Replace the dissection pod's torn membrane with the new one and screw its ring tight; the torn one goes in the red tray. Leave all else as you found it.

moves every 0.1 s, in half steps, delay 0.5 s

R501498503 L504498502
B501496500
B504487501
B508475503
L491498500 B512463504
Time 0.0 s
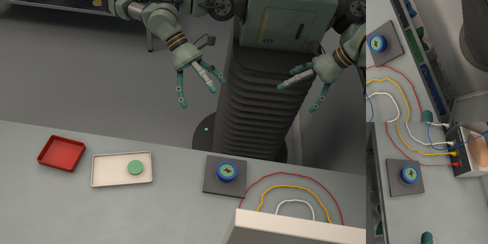C553 R526678415554556437434481427142t500418647i571541647m429541647e451662505 L598687427444583502512506599143t500582647i571459647m429459647e665694403

B514452505
B517445505
B518442505
B518442505
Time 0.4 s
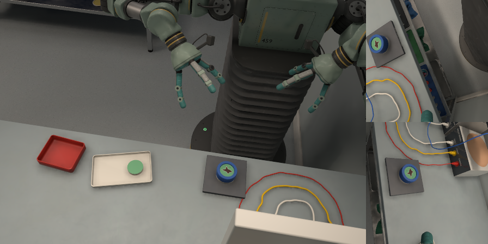C553 R524677414553556437434481427142t500418647i571541647m429541647e449662504 L597687426444583501512506599143t500582647i571459647m429459647e663694403

B517445506
B515451505
R506496505 B512460504
B509471503
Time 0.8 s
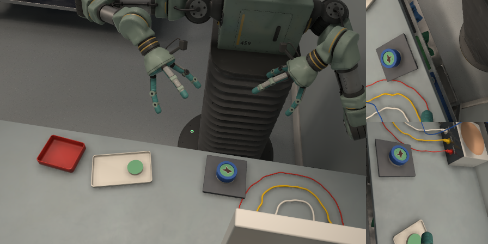C553 R503678409555556438435482426142t500418647i571541647m429541647e430663499 L575687422445583501511506599143t500582647i571459647m429459647e645694401

B505483502
hold
hold
hold
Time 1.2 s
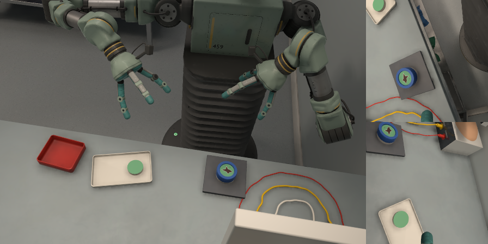C553 R482678404556556439436482425142t500418647i571541647m429541647e407663492 L554687418445583500509506599143t500582647i571459647m429459647e624694397

hold
hold
hold
hold
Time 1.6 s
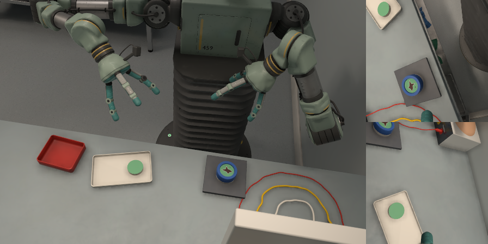C553 R476678403556556439436482425142t500418647i571541647m429541647e399662490 L548687417445583500509506599143t500582647i571459647m429459647e617694396

hold
hold
hold
hold
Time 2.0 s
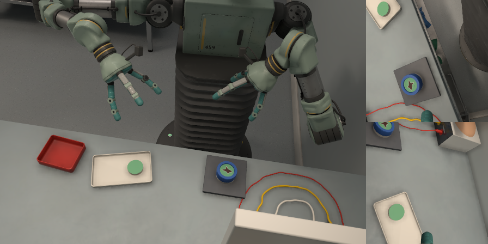C553 R477678402556556439436482425142t500418647i571541647m429541647e399662490 L549687417445583500509506599143t500582647i571459647m429459647e616694396

hold
R495510496502498510500t500504500i497498500m503498500 L500516482497500492500t500496500i496502500m504502500e525494503
R491522487502498519500t500512500i490494500m510494500 L499536460494498484500t500488500i489506500m511506500e544482505
R490532475505496531500i490494500m510494500 L498556428488496470500t500488500i490506500m510506500e560450499
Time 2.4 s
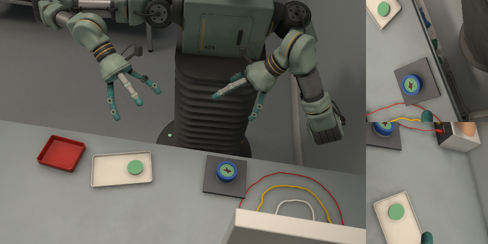C553 R477678402556556439436482425142t500418647i571541647m429541647e399662490 L549687417444583500509506599143t500582647i571459647m429459647e616694396

R489538471508494539500t500510499i491495499m509495499 L495566407480494458500t500490500i491506500m509506500e547416489
R494536475510492544500t500506500i491495500m509495500 L495570398475492449500t500494500i491506500m509506500e523388480
R498534481511492547500t500505500i490495500m510495500 L495572398477492445500t500495500i490506500m510506500e496390476
R502532490513490548500t500505500i490494500m510494500 L496582399491494447500t500495500i490505500m510505500e474420479
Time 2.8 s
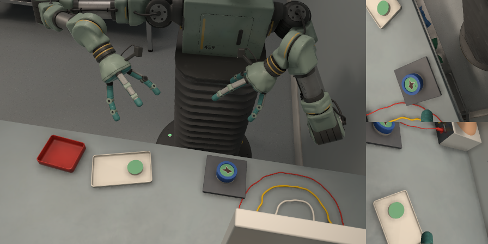C553 R476679402555558439437480425142t500421647i569540647m431540647e399663489 L548688415446584499509507599143t500580647i569460647m431460647e617694396

R504530495513490548500t500506500i496498500m504498500 L496594401509498453500t500494500i490505500m510505500e457454482
R509530500516488547500t500508500i496498500m504498500 L498602420521500464500t500493500i496502500m504502500
R510532502516490547500t500508500i497498500m503498500 L500600443527500475500t500492500i496502500m504502500
R508532502516488545500t500502501i491495500m509495500 L500580471520500485500t500491500i497502500m503502500
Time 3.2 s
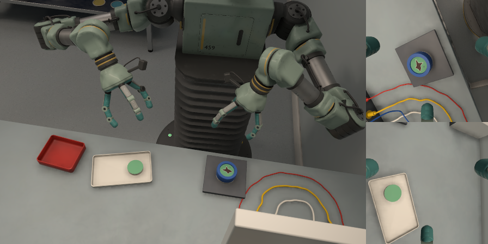C553 R474686397543571444446471421115t500433647i556532647m444532647e401676473 L547700399469594488508515598114t500566647i556468647m444468647e625682394

R504532500516488545500t500499500i499499500m501499500 L501556489512500493500t500501500
R503532495514490542500t500502500 L500530500t500493499i486508498m514508498
R501530489512492536500 Lt500498500i499501500m501501500
R498524486507496528500 Lt500496500
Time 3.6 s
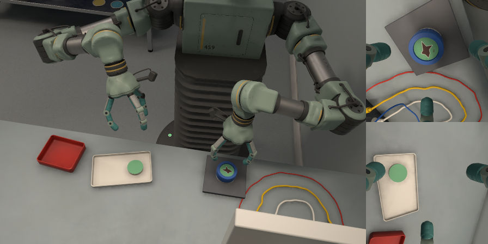C553 R474693396524585453460465415099t500441647i549529647m451529647e406675457 L547717384495600492511508599095t500559647i546473647m454473647e619672391

R496518485504498520500 Lt500499500
R498508490501500512500 Li503498500m497498500
hold
hold
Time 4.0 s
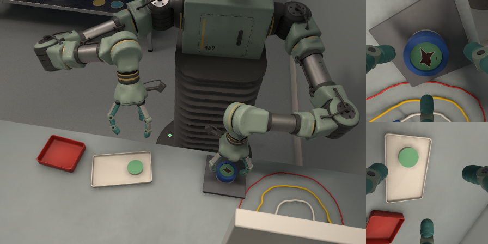C553 R474699396504593462475465410092t500444647i546527647m454527647e411670445 L547727381501600500511500599079t500553647i539478646m461478646e616676391

hold
hold
hold
R504496502 L504496502
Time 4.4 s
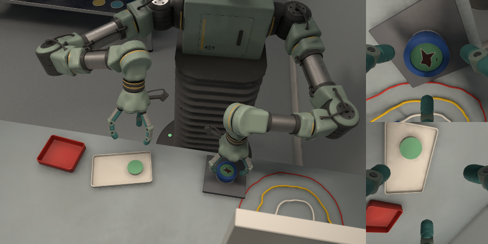C553 R473702393494594465480465409092t500446647i547527647m453527647e415669439 L547727381501600500511500599084t500550647i543475647m457475647e616676391

R505494504 L505496503
hold
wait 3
L501512503
L501528503499500502500
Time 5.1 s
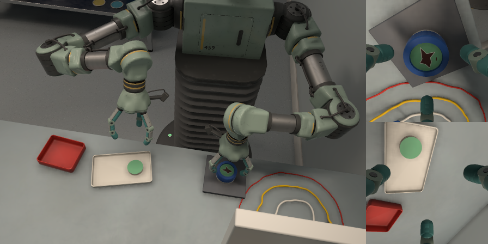C553 R473702393494593465480465409092t500446647i547527647m453527647e415669438 L547727381500600500511500599085t500550647i543475647m457475647e616676391

L501546503
L502552501
L502546501
L502534501
L502518501
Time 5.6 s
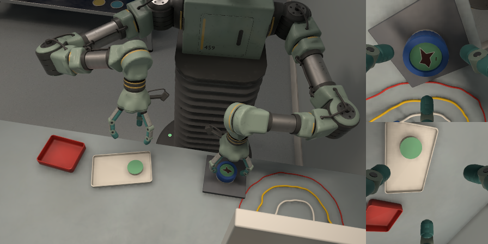C553 R473702393494593465480465409092t500446647i547527647m453527647e415668438 L547727381500600500511500599085t500550647i543475647m457475647e616676391

hold
hold
hold
Lt500496500i496502500m504502500
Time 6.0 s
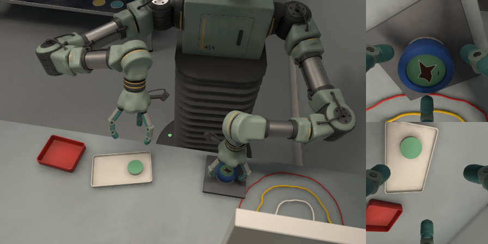C553 R473702393494594465480465409092t500446647i547527647m453527647e415668438 L547736381500600500511500599085t500550647i543475647m457475647e616682392

Lt500488500i490506500m510506500
Lt500488500i490506500m510506500
Lt500496500i497502500m503502500
Lt500493499i490506498m510506498
Lt500484495i479512493m521512493
Lt500474491i468518486m531518486
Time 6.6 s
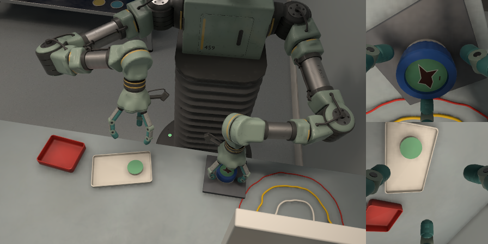C553 R473702393494593465480465409092t500446647i547527647m453527647e415668438 L547738381500600500511500599084t500550647i543475647m457475647e616683393

Lt500476492i470517487m530517487
Lt500478493i472516488m528516488
Lt500480494i474515490m526516490
Lt500481494i475515490m525515490
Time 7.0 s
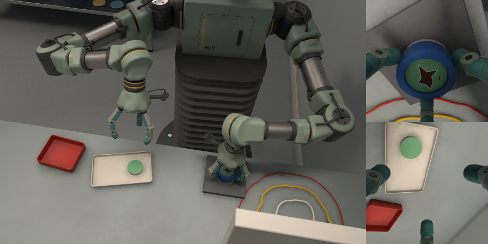C553 R473702393494594465480465409092t500446647i547527647m453527647e415668438 L547738381500600500511500599064t500539647i535480647m466480647e616683393

Li476514491m524515491
L501496503500496500500t500482495m524514491
L501498503500482500500
L501498503500462500500m523514491
L501498503499426502500
L501498503499392502500i475510492m520517492e496516503
L501498503500368500500e497508501
L501498503502358501500e500502500
L501498503502358501500e500500500
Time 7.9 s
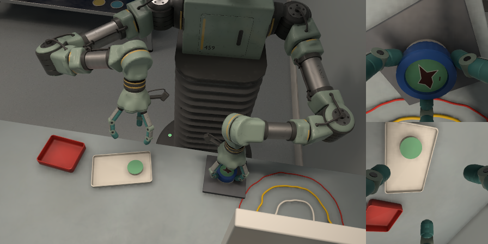C553 R473702393494593465480465409092t500446647i547527647m453527647e415668438 L547738381500600500508500600062t500538646i534481646m467480646e616684393

L502498501500358500500e502502501
R504498502 L502498501500358500500e500500500
L503498504500358500500e496502500
L503498504500358500500e497506501
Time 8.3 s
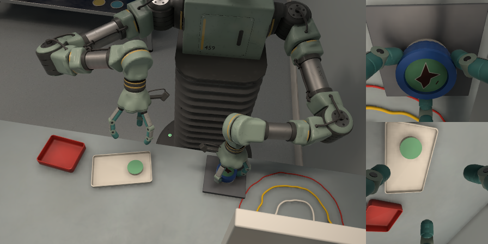C553 R473702393494593465480465409092t500446647i547527647m453527647e415668438 L547738381499600500456500590062t500538646i534481646m467480646e616686393

L503498504502358501500e497506501
L503498504502358501500e502502501
L503498504502358501500e500498500
L503498504500358500500e498500499
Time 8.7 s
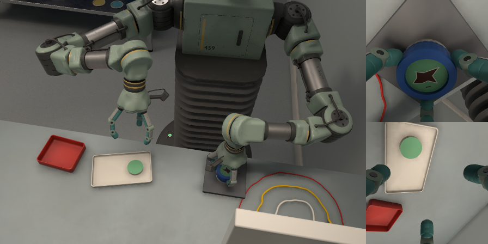C553 R473702393494593465480465409092t500446647i547527647m453527647e415668438 L547738381500600500404500528062t500538646i534481646m467481646e616685393

L503498504500358500500e496504500
L503498504500360500500e496504500
L503498504502360501500e500500500
L501498503502358501500e500500500
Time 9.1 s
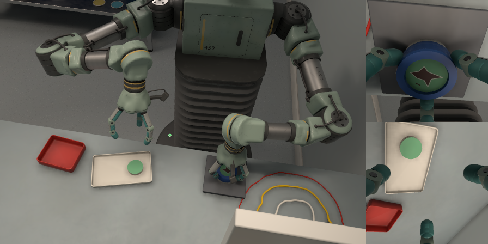C553 R473702393494594465480465409092t500446647i547527647m453527647e415668438 L547738381500600500415500447062t500538646i534481646m467481646e616686393

L503498504502358501500e496504500
L501498503500358500500e496504500
L501498503500358500500e500502500
L501498503500358500500e500500500
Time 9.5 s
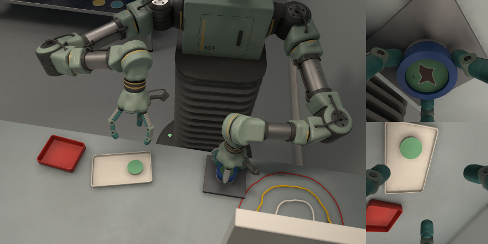C553 R473702393494594465480465409092t500446647i547527647m453527647e415668438 L547738381500600500482500402062t500539646i533481646m466481646e616686393

L501498503499360502500e500500500
L501498503499360502500t500482495i478511492m522513492
L501498503499364502500
L501498503502388501500
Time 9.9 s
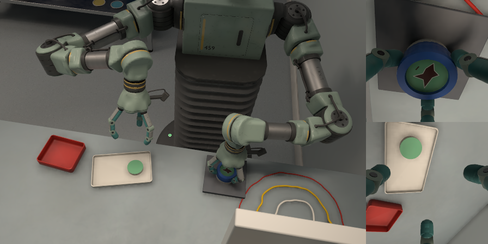C553 R473702393494594465480465409092t500446647i547527647m453527647e415668438 L547738381500600500561500421062t500539646i533481646m466481646e616686393

L501498503502420501500i479512493
L501498503500456500500
L503500504499480502500
hold
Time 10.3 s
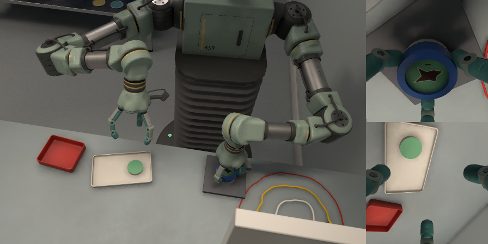C553 R473702393494593465480465409092t500446647i547527647m453527647e415668438 L547737381500600499600500491062t500539646i533481646m466481646e616686393

hold
L501500503500500500500
Lt500487497i484509495m517510495
L501498503t500495499i494503499m506504499
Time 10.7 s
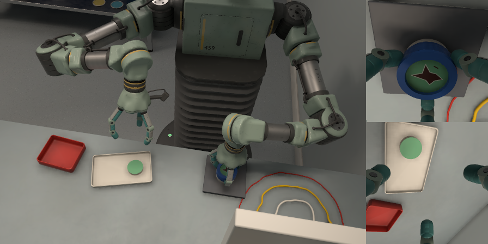C553 R473702393494594465480465409092t500446647i547527647m453527647e415668438 L547737381500600500590500544062t500539646i533481646m466481646e615690394

Lt500501500i501500500m499500500
L502496501t500502500i502499500m498499500
L502496501500504500500t500503500i503499500m498499500
L502496501500522500500t500504500i503498500m497498500
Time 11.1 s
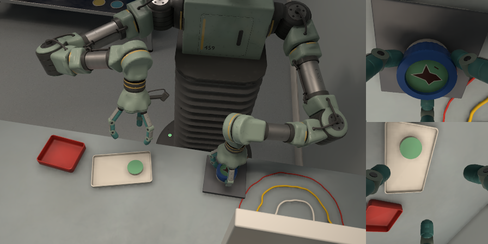C553 R473702393494593465480465409092t500446647i547527647m453527647e415668438 L547737381499600500588501547062t500538646i533481646m466481646e615691395

L502496501500546500500t500506500i505497500m496497500
L502498501499582502500t500504500
L502498501500612500500m498498500
L502498501500632500500
L501496503498638499500
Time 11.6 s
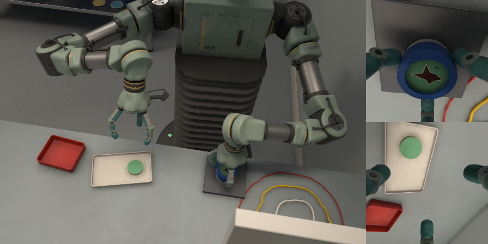C553 R473702393494594465480465409092t500446647i547527647m453527647e415668438 L547737381500600500589500546068t500542646i535479646m463480646e615691394

L503496504499640502500
L503496504499640502500
L504498502500640500500
L502498501498640499500
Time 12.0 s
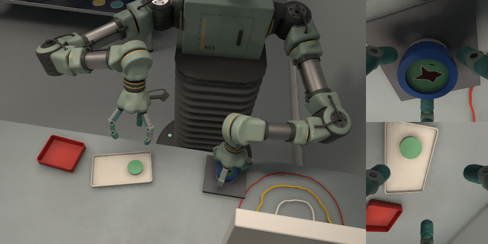C553 R473702393494594465480465409092t500446647i547527647m453527647e415668438 L547737381500600500600500498077t500546646i540477646m460477646e616687393

L502498501498640499500
L501496503500642500500
L501496503500642500500
L502496501500642500500
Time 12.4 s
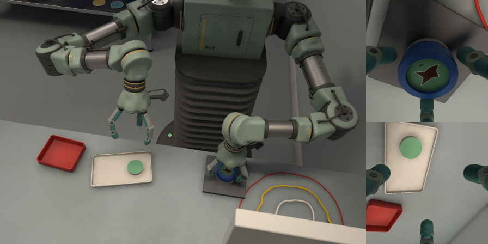C553 R473702393494593465480465409092t500446647i547527647m453527647e415668438 L547737381499600500566500425077t500546646i540477646m460477646e617679392

L504498502500640500500
L504498502500640500500
L503498504500640500500
L501496503499636502500
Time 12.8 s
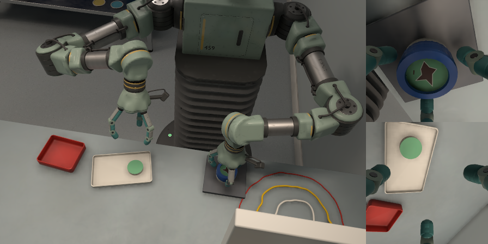C553 R473702393494593465480465409092t500446647i547527647m453527647e415668438 L547737381500600500489500401077t500546646i540477646m460477646e616671391

L501498503499616502500
L502496501499588502500
L504498502498552499500
hold
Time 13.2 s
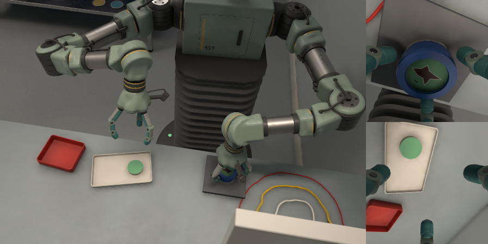C553 R473702393494593465480465409092t500446647i547527647m453527647e415668438 L547737381500600500419500441077t500546646i540477646m460477646e615664390

hold
hold
hold
Lt500492500i493504500m507504500
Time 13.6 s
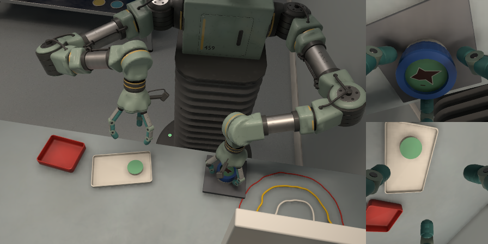C553 R473702393494593465480465409092t500446647i547527647m453527647e415668438 L547737381499600500400499503077t500546646i540477646m460477646e615659390

Lt500497500i496503500m504502500
L501498503t500489498i486509497m514508497
L501498503500496500500t500495500i496503500m504502500
L501498503502478501500t500500501i501500501m499500501
L501496503502454501500t500492499i488507498m511507498
L502498501500416500500t500482495i475514491m524515491
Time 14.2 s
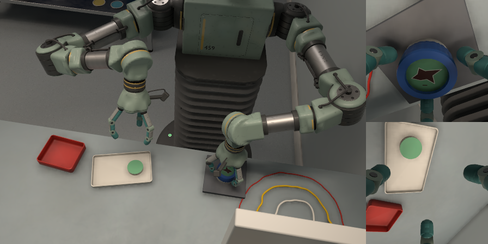C553 R473702393494593465480465409092t500446647i547527647m453527647e415668438 L547737381500600499400500509075t500545646i539477646m461477646e614658390

L502498501500386500500t500475491i466518485m532519485
L502498501500368500500t500477492i469516487m528517487
L501496503499362502500t500480493i472514489m526515489
L501496503500360500500t500481494i474514490m525514490
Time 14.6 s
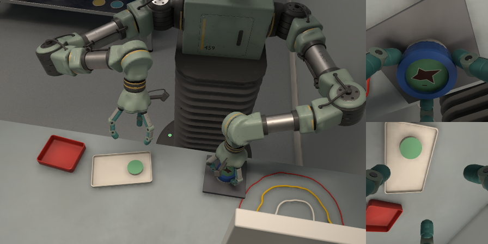C553 R473702393494593465480465409092t500446647i547527647m453527647e415668438 L547737381500600500400500505065t500540647i536480647m465479647e614658390

L503496504500358500500t500482495i475513491m524514491
L503496504502358501500t500483495
L503496504500358500500m523514491e506548505
L501496503500360500500m523513492
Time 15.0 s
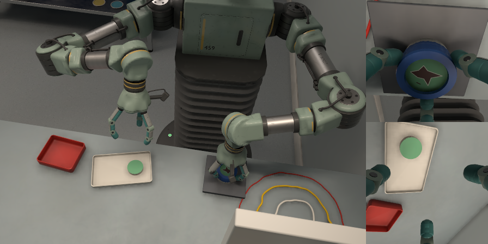C553 R473702393494593465480465409092t500446647i547527647m453527647e415668438 L547737381500600500414500450061t500538646i534481646m467481646e615662390

L501496503500360500500
L501496503499358502500
L501496503499358502500
L501496503499358502500
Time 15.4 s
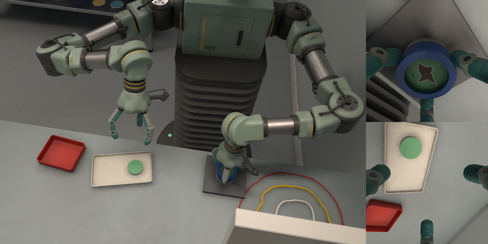C553 R473702393494594465480465409092t500446647i547527647m453527647e415668438 L547737381500600500479500402061t500538646i534481646m467481646e616668390

L501496503502360501500
L501496503502360501500
L501496503502364501500
L501496503500382500500
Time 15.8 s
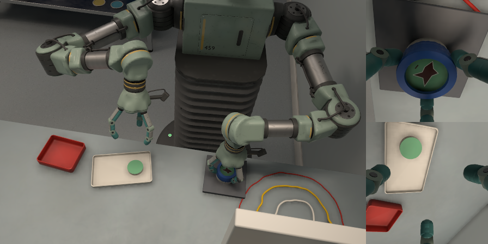C553 R473702393494593465480465409092t500446647i547527647m453527647e415668438 L547737381500600500558500419062t500538646i534481646m467481646e617676391

L501496503500410500500
L501496503500446500500
hold
Lt500483495i475512491m523512491
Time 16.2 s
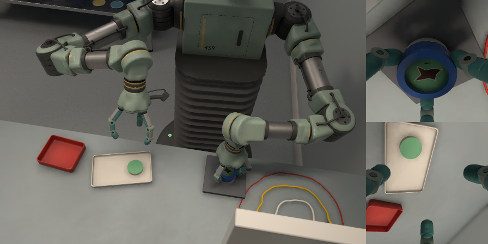C553 R473702393494593465480465409092t500446647i547527647m453527647e415668438 L547737381500600500599500488062t500538646i534481646m467481646e616684393

hold
hold
Lt500491498i487506497m512506497
Lt500501500i500501500m501500500
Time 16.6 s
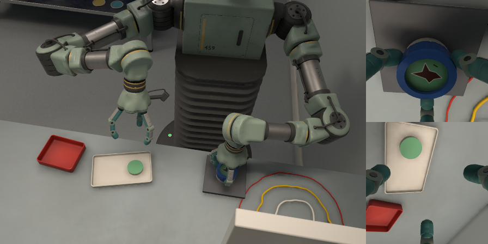C553 R473702393494594465480465409092t500446647i547527647m453527647e415668438 L547737381500600500589500546062t500538646i534481646m467481646e615689394

Lt500502500i501499500m499499500
L501498503499504502500t500503500i502499500m498499500
L501498503500522500500t500503500i503498500m497498500
L501498503500548500500t500505500i505497500m495497500
L502498501498586499500i504498500
L502498501497614501500
L504498502500632500500m499499500
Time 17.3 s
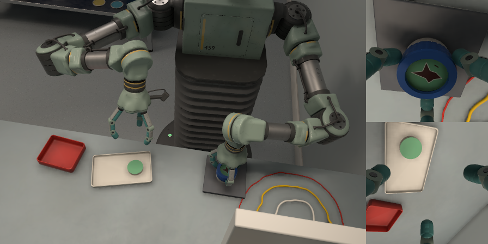C553 R473702393494593465480465409092t500446647i547527647m453527647e415668438 L547737381500600500588500548066t500541646i536480647m465480647e615689394

L504496502500638500500
L504496502500640500500
L501498503500642500500
L501498503500642500500
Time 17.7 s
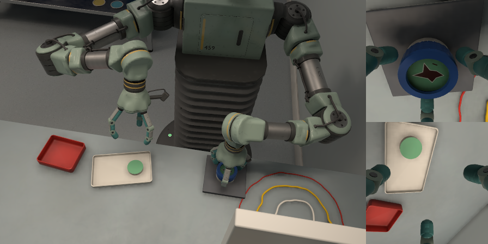C553 R473702393494593465480465409092t500446647i547527647m453527647e415668438 L547737381500600500598500517075t500545646i540477647m460478647e615687393

L501498503498640499500
L502496501499640502500
L504496502500640500500
L504496502500640500500
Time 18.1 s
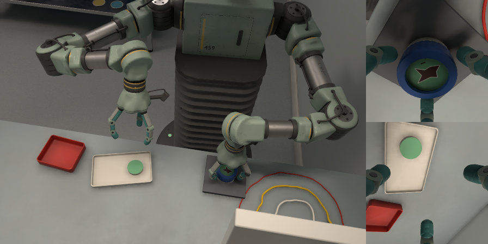C553 R473702393494593465480465409092t500446647i547527647m453527647e415668438 L547737381500600500580500440076t500546646i540477647m460477646e617679392

L503498504498640499500e493468497
L501498503499642502500
L501498503500642500500
L502496501500642500500
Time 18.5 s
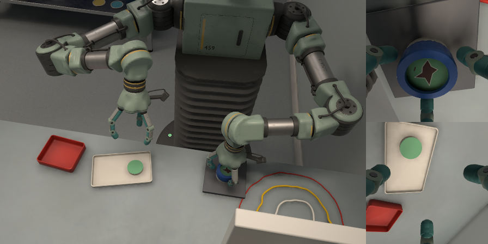C553 R473702393494594465480465409092t500446647i547527647m453527647e415668438 L547737381500600500509500400076t500546646i540477647m460477646e616671391

L502496501498636499500
L502496501499618502500
L501498503500592500500
L502498501500556500500
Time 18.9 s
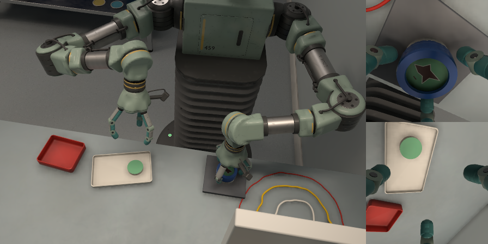C553 R473702393494593465480465409092t500446647i547527647m453527647e415668438 L547737381500600500433500426076t500546646i540477647m460477646e616665390

hold
hold
hold
hold
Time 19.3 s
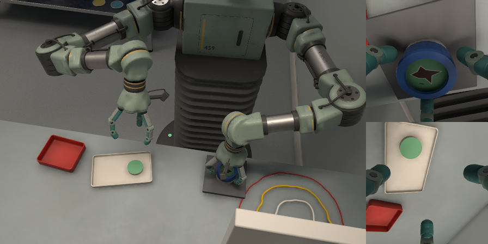C553 R473702393494593465480465409092t500446647i547527647m453527647e415668438 L547737381500600500400500494076t500546646i540477647m460477646e614659390

Lt500492500i493504500m507504500
Lt500497500i496502500m504502500
Lt500489498i486508497m514508497
L503498504500496500500t500496500i496502500m504502500
L503498504499478502500t500500501i500499500m499500500
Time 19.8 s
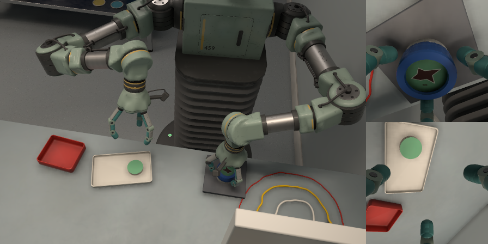C553 R473702393494594465480465409092t500446647i547527647m453527647e415668438 L547737381500600500401500511076t500546646i540477647m460477646e614658390

L501496503499454502500t500492499i488506497m512507497
L501498503500416500500t500482495i475514491m524515491
L501498503502386501500t500475491i467518485m532519485
L501496503502368501500t500477492i469517487m530518487
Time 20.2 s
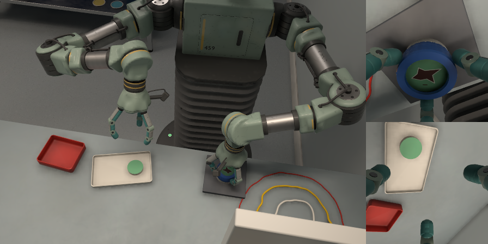C553 R473702393494593465480465409092t500446647i547527647m453527647e415668438 L547737381500600500401500511064t500540646i534481646m465480646e614658390

L501496503500362500500t500479493i471515488m528518489
L501496503500360500500t500480494i472514490m526517490
L501496503500358500500t500481494i473513490m525517490
L501496503502358501500i474513490m524516490
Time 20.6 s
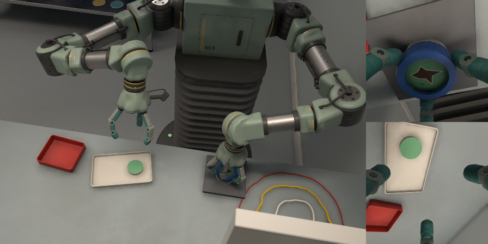C553 R473702393494594465480465409092t500446647i547527647m453527647e415668438 L547737381500600500402500479062t500538646i534481646m466480646e615659390

L501496503502358501500t500482495m524516491e505548504
L501496503500358500500i474513491
L501496503500358500500i474512491
L501496503500360500500m524515491
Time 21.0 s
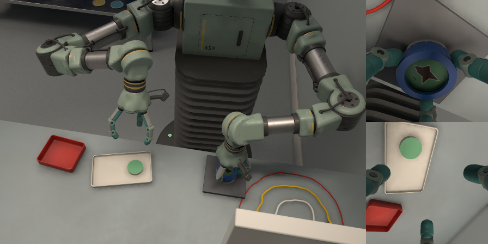C553 R473702393494594465480465409092t500446647i547527647m453527647e415668438 L547737381500600500448500415061t500538646i534482646m467480646e616664390

L501496503499360502500
L501496503499360502500
L501494503499358502500
L501492503502358501500t500482495i476512492m523515492
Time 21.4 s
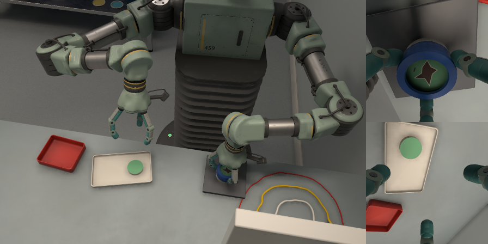C553 R473702393494593465480465409092t500446647i547527647m453527647e415668438 L547737381500600500528500404061t500538646i533482646m466480646e617672391

L499492502502362501500
L500490500500384500500
L502490501499410502500
L502490501499446502500
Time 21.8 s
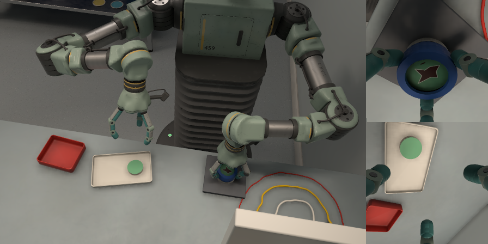C553 R473702393494593465480465409092t500446647i547527647m453527647e415668438 L547736381500600499590500456061t500538646i533481646m466480646e617679392

Lt500483495i477511492m523513492
Li478511492m523513492
Lm522513492
hold
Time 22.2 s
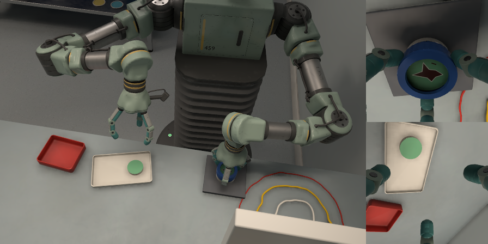C553 R473702393494594465480465409092t500446647i547527647m453527647e415668438 L547736381500600500595500531062t500538646i533481646m466481646e616686393

hold
L503490504
L503480504
L501468503
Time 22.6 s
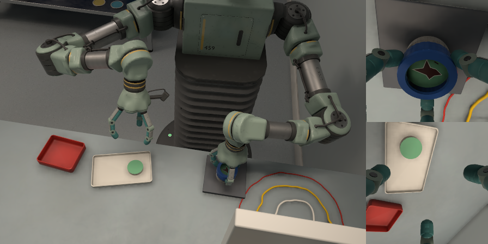C553 R473702393494593465480465409092t500446647i547527647m453527647e415668438 L547735381499600500588501547062t500538646i533481646m466481646e616687393

R506498501 L504458502498500499500
R528504497e522512473 L507446499495500502500
R556510493 L518438495489502504500
R598516488499500497500 L542432480481504507500
R629516483498500495500 L569432466473506510500
R648514481496500489500e607510400 L591442452464506510500m523512492
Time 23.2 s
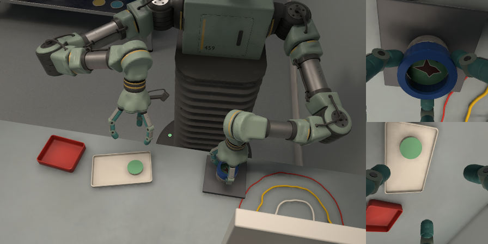C553 R473702393494594465480465409092t500446647i547527647m453527647e415668438 L547733381499600500589501546062t500538646i533481646m466481646e616686393

R654512482493500486500e617520407 L605458445458506509500
R654512482500502480500e615532419 L609474441454506503500
R652512481509502480500e620532428 L612486440454506499500
R652516478524502482500e625528435 L618494436459506494500
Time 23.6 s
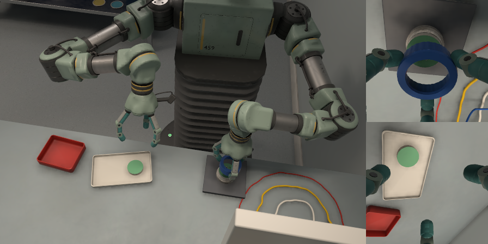C553 R480704392494594465480465409092t500446647i547527647m453527647e420669431 L549724380498600495589505545062t500538646i533481646m466481646e619680392

R649522475534500489500e638522441 L623500431465506490500
R646540476542502500500e648520448 L617502433475504486500
R636556478543502507500e654524459 L600502441486502487500
R606572486537502511500e633538476 L575500458494500489500
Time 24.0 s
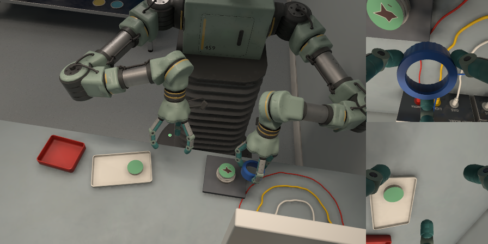C553 R506707388500593463477464410092t500446647i547527647m453527647e439670415 L565716369491596472590519539062t500538646i533481646m466480646e637676398

R570578491528502511500e596548492 L550498473
R535568496e556550502 L524496487
R512550499507500503500e528544506
R501526503 L497496501498500499500
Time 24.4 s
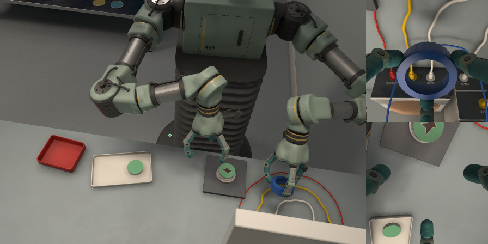C553 R532711384507598480473483405092t500446647i547527647m453527647e462673403 L586715357494588453592523531062t500538646i533481646m466480646e654676408

hold
R499500502
hold
hold
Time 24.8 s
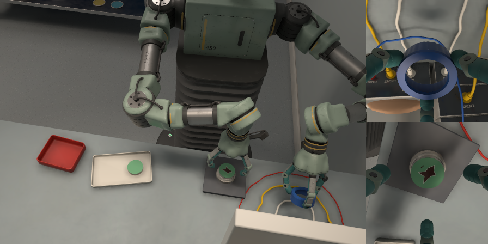C553 R547724381500600500473500404092t500446647i547527647m453527647e481679400 L597716350498587451593519531062t500538646i533481646m466480646e659676412

hold
hold
R495498502 L496496503
R492498503 L494496504
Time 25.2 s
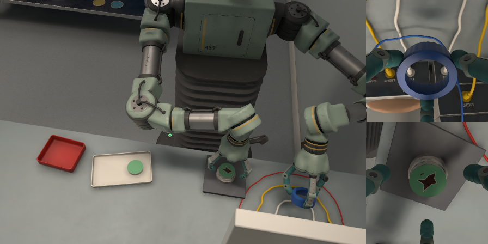C553 R547728381500600501473500404092t500446647i547527647m453527647e482683401 L597716350498587450593519531062t500538646i533481646m466480646e659676412

Li479512492
hold
hold
hold
R499508502t500505500i495497500m505497500
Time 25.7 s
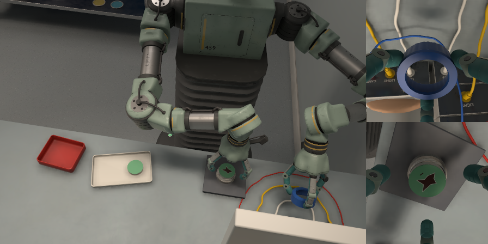C553 R547728381500600500473500404092t500446647i547527647m453527647e482683401 L597716350498587450593519531062t500538646i533481646m466480646e659676412

R499520502t500511500i490494500m510494500
R496534503498500499500t500511500i490494500m510494500
R497538501t500511500i490494500m510494500
R496534503t500512500i489494500m511494500
R499526502t500509500i493496500m507496500
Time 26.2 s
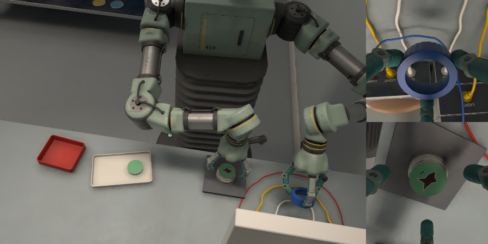C553 R547728381500600500473500404092t500446647i547527647m453527647e481683401 L596716350498587450593519531062t500538646i533481646m466480646e658676412

R498514504t500505499i494497499m506497499
Rt500504500i497498500m503498500
Rt500504499i496498499m504498499
Rt500507499i492495498m508496498
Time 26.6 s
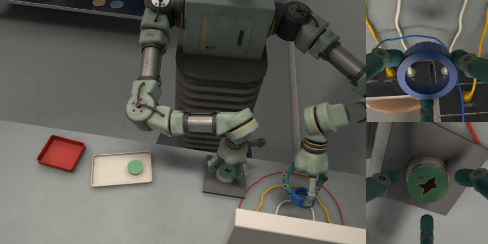C553 R547733381500600500473500404069t500457647i537521647m463521647e481687402 L596716350498587450593519531062t500538646i533481646m466480646e658676412

R497492501t500510497i487492496m512493496
R497486501m512493496
R497474501i488493496e504490495
R499466502t500508497i489494496m511494496
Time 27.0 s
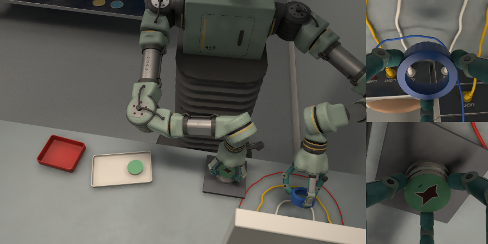C553 R547736381500600500473500404052t500466647i530517647m471517647e481690403 L596716350498587450593519531062t500538646i533481646m466480646e658676412

R498458504m510494497
R499456502t500507498i490495497m510495497
R498468504t500508498i489494497m510494497
R498482504t500509497i488493496m512494496
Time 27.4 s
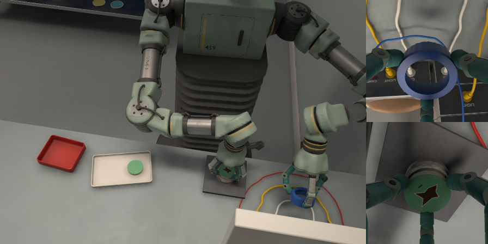C553 R547735381500600500473500404049t500468647i528516646m472516646e481689403 L596716350498587450593519531062t500538646i533481646m466480646e658676412

hold
hold
hold
R483478503496500498500
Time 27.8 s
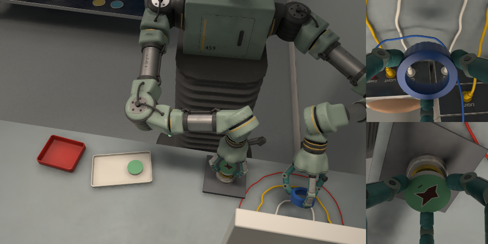C553 R547729381500600500473500404049t500468646i528516646m472516646e481685401 L596716350498587450593519531062t500538646i533481646m466480646e658676412

R464456505489500495500
R424442511478500490500e408482512
R388442518468500487500e372494528
R357452522459500488500e345512549
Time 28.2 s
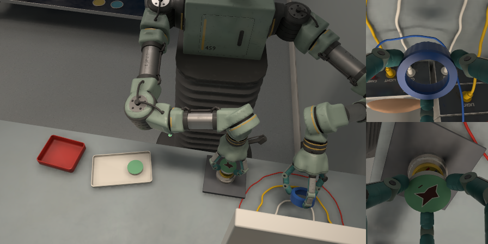C553 R547728381500600500473500404048t500469646i528516646m472516646e481683401 L596716350498587450593519531062t500538646i533481646m466480646e658676412

R348464524456500490500e339520566
R346474523458502496500e348524579
R348480524463502503500e357518588
R347486521476504509500e373510593
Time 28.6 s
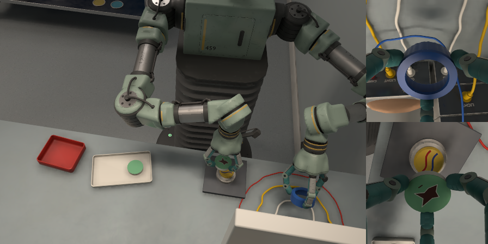C553 R540721382503600492473493404048t500469646i528516646m472516646e474680401 L596716350498587450593519531062t500538646i533481646m466480646e658676412

R348490519489504515500e386500592
R347494517500504518500e399496594
R347496517504504520500e409492596
R348500519504504520500e414498603
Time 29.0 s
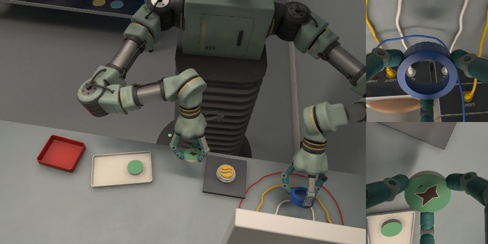C553 R514715385508594467472471409048t500469646i528516646m472516646e447682412 L596716350498587450593519530062t500538646i533481646m466480646e658676412

R348502519500504518500 Li478511492
R348506519498504519500
R348510519498504519500
R348514517506504516500
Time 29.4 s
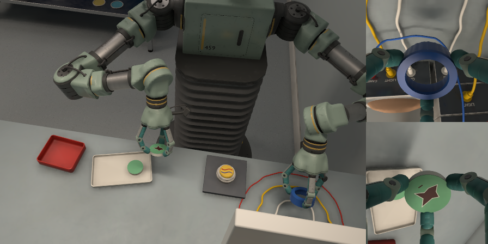C553 R488714388501592460473462412048t500469646i528516646m472516646e426683428 L596716350498587450593519531062t500538646i533481646m466480646e658676412

R349516516517504510500
R348520513532502502500i487494496e472482569
R348526513541502493500e482484547
R350536514545500484500e492496527
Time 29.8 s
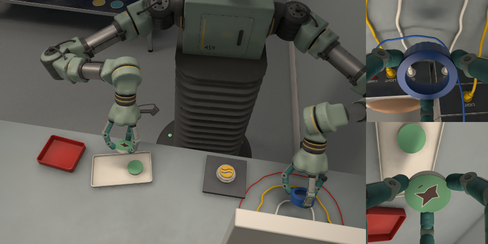C553 R461715391490592461475460412048t500469646i528516646m472516646e412682447 L596716350498587450593519531062t500538646i533481646m466480646e658676412

R356544515542500480500
R379552514533500480500
R406558511526500483500
R441552508
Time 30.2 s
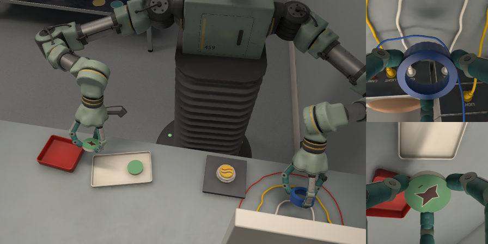C553 R435719394485595472475469408048t500469646i528517646m472516646e404679465 L596716350499587450593519531062t500538646i533481646m466480646e658676412

R470540503506500496500
R490522502
hold
hold
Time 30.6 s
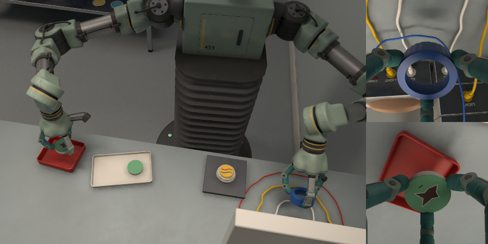C553 R411727397497600496473495404048t500469646i528517646m472516646e403678469 L596716350499587450593519531062t500538646i533481646m466480646e658676412

hold
hold
hold
R504496502
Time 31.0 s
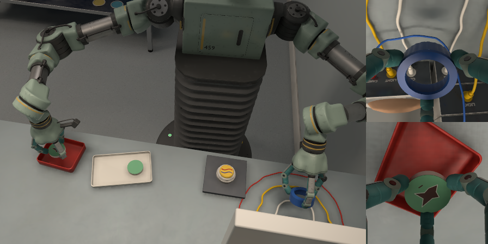C553 R405734398500600500473500404048t500469646i528517646m472516646e403681468 L596716350499587450593519531062t500538646i533481646m466480646e658676412

R506496501
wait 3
R501512503
R502526501500502500500
R502542501
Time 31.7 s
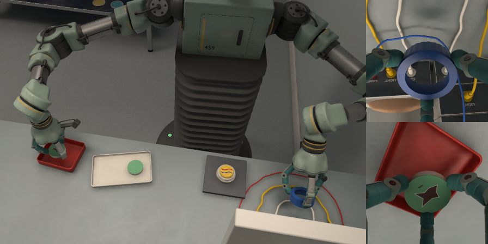C553 R406734398500600500472500404048t500469646i528517646m472516646e403681468 L596716350499587450593519531062t500538646i533481646m466480646e658676412

R502548501
R500542500
R501532503
R501516503
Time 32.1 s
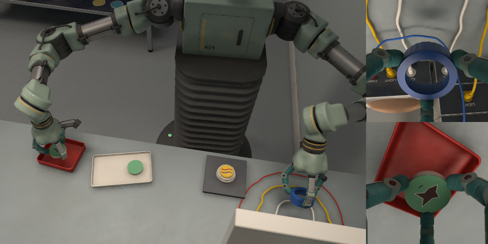C553 R406734397500600500473500404048t500469646i528517646m472516646e404681468 L596716350499587450593519531062t500538646i533481646m466480646e658676412

hold
hold
hold
Rt500504499i494496498m507497498
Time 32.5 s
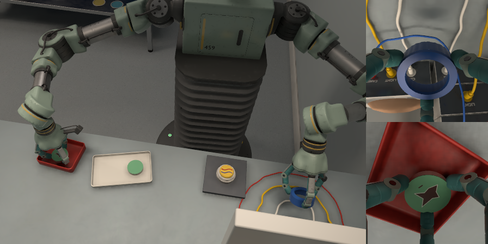C553 R406742397500600500472500404048t500469646i528517646m472516646e404685468 L596716350499587450593519531062t500538646i533481646m466480646e658676412

Rt500499500i500499500m501500500
Rt500498500i501501500m499501500
R502496501t500498500i502502500m498501500
R502486501t500497500i503502500m497502500
R502474501t500494500i506504500m494503500
R501456503t500494500i505503500
R503444504
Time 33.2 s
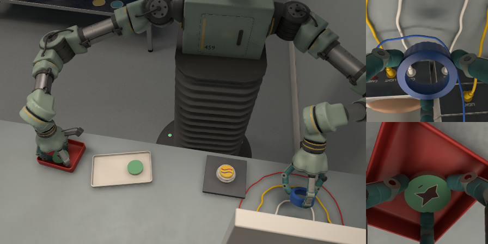C553 R406745397500600500472500404050t500468646i529517646m472517646e405686468 L596716350499587450593519531062t500538646i533481646m466480646e658676412

R517432501496500505500i501500500
R538428498489500510500t500499500
R578430494477500516500
R612436491468500521500
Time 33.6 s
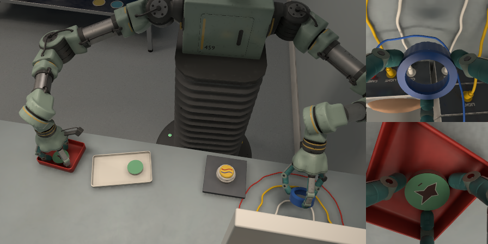C553 R406743397500600500472500404058t500464646i532519647m468519647e404685468 L596716350499587450593519531062t500538646i533481646m466480646e658676412

R642452489461500522500e504508486
R656466487461500517500e517526459
R662482485479500503500
R661494481501500487500
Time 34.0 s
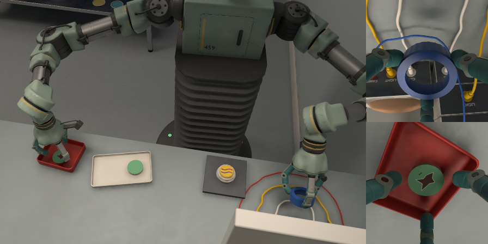C553 R408733397498600498472497404065t500460646i535521647m465520647e403681469 L596716350499587450593519531062t500538646i533481646m466480646e658676412

R656510478525500479500
R652524478538500476500
R630536481538498480500
R605544487531500486500e567530412 L501496503
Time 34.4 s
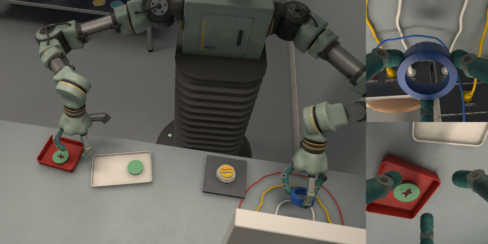C553 R429725394485596478473474407065t500459646i535521647m465520646e403680468 L596716350499587450593519531062t500538646i533481646m466480646e658676412

R567546494521500492500
R536540499
R513526501
hold
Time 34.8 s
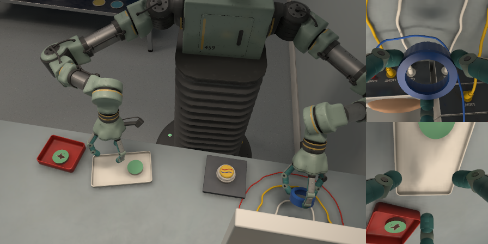C553 R456726390494599485471484406065t500459646i535521647m465520646e412684448 L596716350499587450593519531062t500538646i533481646m466480646e658676412

hold
hold
hold
hold
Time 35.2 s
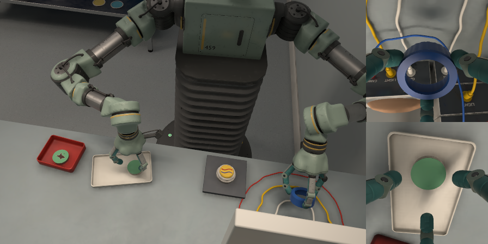C553 R470734388500600500471500404065t500459646i535521647m465520646e421688436 L596715350499587450593519531062t500538646i533481646m466480646e658676412

hold
R499498502
hold
R499498502
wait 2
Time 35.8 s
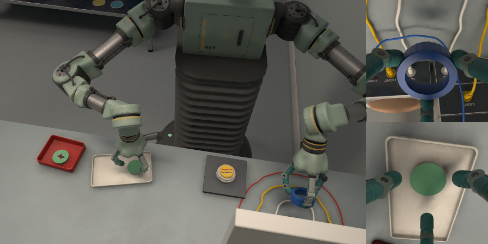C553 R471735388500600500471500404065t500459646i535521647m465520646e421690437 L596715350499587450593519531062t500538646i533481646m466480646e658676412

R499510502
R497522501
R497534501
R497538501
R499534502
R499526502
R501514503
hold
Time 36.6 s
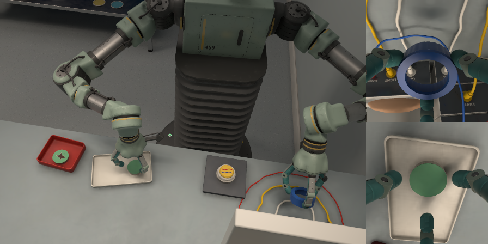C553 R470737388500600500471500404065t500459646i535521647m465520646e421691437 L596715350499587450593519531062t500538646i533481646m466480646e658676412

hold
hold
R500498500t500504500i496498500m504498500
Ri496497500
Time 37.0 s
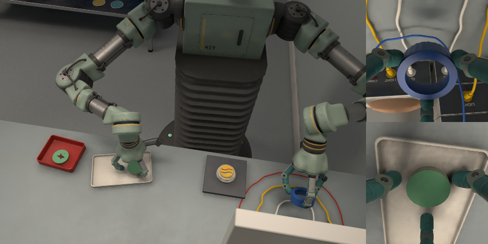C553 R470743388500600500471501404065t500459646i535521647m465520646e422695439 L596715350499587450593519531062t500538646i533481646m466480646e658676412

Rt500504500i496497500m504498500
R502496501t500504500i496498500m504498500
Rt500501500i498499500m502499500
Rt500501500i498499500m502499500
Rt500501500
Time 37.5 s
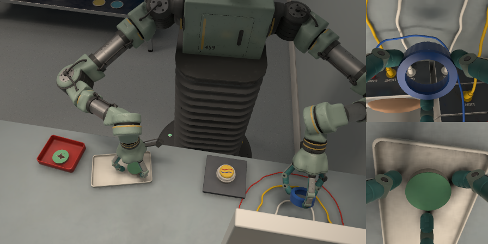C553 R470744388500600500471500404064t500460646i535520647m465520647e422696439 L596715350499587450593519531062t500538646i533481646m466480646e658676412

Ri498499500m502499500
R499492502t500502500
R499486502
R499476502t500502500i498498500m502499500
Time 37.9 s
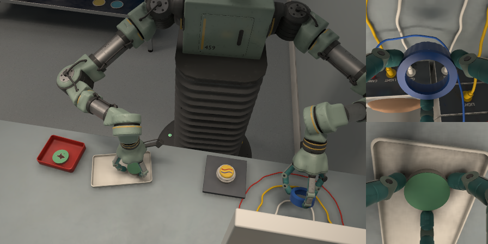C553 R470744388500600500471500404054t500465646i530517647m470518646e422696439 L596715350499587450593519531062t500538646i533481646m466480646e658676412

R501468503e500486491
R501462503e501484489
R501464503 Lt499483495i479510493m524512492
R501474503
Ri499500500
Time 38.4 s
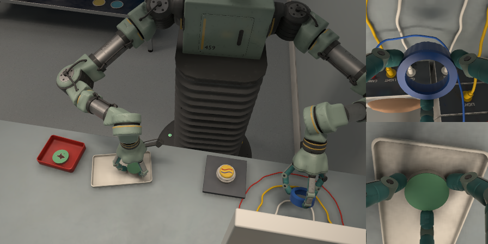C553 R470744388500600500471500404051t500466646i529517647m471517647e422695438 L596715350499587450593519531062t500538646i533481646m466480646e658676412

hold
R499496502m500500499
hold
R502492501499500502500
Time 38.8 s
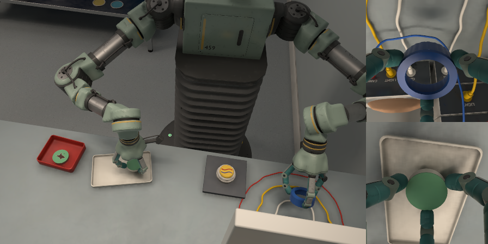C553 R470738388500600500471500404049t500467646i528516647m472516647e422692437 L596715350499587450593519531062t500538646i533481646m466480646e658676412

R510472502495500502500
R526448501488500503500m500500501
R560424499477500502500
R598416497467500500500i500500499e534464445
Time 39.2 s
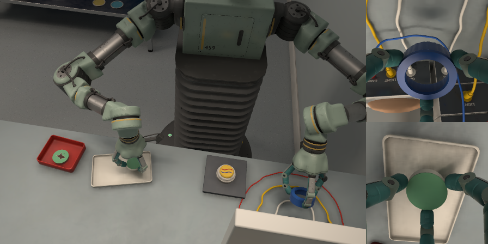C553 R470737388500600500471500404049t500467646i528516647m472516647e421691437 L596715350499587450593519531062t500538646i533481646m466480646e658676412

R630424497460498497500e556478431
R645440497457498493500e572492426
R653458494463498489500e587500422
R657470494474498485500e602500419
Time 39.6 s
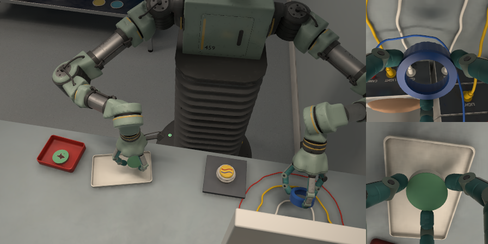C553 R472733388499600498471497404049t500467646i528516647m472516646e421689436 L596715350499587450593519531062t500538646i533481646m466480646e658676412

R659480490499498488500e622490414
R660490489523498493500e642478414
R659502486541500502500e657470419
R656512487548500507500e668474433
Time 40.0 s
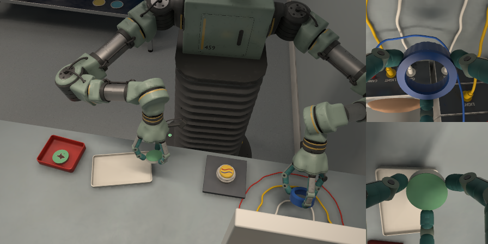C553 R491721386500597476472477407050t500467646i528516646m471517647e429683426 L596715350499587450593519531062t500538646i533481646m466480646e658676412

R635528490541500511500e656492454
R609538494531500510500e632510473
R568542496517500506500e587522490
R535536501508500502500e547530500
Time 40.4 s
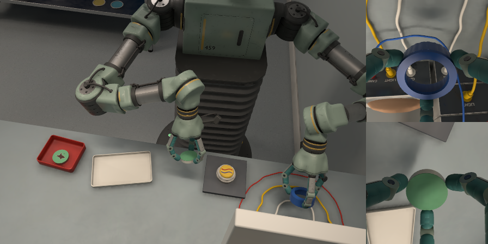C553 R518717383506595471471474408050t500467646i528516646m471517647e448681410 L596715350499587450593519531062t500538646i533481646m466480646e658676412

R511522501e519522502
Re507518503
hold
hold
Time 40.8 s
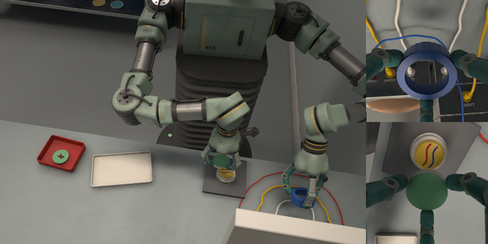C553 R542722381501600496471496404050t500467646i528516646m471517647e475678401 L597716350498587450593519531062t500538646i533481646m466480646e658676412

hold
R498508504
R497518501
R497530501
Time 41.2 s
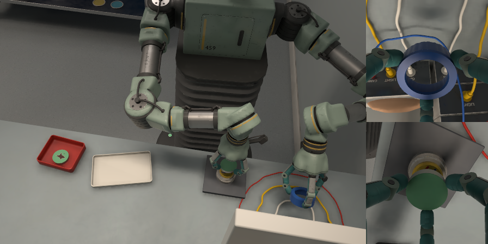C553 R547727381500600500471500404050t500467646i528516646m471517647e481681400 L596715350498587450593519531062t500538646i533481646m466480646e658676412

R497534501500498500500
R498530504500488500500
R498522504500478500500
R498516504500470500500e509534509
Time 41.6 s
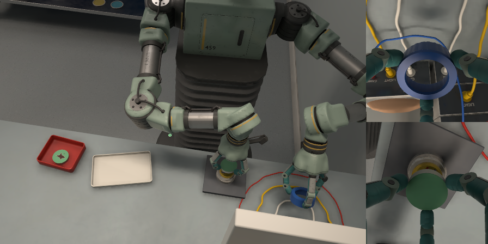C553 R547727381500600500471500404050t500467646i528516646m471517647e481682401 L596716350498587450593519531062t500538646i533481646m466480646e658676412

R497514501500468500500
R499512502500470500500
R497508501498472499500 Lt499484495m523514492
hold
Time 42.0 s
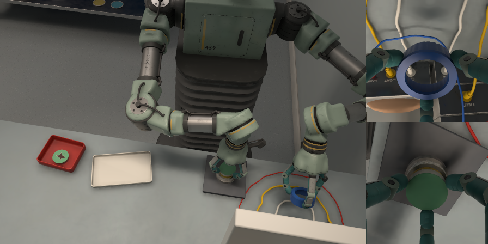C553 R547733381500600500473500404050t500467646i528516646m471517647e481686402 L596716350498587450593519531062t500538646i533481646m466480646e658676412

R496502503500490500500
hold
hold
R499498502i499498500
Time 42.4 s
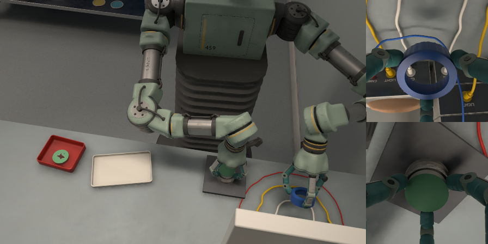C553 R547736381500600500490500400050t500466647i528517646m471517647e482691403 L596716350498587450593519531062t500538646i533481646m466480646e658676412

Ri499499500
Rt500501500 Lt499483495i478510493m524513492
Rt500499500i501500500m499500500
Rt500498500i502501500m498501500
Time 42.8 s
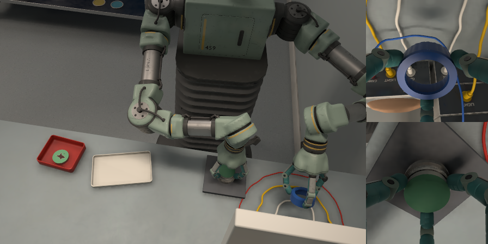C553 R547737381500600500499500400051t500466647i529517646m471517647e482692403 L596715350498587450593519531062t500538646i533481646m466480646e658676412

Rt500496500i503502500m496502500
R498488504t500495500i504503500m496503500
R498478504t500494500i505503500m494504500
R498466504i505502500
R498462504
R499470502
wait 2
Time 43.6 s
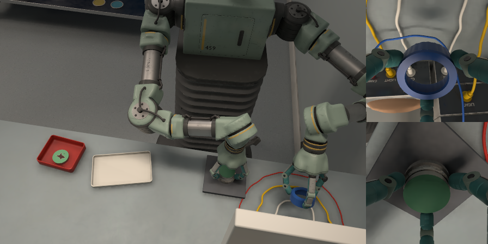C553 R547737381500600500499500400058t500462647i531519646m468518647e482692403 L596716350498587450593519531062t500538646i533481646m466480646e658676412

hold
R496480503498500499500e501494498
R491460505495500497500e491482496
R472426509484500492500e458462496
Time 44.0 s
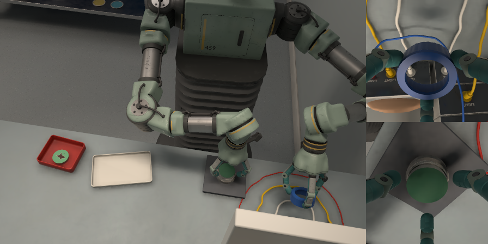C553 R547731381500600500499500400067t500458647i536521646m464521647e481687402 L596716350498587450593519531062t500538646i533481646m466480646e658676412

R447406515475500488500e425452500 L494498504
R415404522465500486500e390460513 L477500516t499484495i479511493m523512492
R391420526460500486500 L453502529501504498500
R371442530457500489500 L422502549501506498500
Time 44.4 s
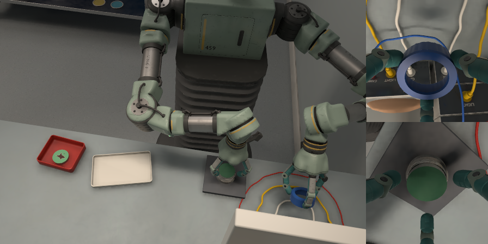C553 R547731381500600500499500400068t500458647i536521646m464521647e481686402 L596716350498587450593519531062t500538646i533481646m466480646e658676412

R359458531457502493500e355502560 L398502563504510500500t499483495m525513491
R352470533469502501500e361500570 L383498571514512502500
R345480534485502508500e371494579 L380496572530516503500
R342486530501502516500e375482583 L382494568541516502500
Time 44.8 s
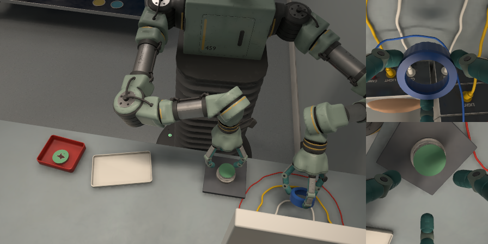C553 R540717382505599487498487401068t500458647i536521646m464521647e471679402 L596716351498587450593519531062t500538646i533481646m466480646e658676412

R344490531513502519500e387478586 L385500566549516499500
R361494528514504518500e406482582 L388508565552514493500
R383496525512504512500e424490577 L391522564551514491500
R415498517507502508500e448498560 L408538554543512489500
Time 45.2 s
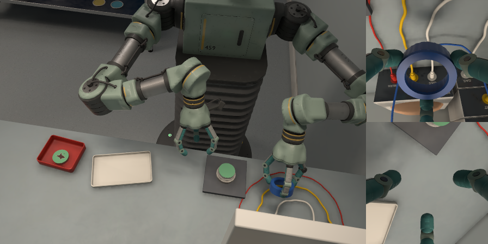C553 R517708387510592463497463407068t500458647i536521646m464521647e446678411 L580717360496588453595518526061t500538646i533481646m466480646e650676405

R441498512504500506500e464502543 L432552541531508490500
R471496506e484502521 L464552525519504493500t499484495m524513492
R491496505501500503500e497502505 L485542513
L497524505503502499500
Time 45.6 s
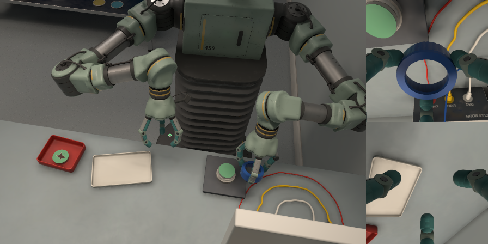C553 R490707392501594466499466406068t500458647i536521646m464521647e426674426 L560717372494597477597511522061t500538646i533481646m466480646e632674396

L501510503
Lt499484495m524514491
hold
hold
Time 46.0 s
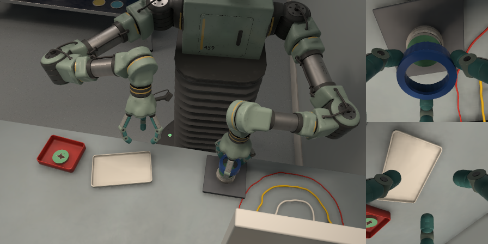C553 R478707394497595469500469405068t500458647i536521646m464521647e418674435 L547725381500600499598500518062t500538646i533481646m466480646e616678391

hold
hold
L504498502
R504498502 L506498501
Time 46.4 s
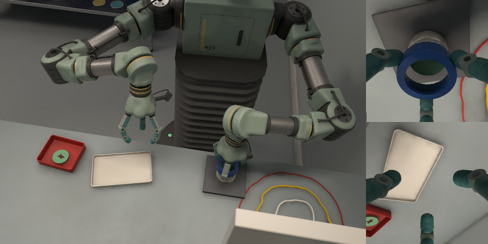C553 R478707395497595469500469405068t500458647i536521646m464521647e418674435 L547729381500600500599500517061t500538646i533481646m466480646e615680392

hold
hold
R504496502 L504498502
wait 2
L503504504
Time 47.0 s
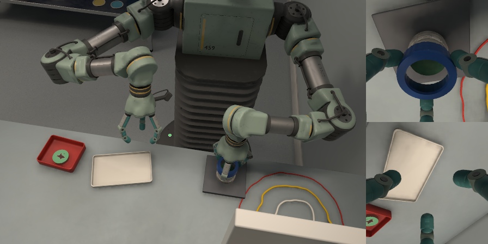C553 R478707395497595469500469405068t500458647i536521646m464521647e418674435 L547729381500600500599500517062t500538646i533481646m466480646e615680392

L503512504
L503522504
L503526504
L503526504
L503524504499500502500
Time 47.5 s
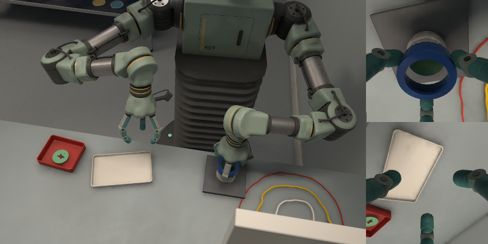C553 R478707395497595469500469405068t500458647i536521646m464521647e418674435 L547729381500600500599500517062t500538646i533481646m466480646e616680392

L501520503
L501514503499502502500
L501506503500520500500
L502502501500544500500
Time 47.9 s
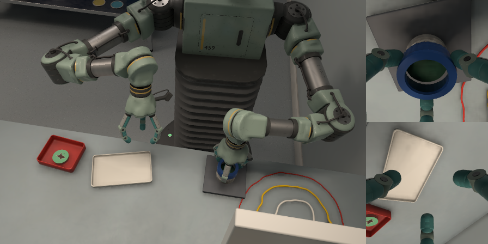C553 R478707395497595469500469405068t500458647i536521646m464521647e418674435 L547733381500600500599500517062t500538646i533481646m466480646e616682392

L502500501500582500500
L501500503500612500500
L501500503500632500500
L501500503500640500500t499483495i478511492m526514490
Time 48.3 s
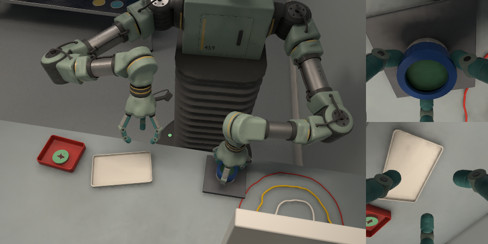C553 R478707394497595469500469405068t500458647i536521646m464521647e418674435 L547736381500600500599501516062t500538646i533481646m466480646e616685393

L501500503500642500500
L501500503500642500500t499482495i478512492m527514490e498468495
L501500503499640502500
L501500503499640502500
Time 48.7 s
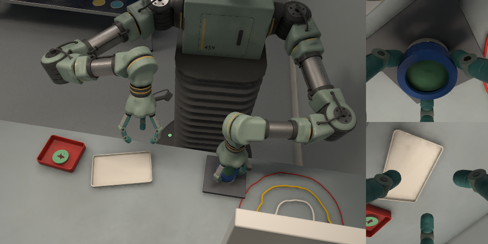C553 R478707395497595469500469405068t500458647i536521646m464521647e418674435 L547737381500600500595500468062t500538646i533481646m466480646e617682392

L501500503499642502500
L501500503498642499500
L501500503498642499500
L501500503500640500500
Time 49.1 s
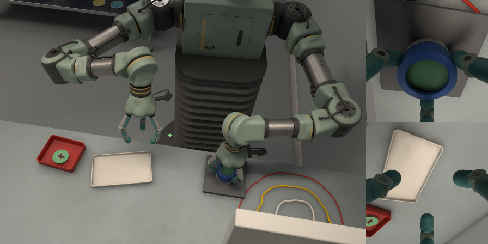C553 R478707394497595469500469405068t500458647i536521646m464521647e418674435 L547737381500600500540500408061t500538646i533481646m466481646e617674391

L501500503500642500500
L503500504500642500500
L503500504499642502500
L503500504499640502500
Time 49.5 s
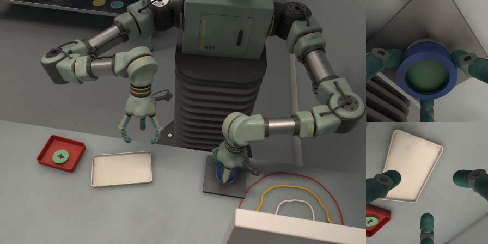C553 R478707395497595469500469405068t500458647i536521646m464521647e418674435 L547737381500600500459500409061t500538646i533481646m466480646e616668390

L503500504500640500500
L503500504500642500500
L503500504500642500500
L503500504500642500500
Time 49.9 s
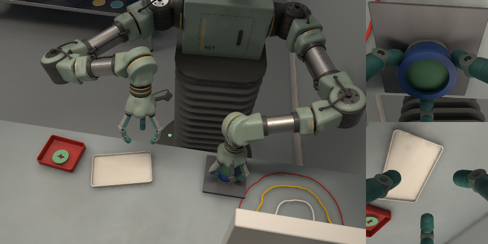C553 R478707395497595469500469405068t500458647i536521646m464521647e418674435 L547737381500600500405500469061t500538646i533481646m466480646e615661390

L503500504500640500500
L503500504500640500500
L503500504500640500500
L503500504500638500500
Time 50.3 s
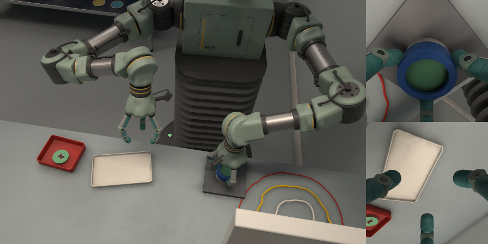C553 R478707395497595469500469405068t500458647i536521646m464521647e418674435 L547737381500600500413500550061t500538646i533481646m467480646e613656390

L503500504500616500500t499482495i477511492m525514491
L503500504500588500500
L504500502500552500500m524514491
hold
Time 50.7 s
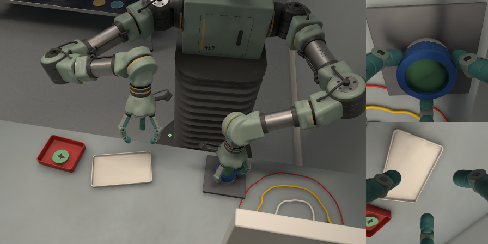C553 R478707395497595469500469405068t500458647i536521646m464521647e418674435 L547737381500600500478500598061t500538646i533481646m467480646e612651390

hold
hold
hold
Lt500491498i488506497m512507497
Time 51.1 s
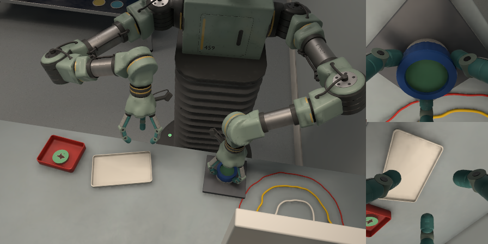C553 R478707395497595469500469405068t500458647i536521646m464521647e418674435 L547737381500600500542500591061t500538646i533481646m466480646e610647390

L502498501t500499500i499500500m500500501
Lt500502500i501499500m499499500
L502498501500496500500t500503500i502499500m498499500
L502498501500472500500t500504500i503499500m497499500
L502498501500444500500t500506500i505497500m495498500
L501496503500408500500
L501496503500382500500i503498500
L501498503500366500500m499500500
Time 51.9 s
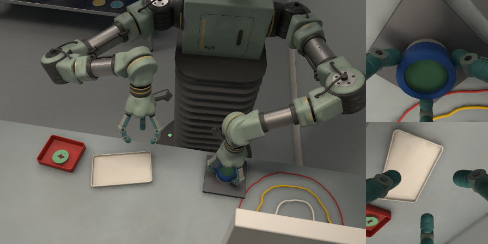C553 R478707395497595469500469405068t500458647i536521646m464521647e418674435 L547737381500600500548500588066t500540646i535479646m465478647e610647390

L502498501499360502500
L504498502500358500500
L504498502500358500500e516536499
L503498504500360500500
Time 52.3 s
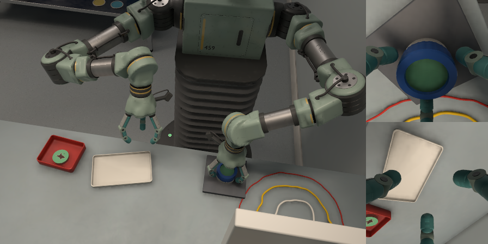C553 R478707394497595469500469405068t500458647i536521646m464521647e418674435 L547737381500600500514500599076t500545646i539477646m461477647e610648390

L501498503500360500500
L501498503500360500500
L502498501500358500500
L502498501500358500500
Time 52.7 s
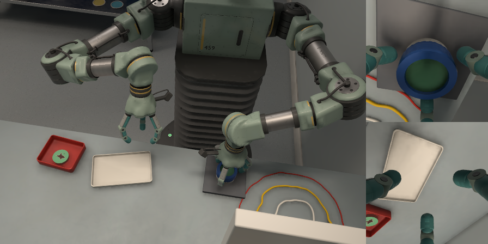C553 R478707395497595469500469405068t500458647i536521646m464521647e418674435 L547737381500600500437500578077t500546646i540477646m460477647e612652390

L501498503500358500500
L501498503500360500500
L501498503500364500500
L503498504500380500500
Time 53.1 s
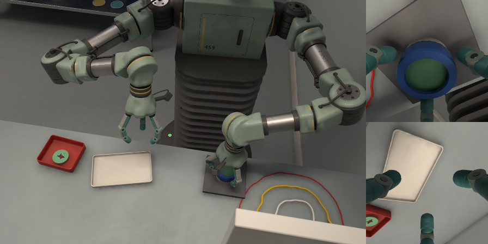C553 R478707395497595469500469405068t500458647i536521646m464521647e418674435 L547737381500600500400500506077t500546646i540477646m460477647e614658390

L503498504500402500500
L504498502500438500500
L502496501
hold
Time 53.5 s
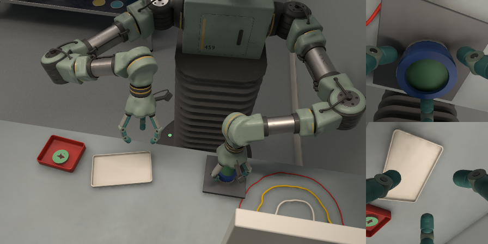C553 R478707395497595469500469405068t500458647i536521646m464521647e418674435 L547737381499600500429500430077t500546646i540477646m460477647e616663390

L501498503500498500500
L501498503
hold
Lt500496500i496502500m504502500
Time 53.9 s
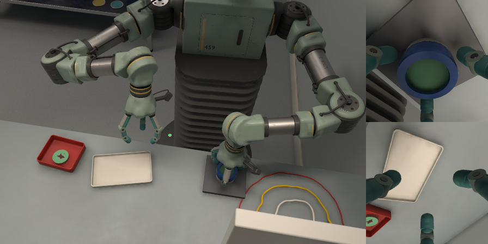C553 R478707395497595469500469405068t500458647i536521646m464521647e418674435 L547737381499600500475500403077t500546646i540477646m460477647e616668390

Lt500493500i494504500m506503500
Li491505499m509505499
Lt500498500i498501500m502501500
L501498503500504500500t500501500m504503500
L501498503500522500500t500491499i489506498m511507498
L501498503500546500500t500481495i477514492m523513492
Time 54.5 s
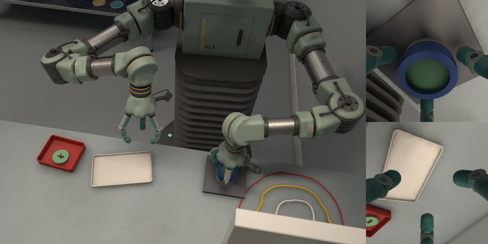C553 R478707395497595469500469405068t500458647i536521646m464521647e418674435 L547737381499600500477500403076t500545646i540477646m460477647e616668390

L504498502500582500500t500473492i468519486m531517486
L502498501500612500500t500475492i470519487
L502496501500632500500t500477493i472518488m528515488
L502496501499638502500t500479493i474517489m527514489
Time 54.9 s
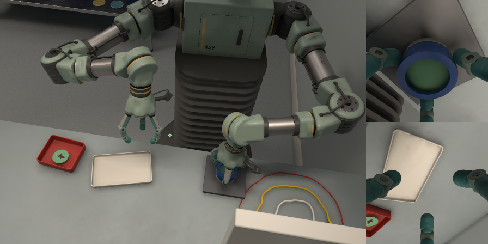C553 R478707394497595469500469405068t500458647i536521646m464521647e418674435 L547737381499600500477500403066t500542646i535479646m465480647e616668390

L502496501499640502500t500480494i476517490m525513490
L501496503499642502500t500481494
L501498503497642501500t500481495i477516491m524512491
L501498503497642501500
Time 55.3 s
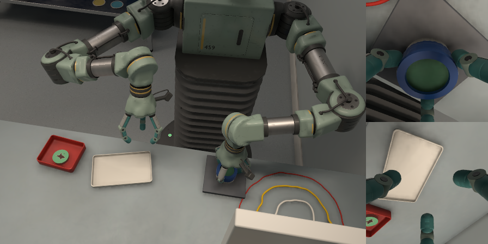C553 R478707394497595469500469405068t500458647i536521646m464521647e418674435 L547737381500600500440500420061t500539646i533480646m467482646e616665390

L501498503500642500500i478516491
L501496503500642500500
L501498503500642500500
L501498503499640502500
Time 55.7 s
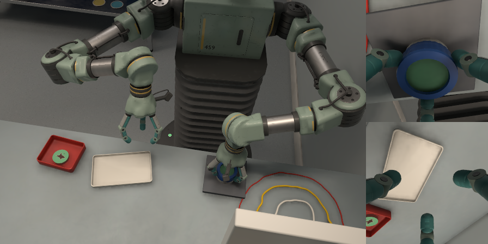C553 R478707395497595469500469405068t500458647i536521646m464521647e418674435 L547737381500600500401500489061t500539646i533480646m467482646e614659390

L501498503500640500500
L501496503500640500500
L500498504500642500500
L500498504500638500500t500482495i478517491m523512491
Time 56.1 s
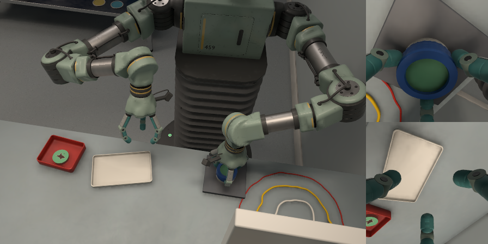C553 R478707394497595469500469405068t500458647i536521646m464521647e418674435 L547737381500600500425500567061t500539646i533480646m468481646e612654390

L500498504500618500500
L500496504500588500500
L502496505500552500500
hold
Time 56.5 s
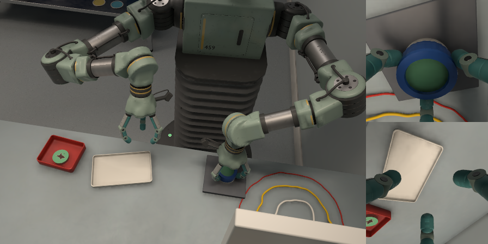C553 R478707394497595469500469405068t500458647i536521646m464521647e418674435 L547738381500600500499500600061t500539646i533480646m468481646e611649390

hold
hold
hold
Lt500491498i489509497m512506497
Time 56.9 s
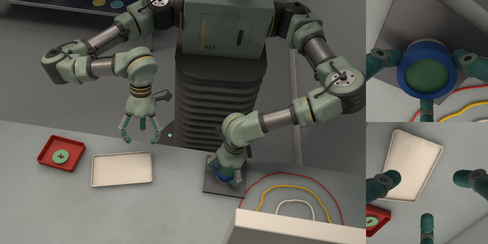C553 R478707394497595469500469405068t500458647i536521646m464521647e418674435 L547738381500600500565500576061t500539646i533480646m468481646e609646390

L502496505500500500500t500501500i499500500m501500500
Lt500502500i501499500m499499500
L502498505500498500500t500503500i502499500m498499500
L503498504502486501500t500503500i503499500m498499500
L501498503502468501500t500505500i505498500m495497500
L502498501500430500500m495497500
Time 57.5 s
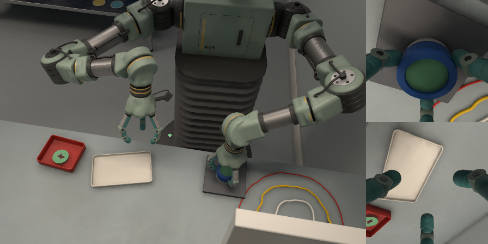C553 R478707394497595469500469405068t500458647i536521646m464521647e418674435 L547738381500600500573500569062t500539646i534480646m467481646e609645390

L502498501500396500500m496498500
L504498502500372500500i502500500e514530498
L504498502500362500500
L501498503500360500500
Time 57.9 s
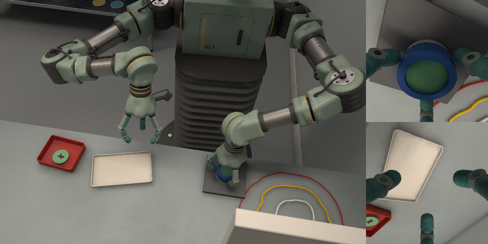C553 R478707395497595469500469405068t500458647i536521646m464521647e418674435 L547738381500600500570500571069t500543646i536478647m464478647e609646390

L502496501500358500500
L502498501500358500500
L504498502500358500500
L501498503500360500500
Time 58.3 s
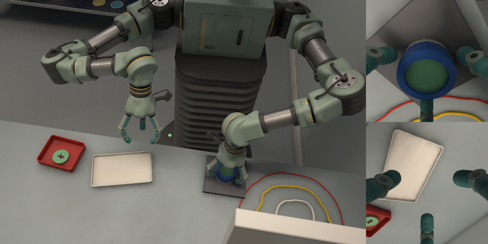C553 R478707395497595469500469405068t500458647i536521646m464521647e418674435 L547737381500600500518500598077t500546646i540477646m460476647e610648390

L503498504500360500500
L501498503500360500500
L504498502500358500500
L502498501500358500500
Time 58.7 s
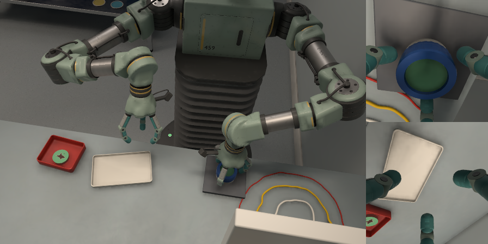C553 R478707395497595469500469405068t500458647i536521646m464521647e418674435 L547738381500600501439499579077t500546646i540477646m460476647e612653390

L502498501500358500500
L501498503500360500500
L501498503500360500500
L501498503500360500500
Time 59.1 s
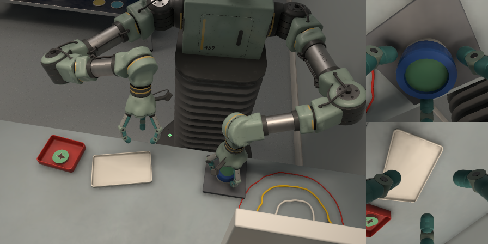C553 R478707395497595469500469405068t500458647i536521646m464521647e418674435 L547738381500600500400500508077t500546646i540477646m460476647e614658390

L501498503500364500500
L503498504500392500500
L504496502500428500500
L504498502500464500500
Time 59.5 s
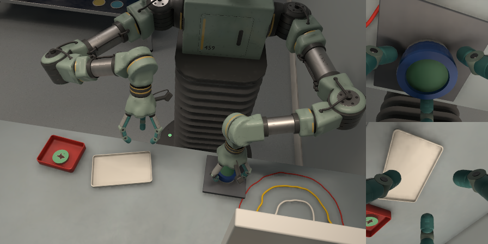C553 R478707395497595469500469405068t500458647i536521646m464521647e418674435 L547738381499600500427500432077t500546646i540477646m460476647e615663390

L502496501500484500500
L501498503
hold
hold
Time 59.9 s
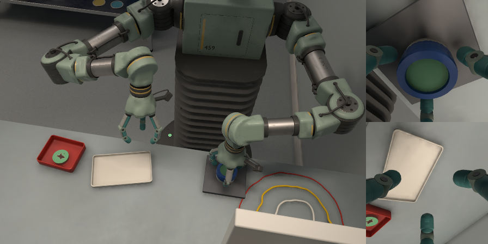C553 R478707395497595469500469405068t500458647i536521646m464521647e418674435 L547738381500600500492500400077t500546646i540477646m460476647e616669390

hold
hold
Lt500492500i493504500m507504500
Lt500497500i496502500m504503500
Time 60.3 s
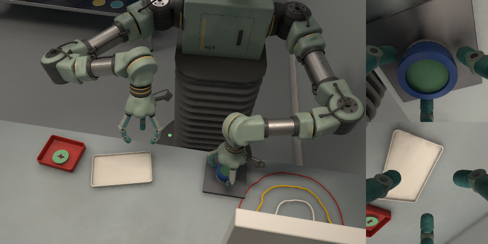C553 R478707395497595469500469405068t500458647i536521646m464521647e418674435 L547737381500600500503500400077t500546646i540477646m460476647e617670391

Lt500489498i486508497m514509497
L502498501500504500500t500501500i496502500m504503500
L501498503500522500500t500500501i499500500m501500500
L501498503500546500500t500490498i488507497m513507497
L502500501500582500500t500479495i475515491m525514491
L502500501500612500500t500473491i469519486m532518486
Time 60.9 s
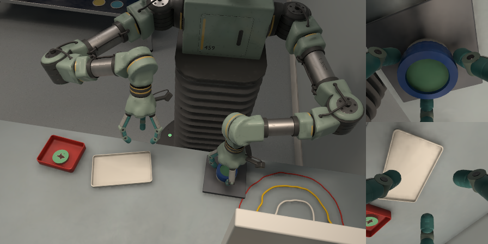C553 R478707395497595469500469405068t500458647i536521646m464521647e418674435 L547738381500600500503500400068t500542646i536479647m464479647e616670390

L502500501499632502500t500475492m530517486
L502500501499640502500t500477493i472519488m528516488
L502500501499642502500t500479494i474518489m527515489
L501500503498642499500t500480494i475517490m525514490
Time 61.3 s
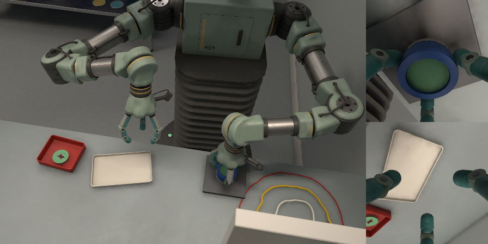C553 R478707395497595469500469405068t500458647i536521646m464521647e418674435 L547738381500600500487500401063t500541646i533480646m467481646e616669390

L501498503498640499500i476517490
L501500503500640500500t500481495i477517491m524513491
L501500503499642502500
L501500503499642502500i477516491
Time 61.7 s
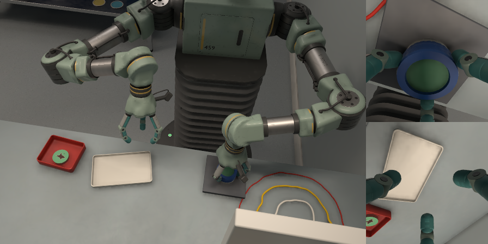C553 R478707395497595469500469405068t500458647i536521646m464521647e418674435 L547738381500600500422500437061t500539646i532479646m467482646e615664390

L501500503499642502500
L501500503500640500500
L501500503500642500500
L500500504500642500500
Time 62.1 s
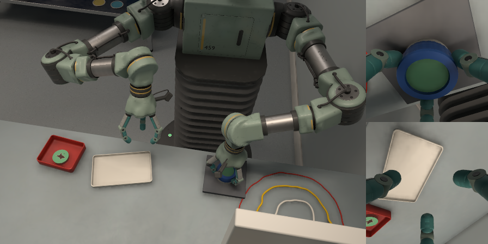C553 R478707394497595469500469405068t500458647i536521646m464521647e418674435 L547738381500600500401500515061t500539646i532480646m468481646e613658390

L500500504500642500500
L500500504500636500500
L500500504500616500500
L502500505500588500500
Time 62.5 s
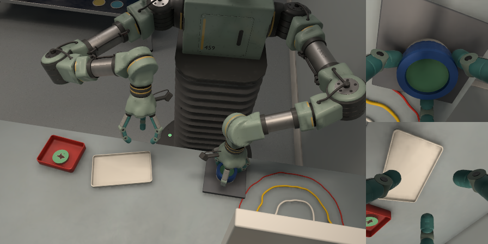C553 R478707394497595469500469405068t500458647i536521646m464521647e418674435 L547738381500600500445500583061t500539646i532480646m468481646e612653390

L503498504500554500500t500482495i480518491m525510491
hold
Li483521491m527508491
hold
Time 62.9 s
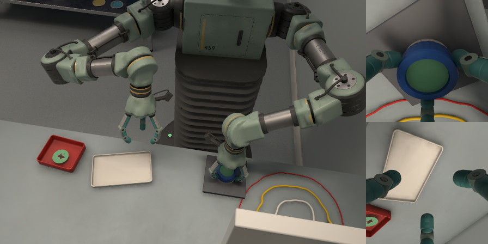C553 R478707394497595469500469405068t500458647i536521646m464521647e418674435 L547738381500600500523500597061t500539646i532479646m467482646e610648390

Li484523492m528506491
Lt500487496i485514494m520508494
Lt500495499i496506499m508502499
L505496504t500501500i501500500m499500500
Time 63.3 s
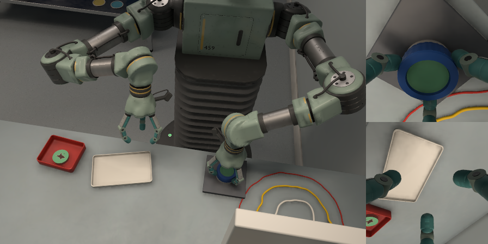C553 R478707395497595469500469405068t500458647i536521646m464521647e418674435 L547738381500600500551500586061t500539646i529476646m464484646e609647390

Lt500502500i502499500m499499500
L503494504t500503500i503499500m498498500
L503486504t500504500i503500500m497498500
L501474503t500512500i513497500m491492500
L502458501t500510500i515498500m492492500
L504444502497500501500i511499500m494493500
L513426501491500505500i505501500
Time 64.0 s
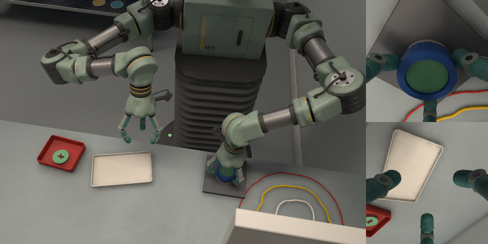C553 R478707394497595469500469405068t500458647i536521646m464521647e418674435 L547738381500600500552500586065t500541646i531474646m463484646e609647390

L525412503482500509500
L547402502472500513500m500499500e582442536
L567404503463500514500
L587412503456500513500
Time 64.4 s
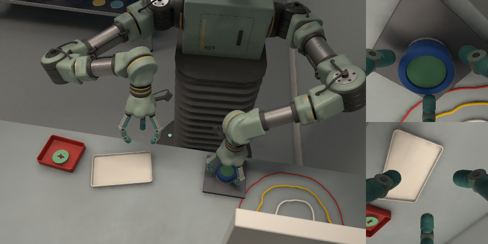C553 R478707395497595469500469405068t500458647i536521646m464521647e418674435 L547735381500600500552500585084t500550646i541472646m456477646e610644391

L598424504456500510500
L602442504463498505500
L598458502471498500500
L580474500482498496500
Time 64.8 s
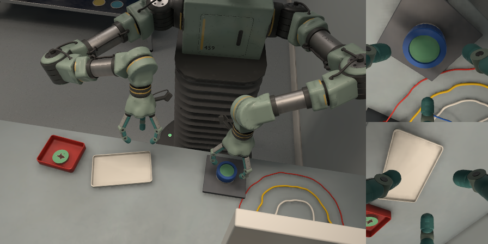C553 R478707394497595469500469405068t500458647i536521646m464521647e418674435 L550721381495599491552510585090t500552646i546473646m454474646e618635395

L557486500
L530494501495500497500
L514498502
hold
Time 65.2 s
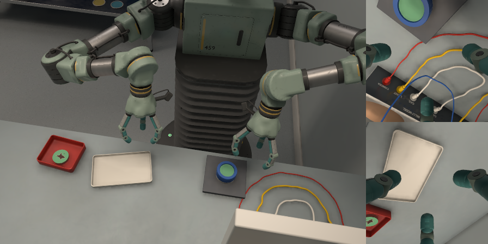C553 R478707395497595469500469405068t500458647i536521646m464521647e418674435 L566708380489594467550534579090t500552646i546473646m454474646e637627405

hold
hold
hold
hold
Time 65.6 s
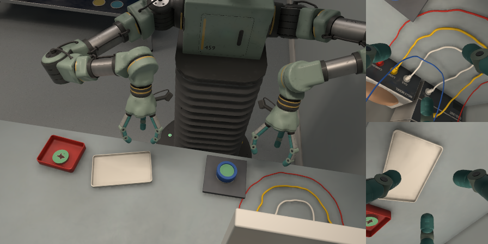C553 R478707395497595469500469405068t500458647i536521646m464521647e418674435 L577705379490591459550540576090t500552646i546473646m454474646e648625412

L499498502
hold
hold
hold
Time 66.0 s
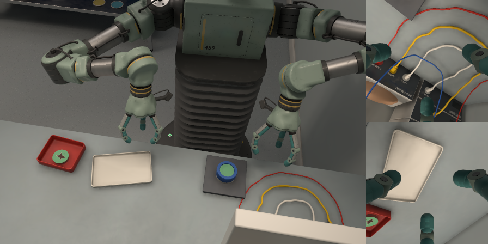C553 R478707394497595469500469405068t500458647i536521646m464521647e418674435 L577705380490590458550541576090t500552646i546473646m454474646e648625412

hold
hold
hold
hold
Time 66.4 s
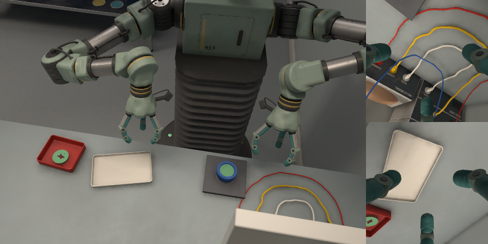C553 R478707395497595469500469405068t500458647i536521646m464521647e418674435 L577705379490590458550541576090t500552646i546473646m454474646e648625412

done
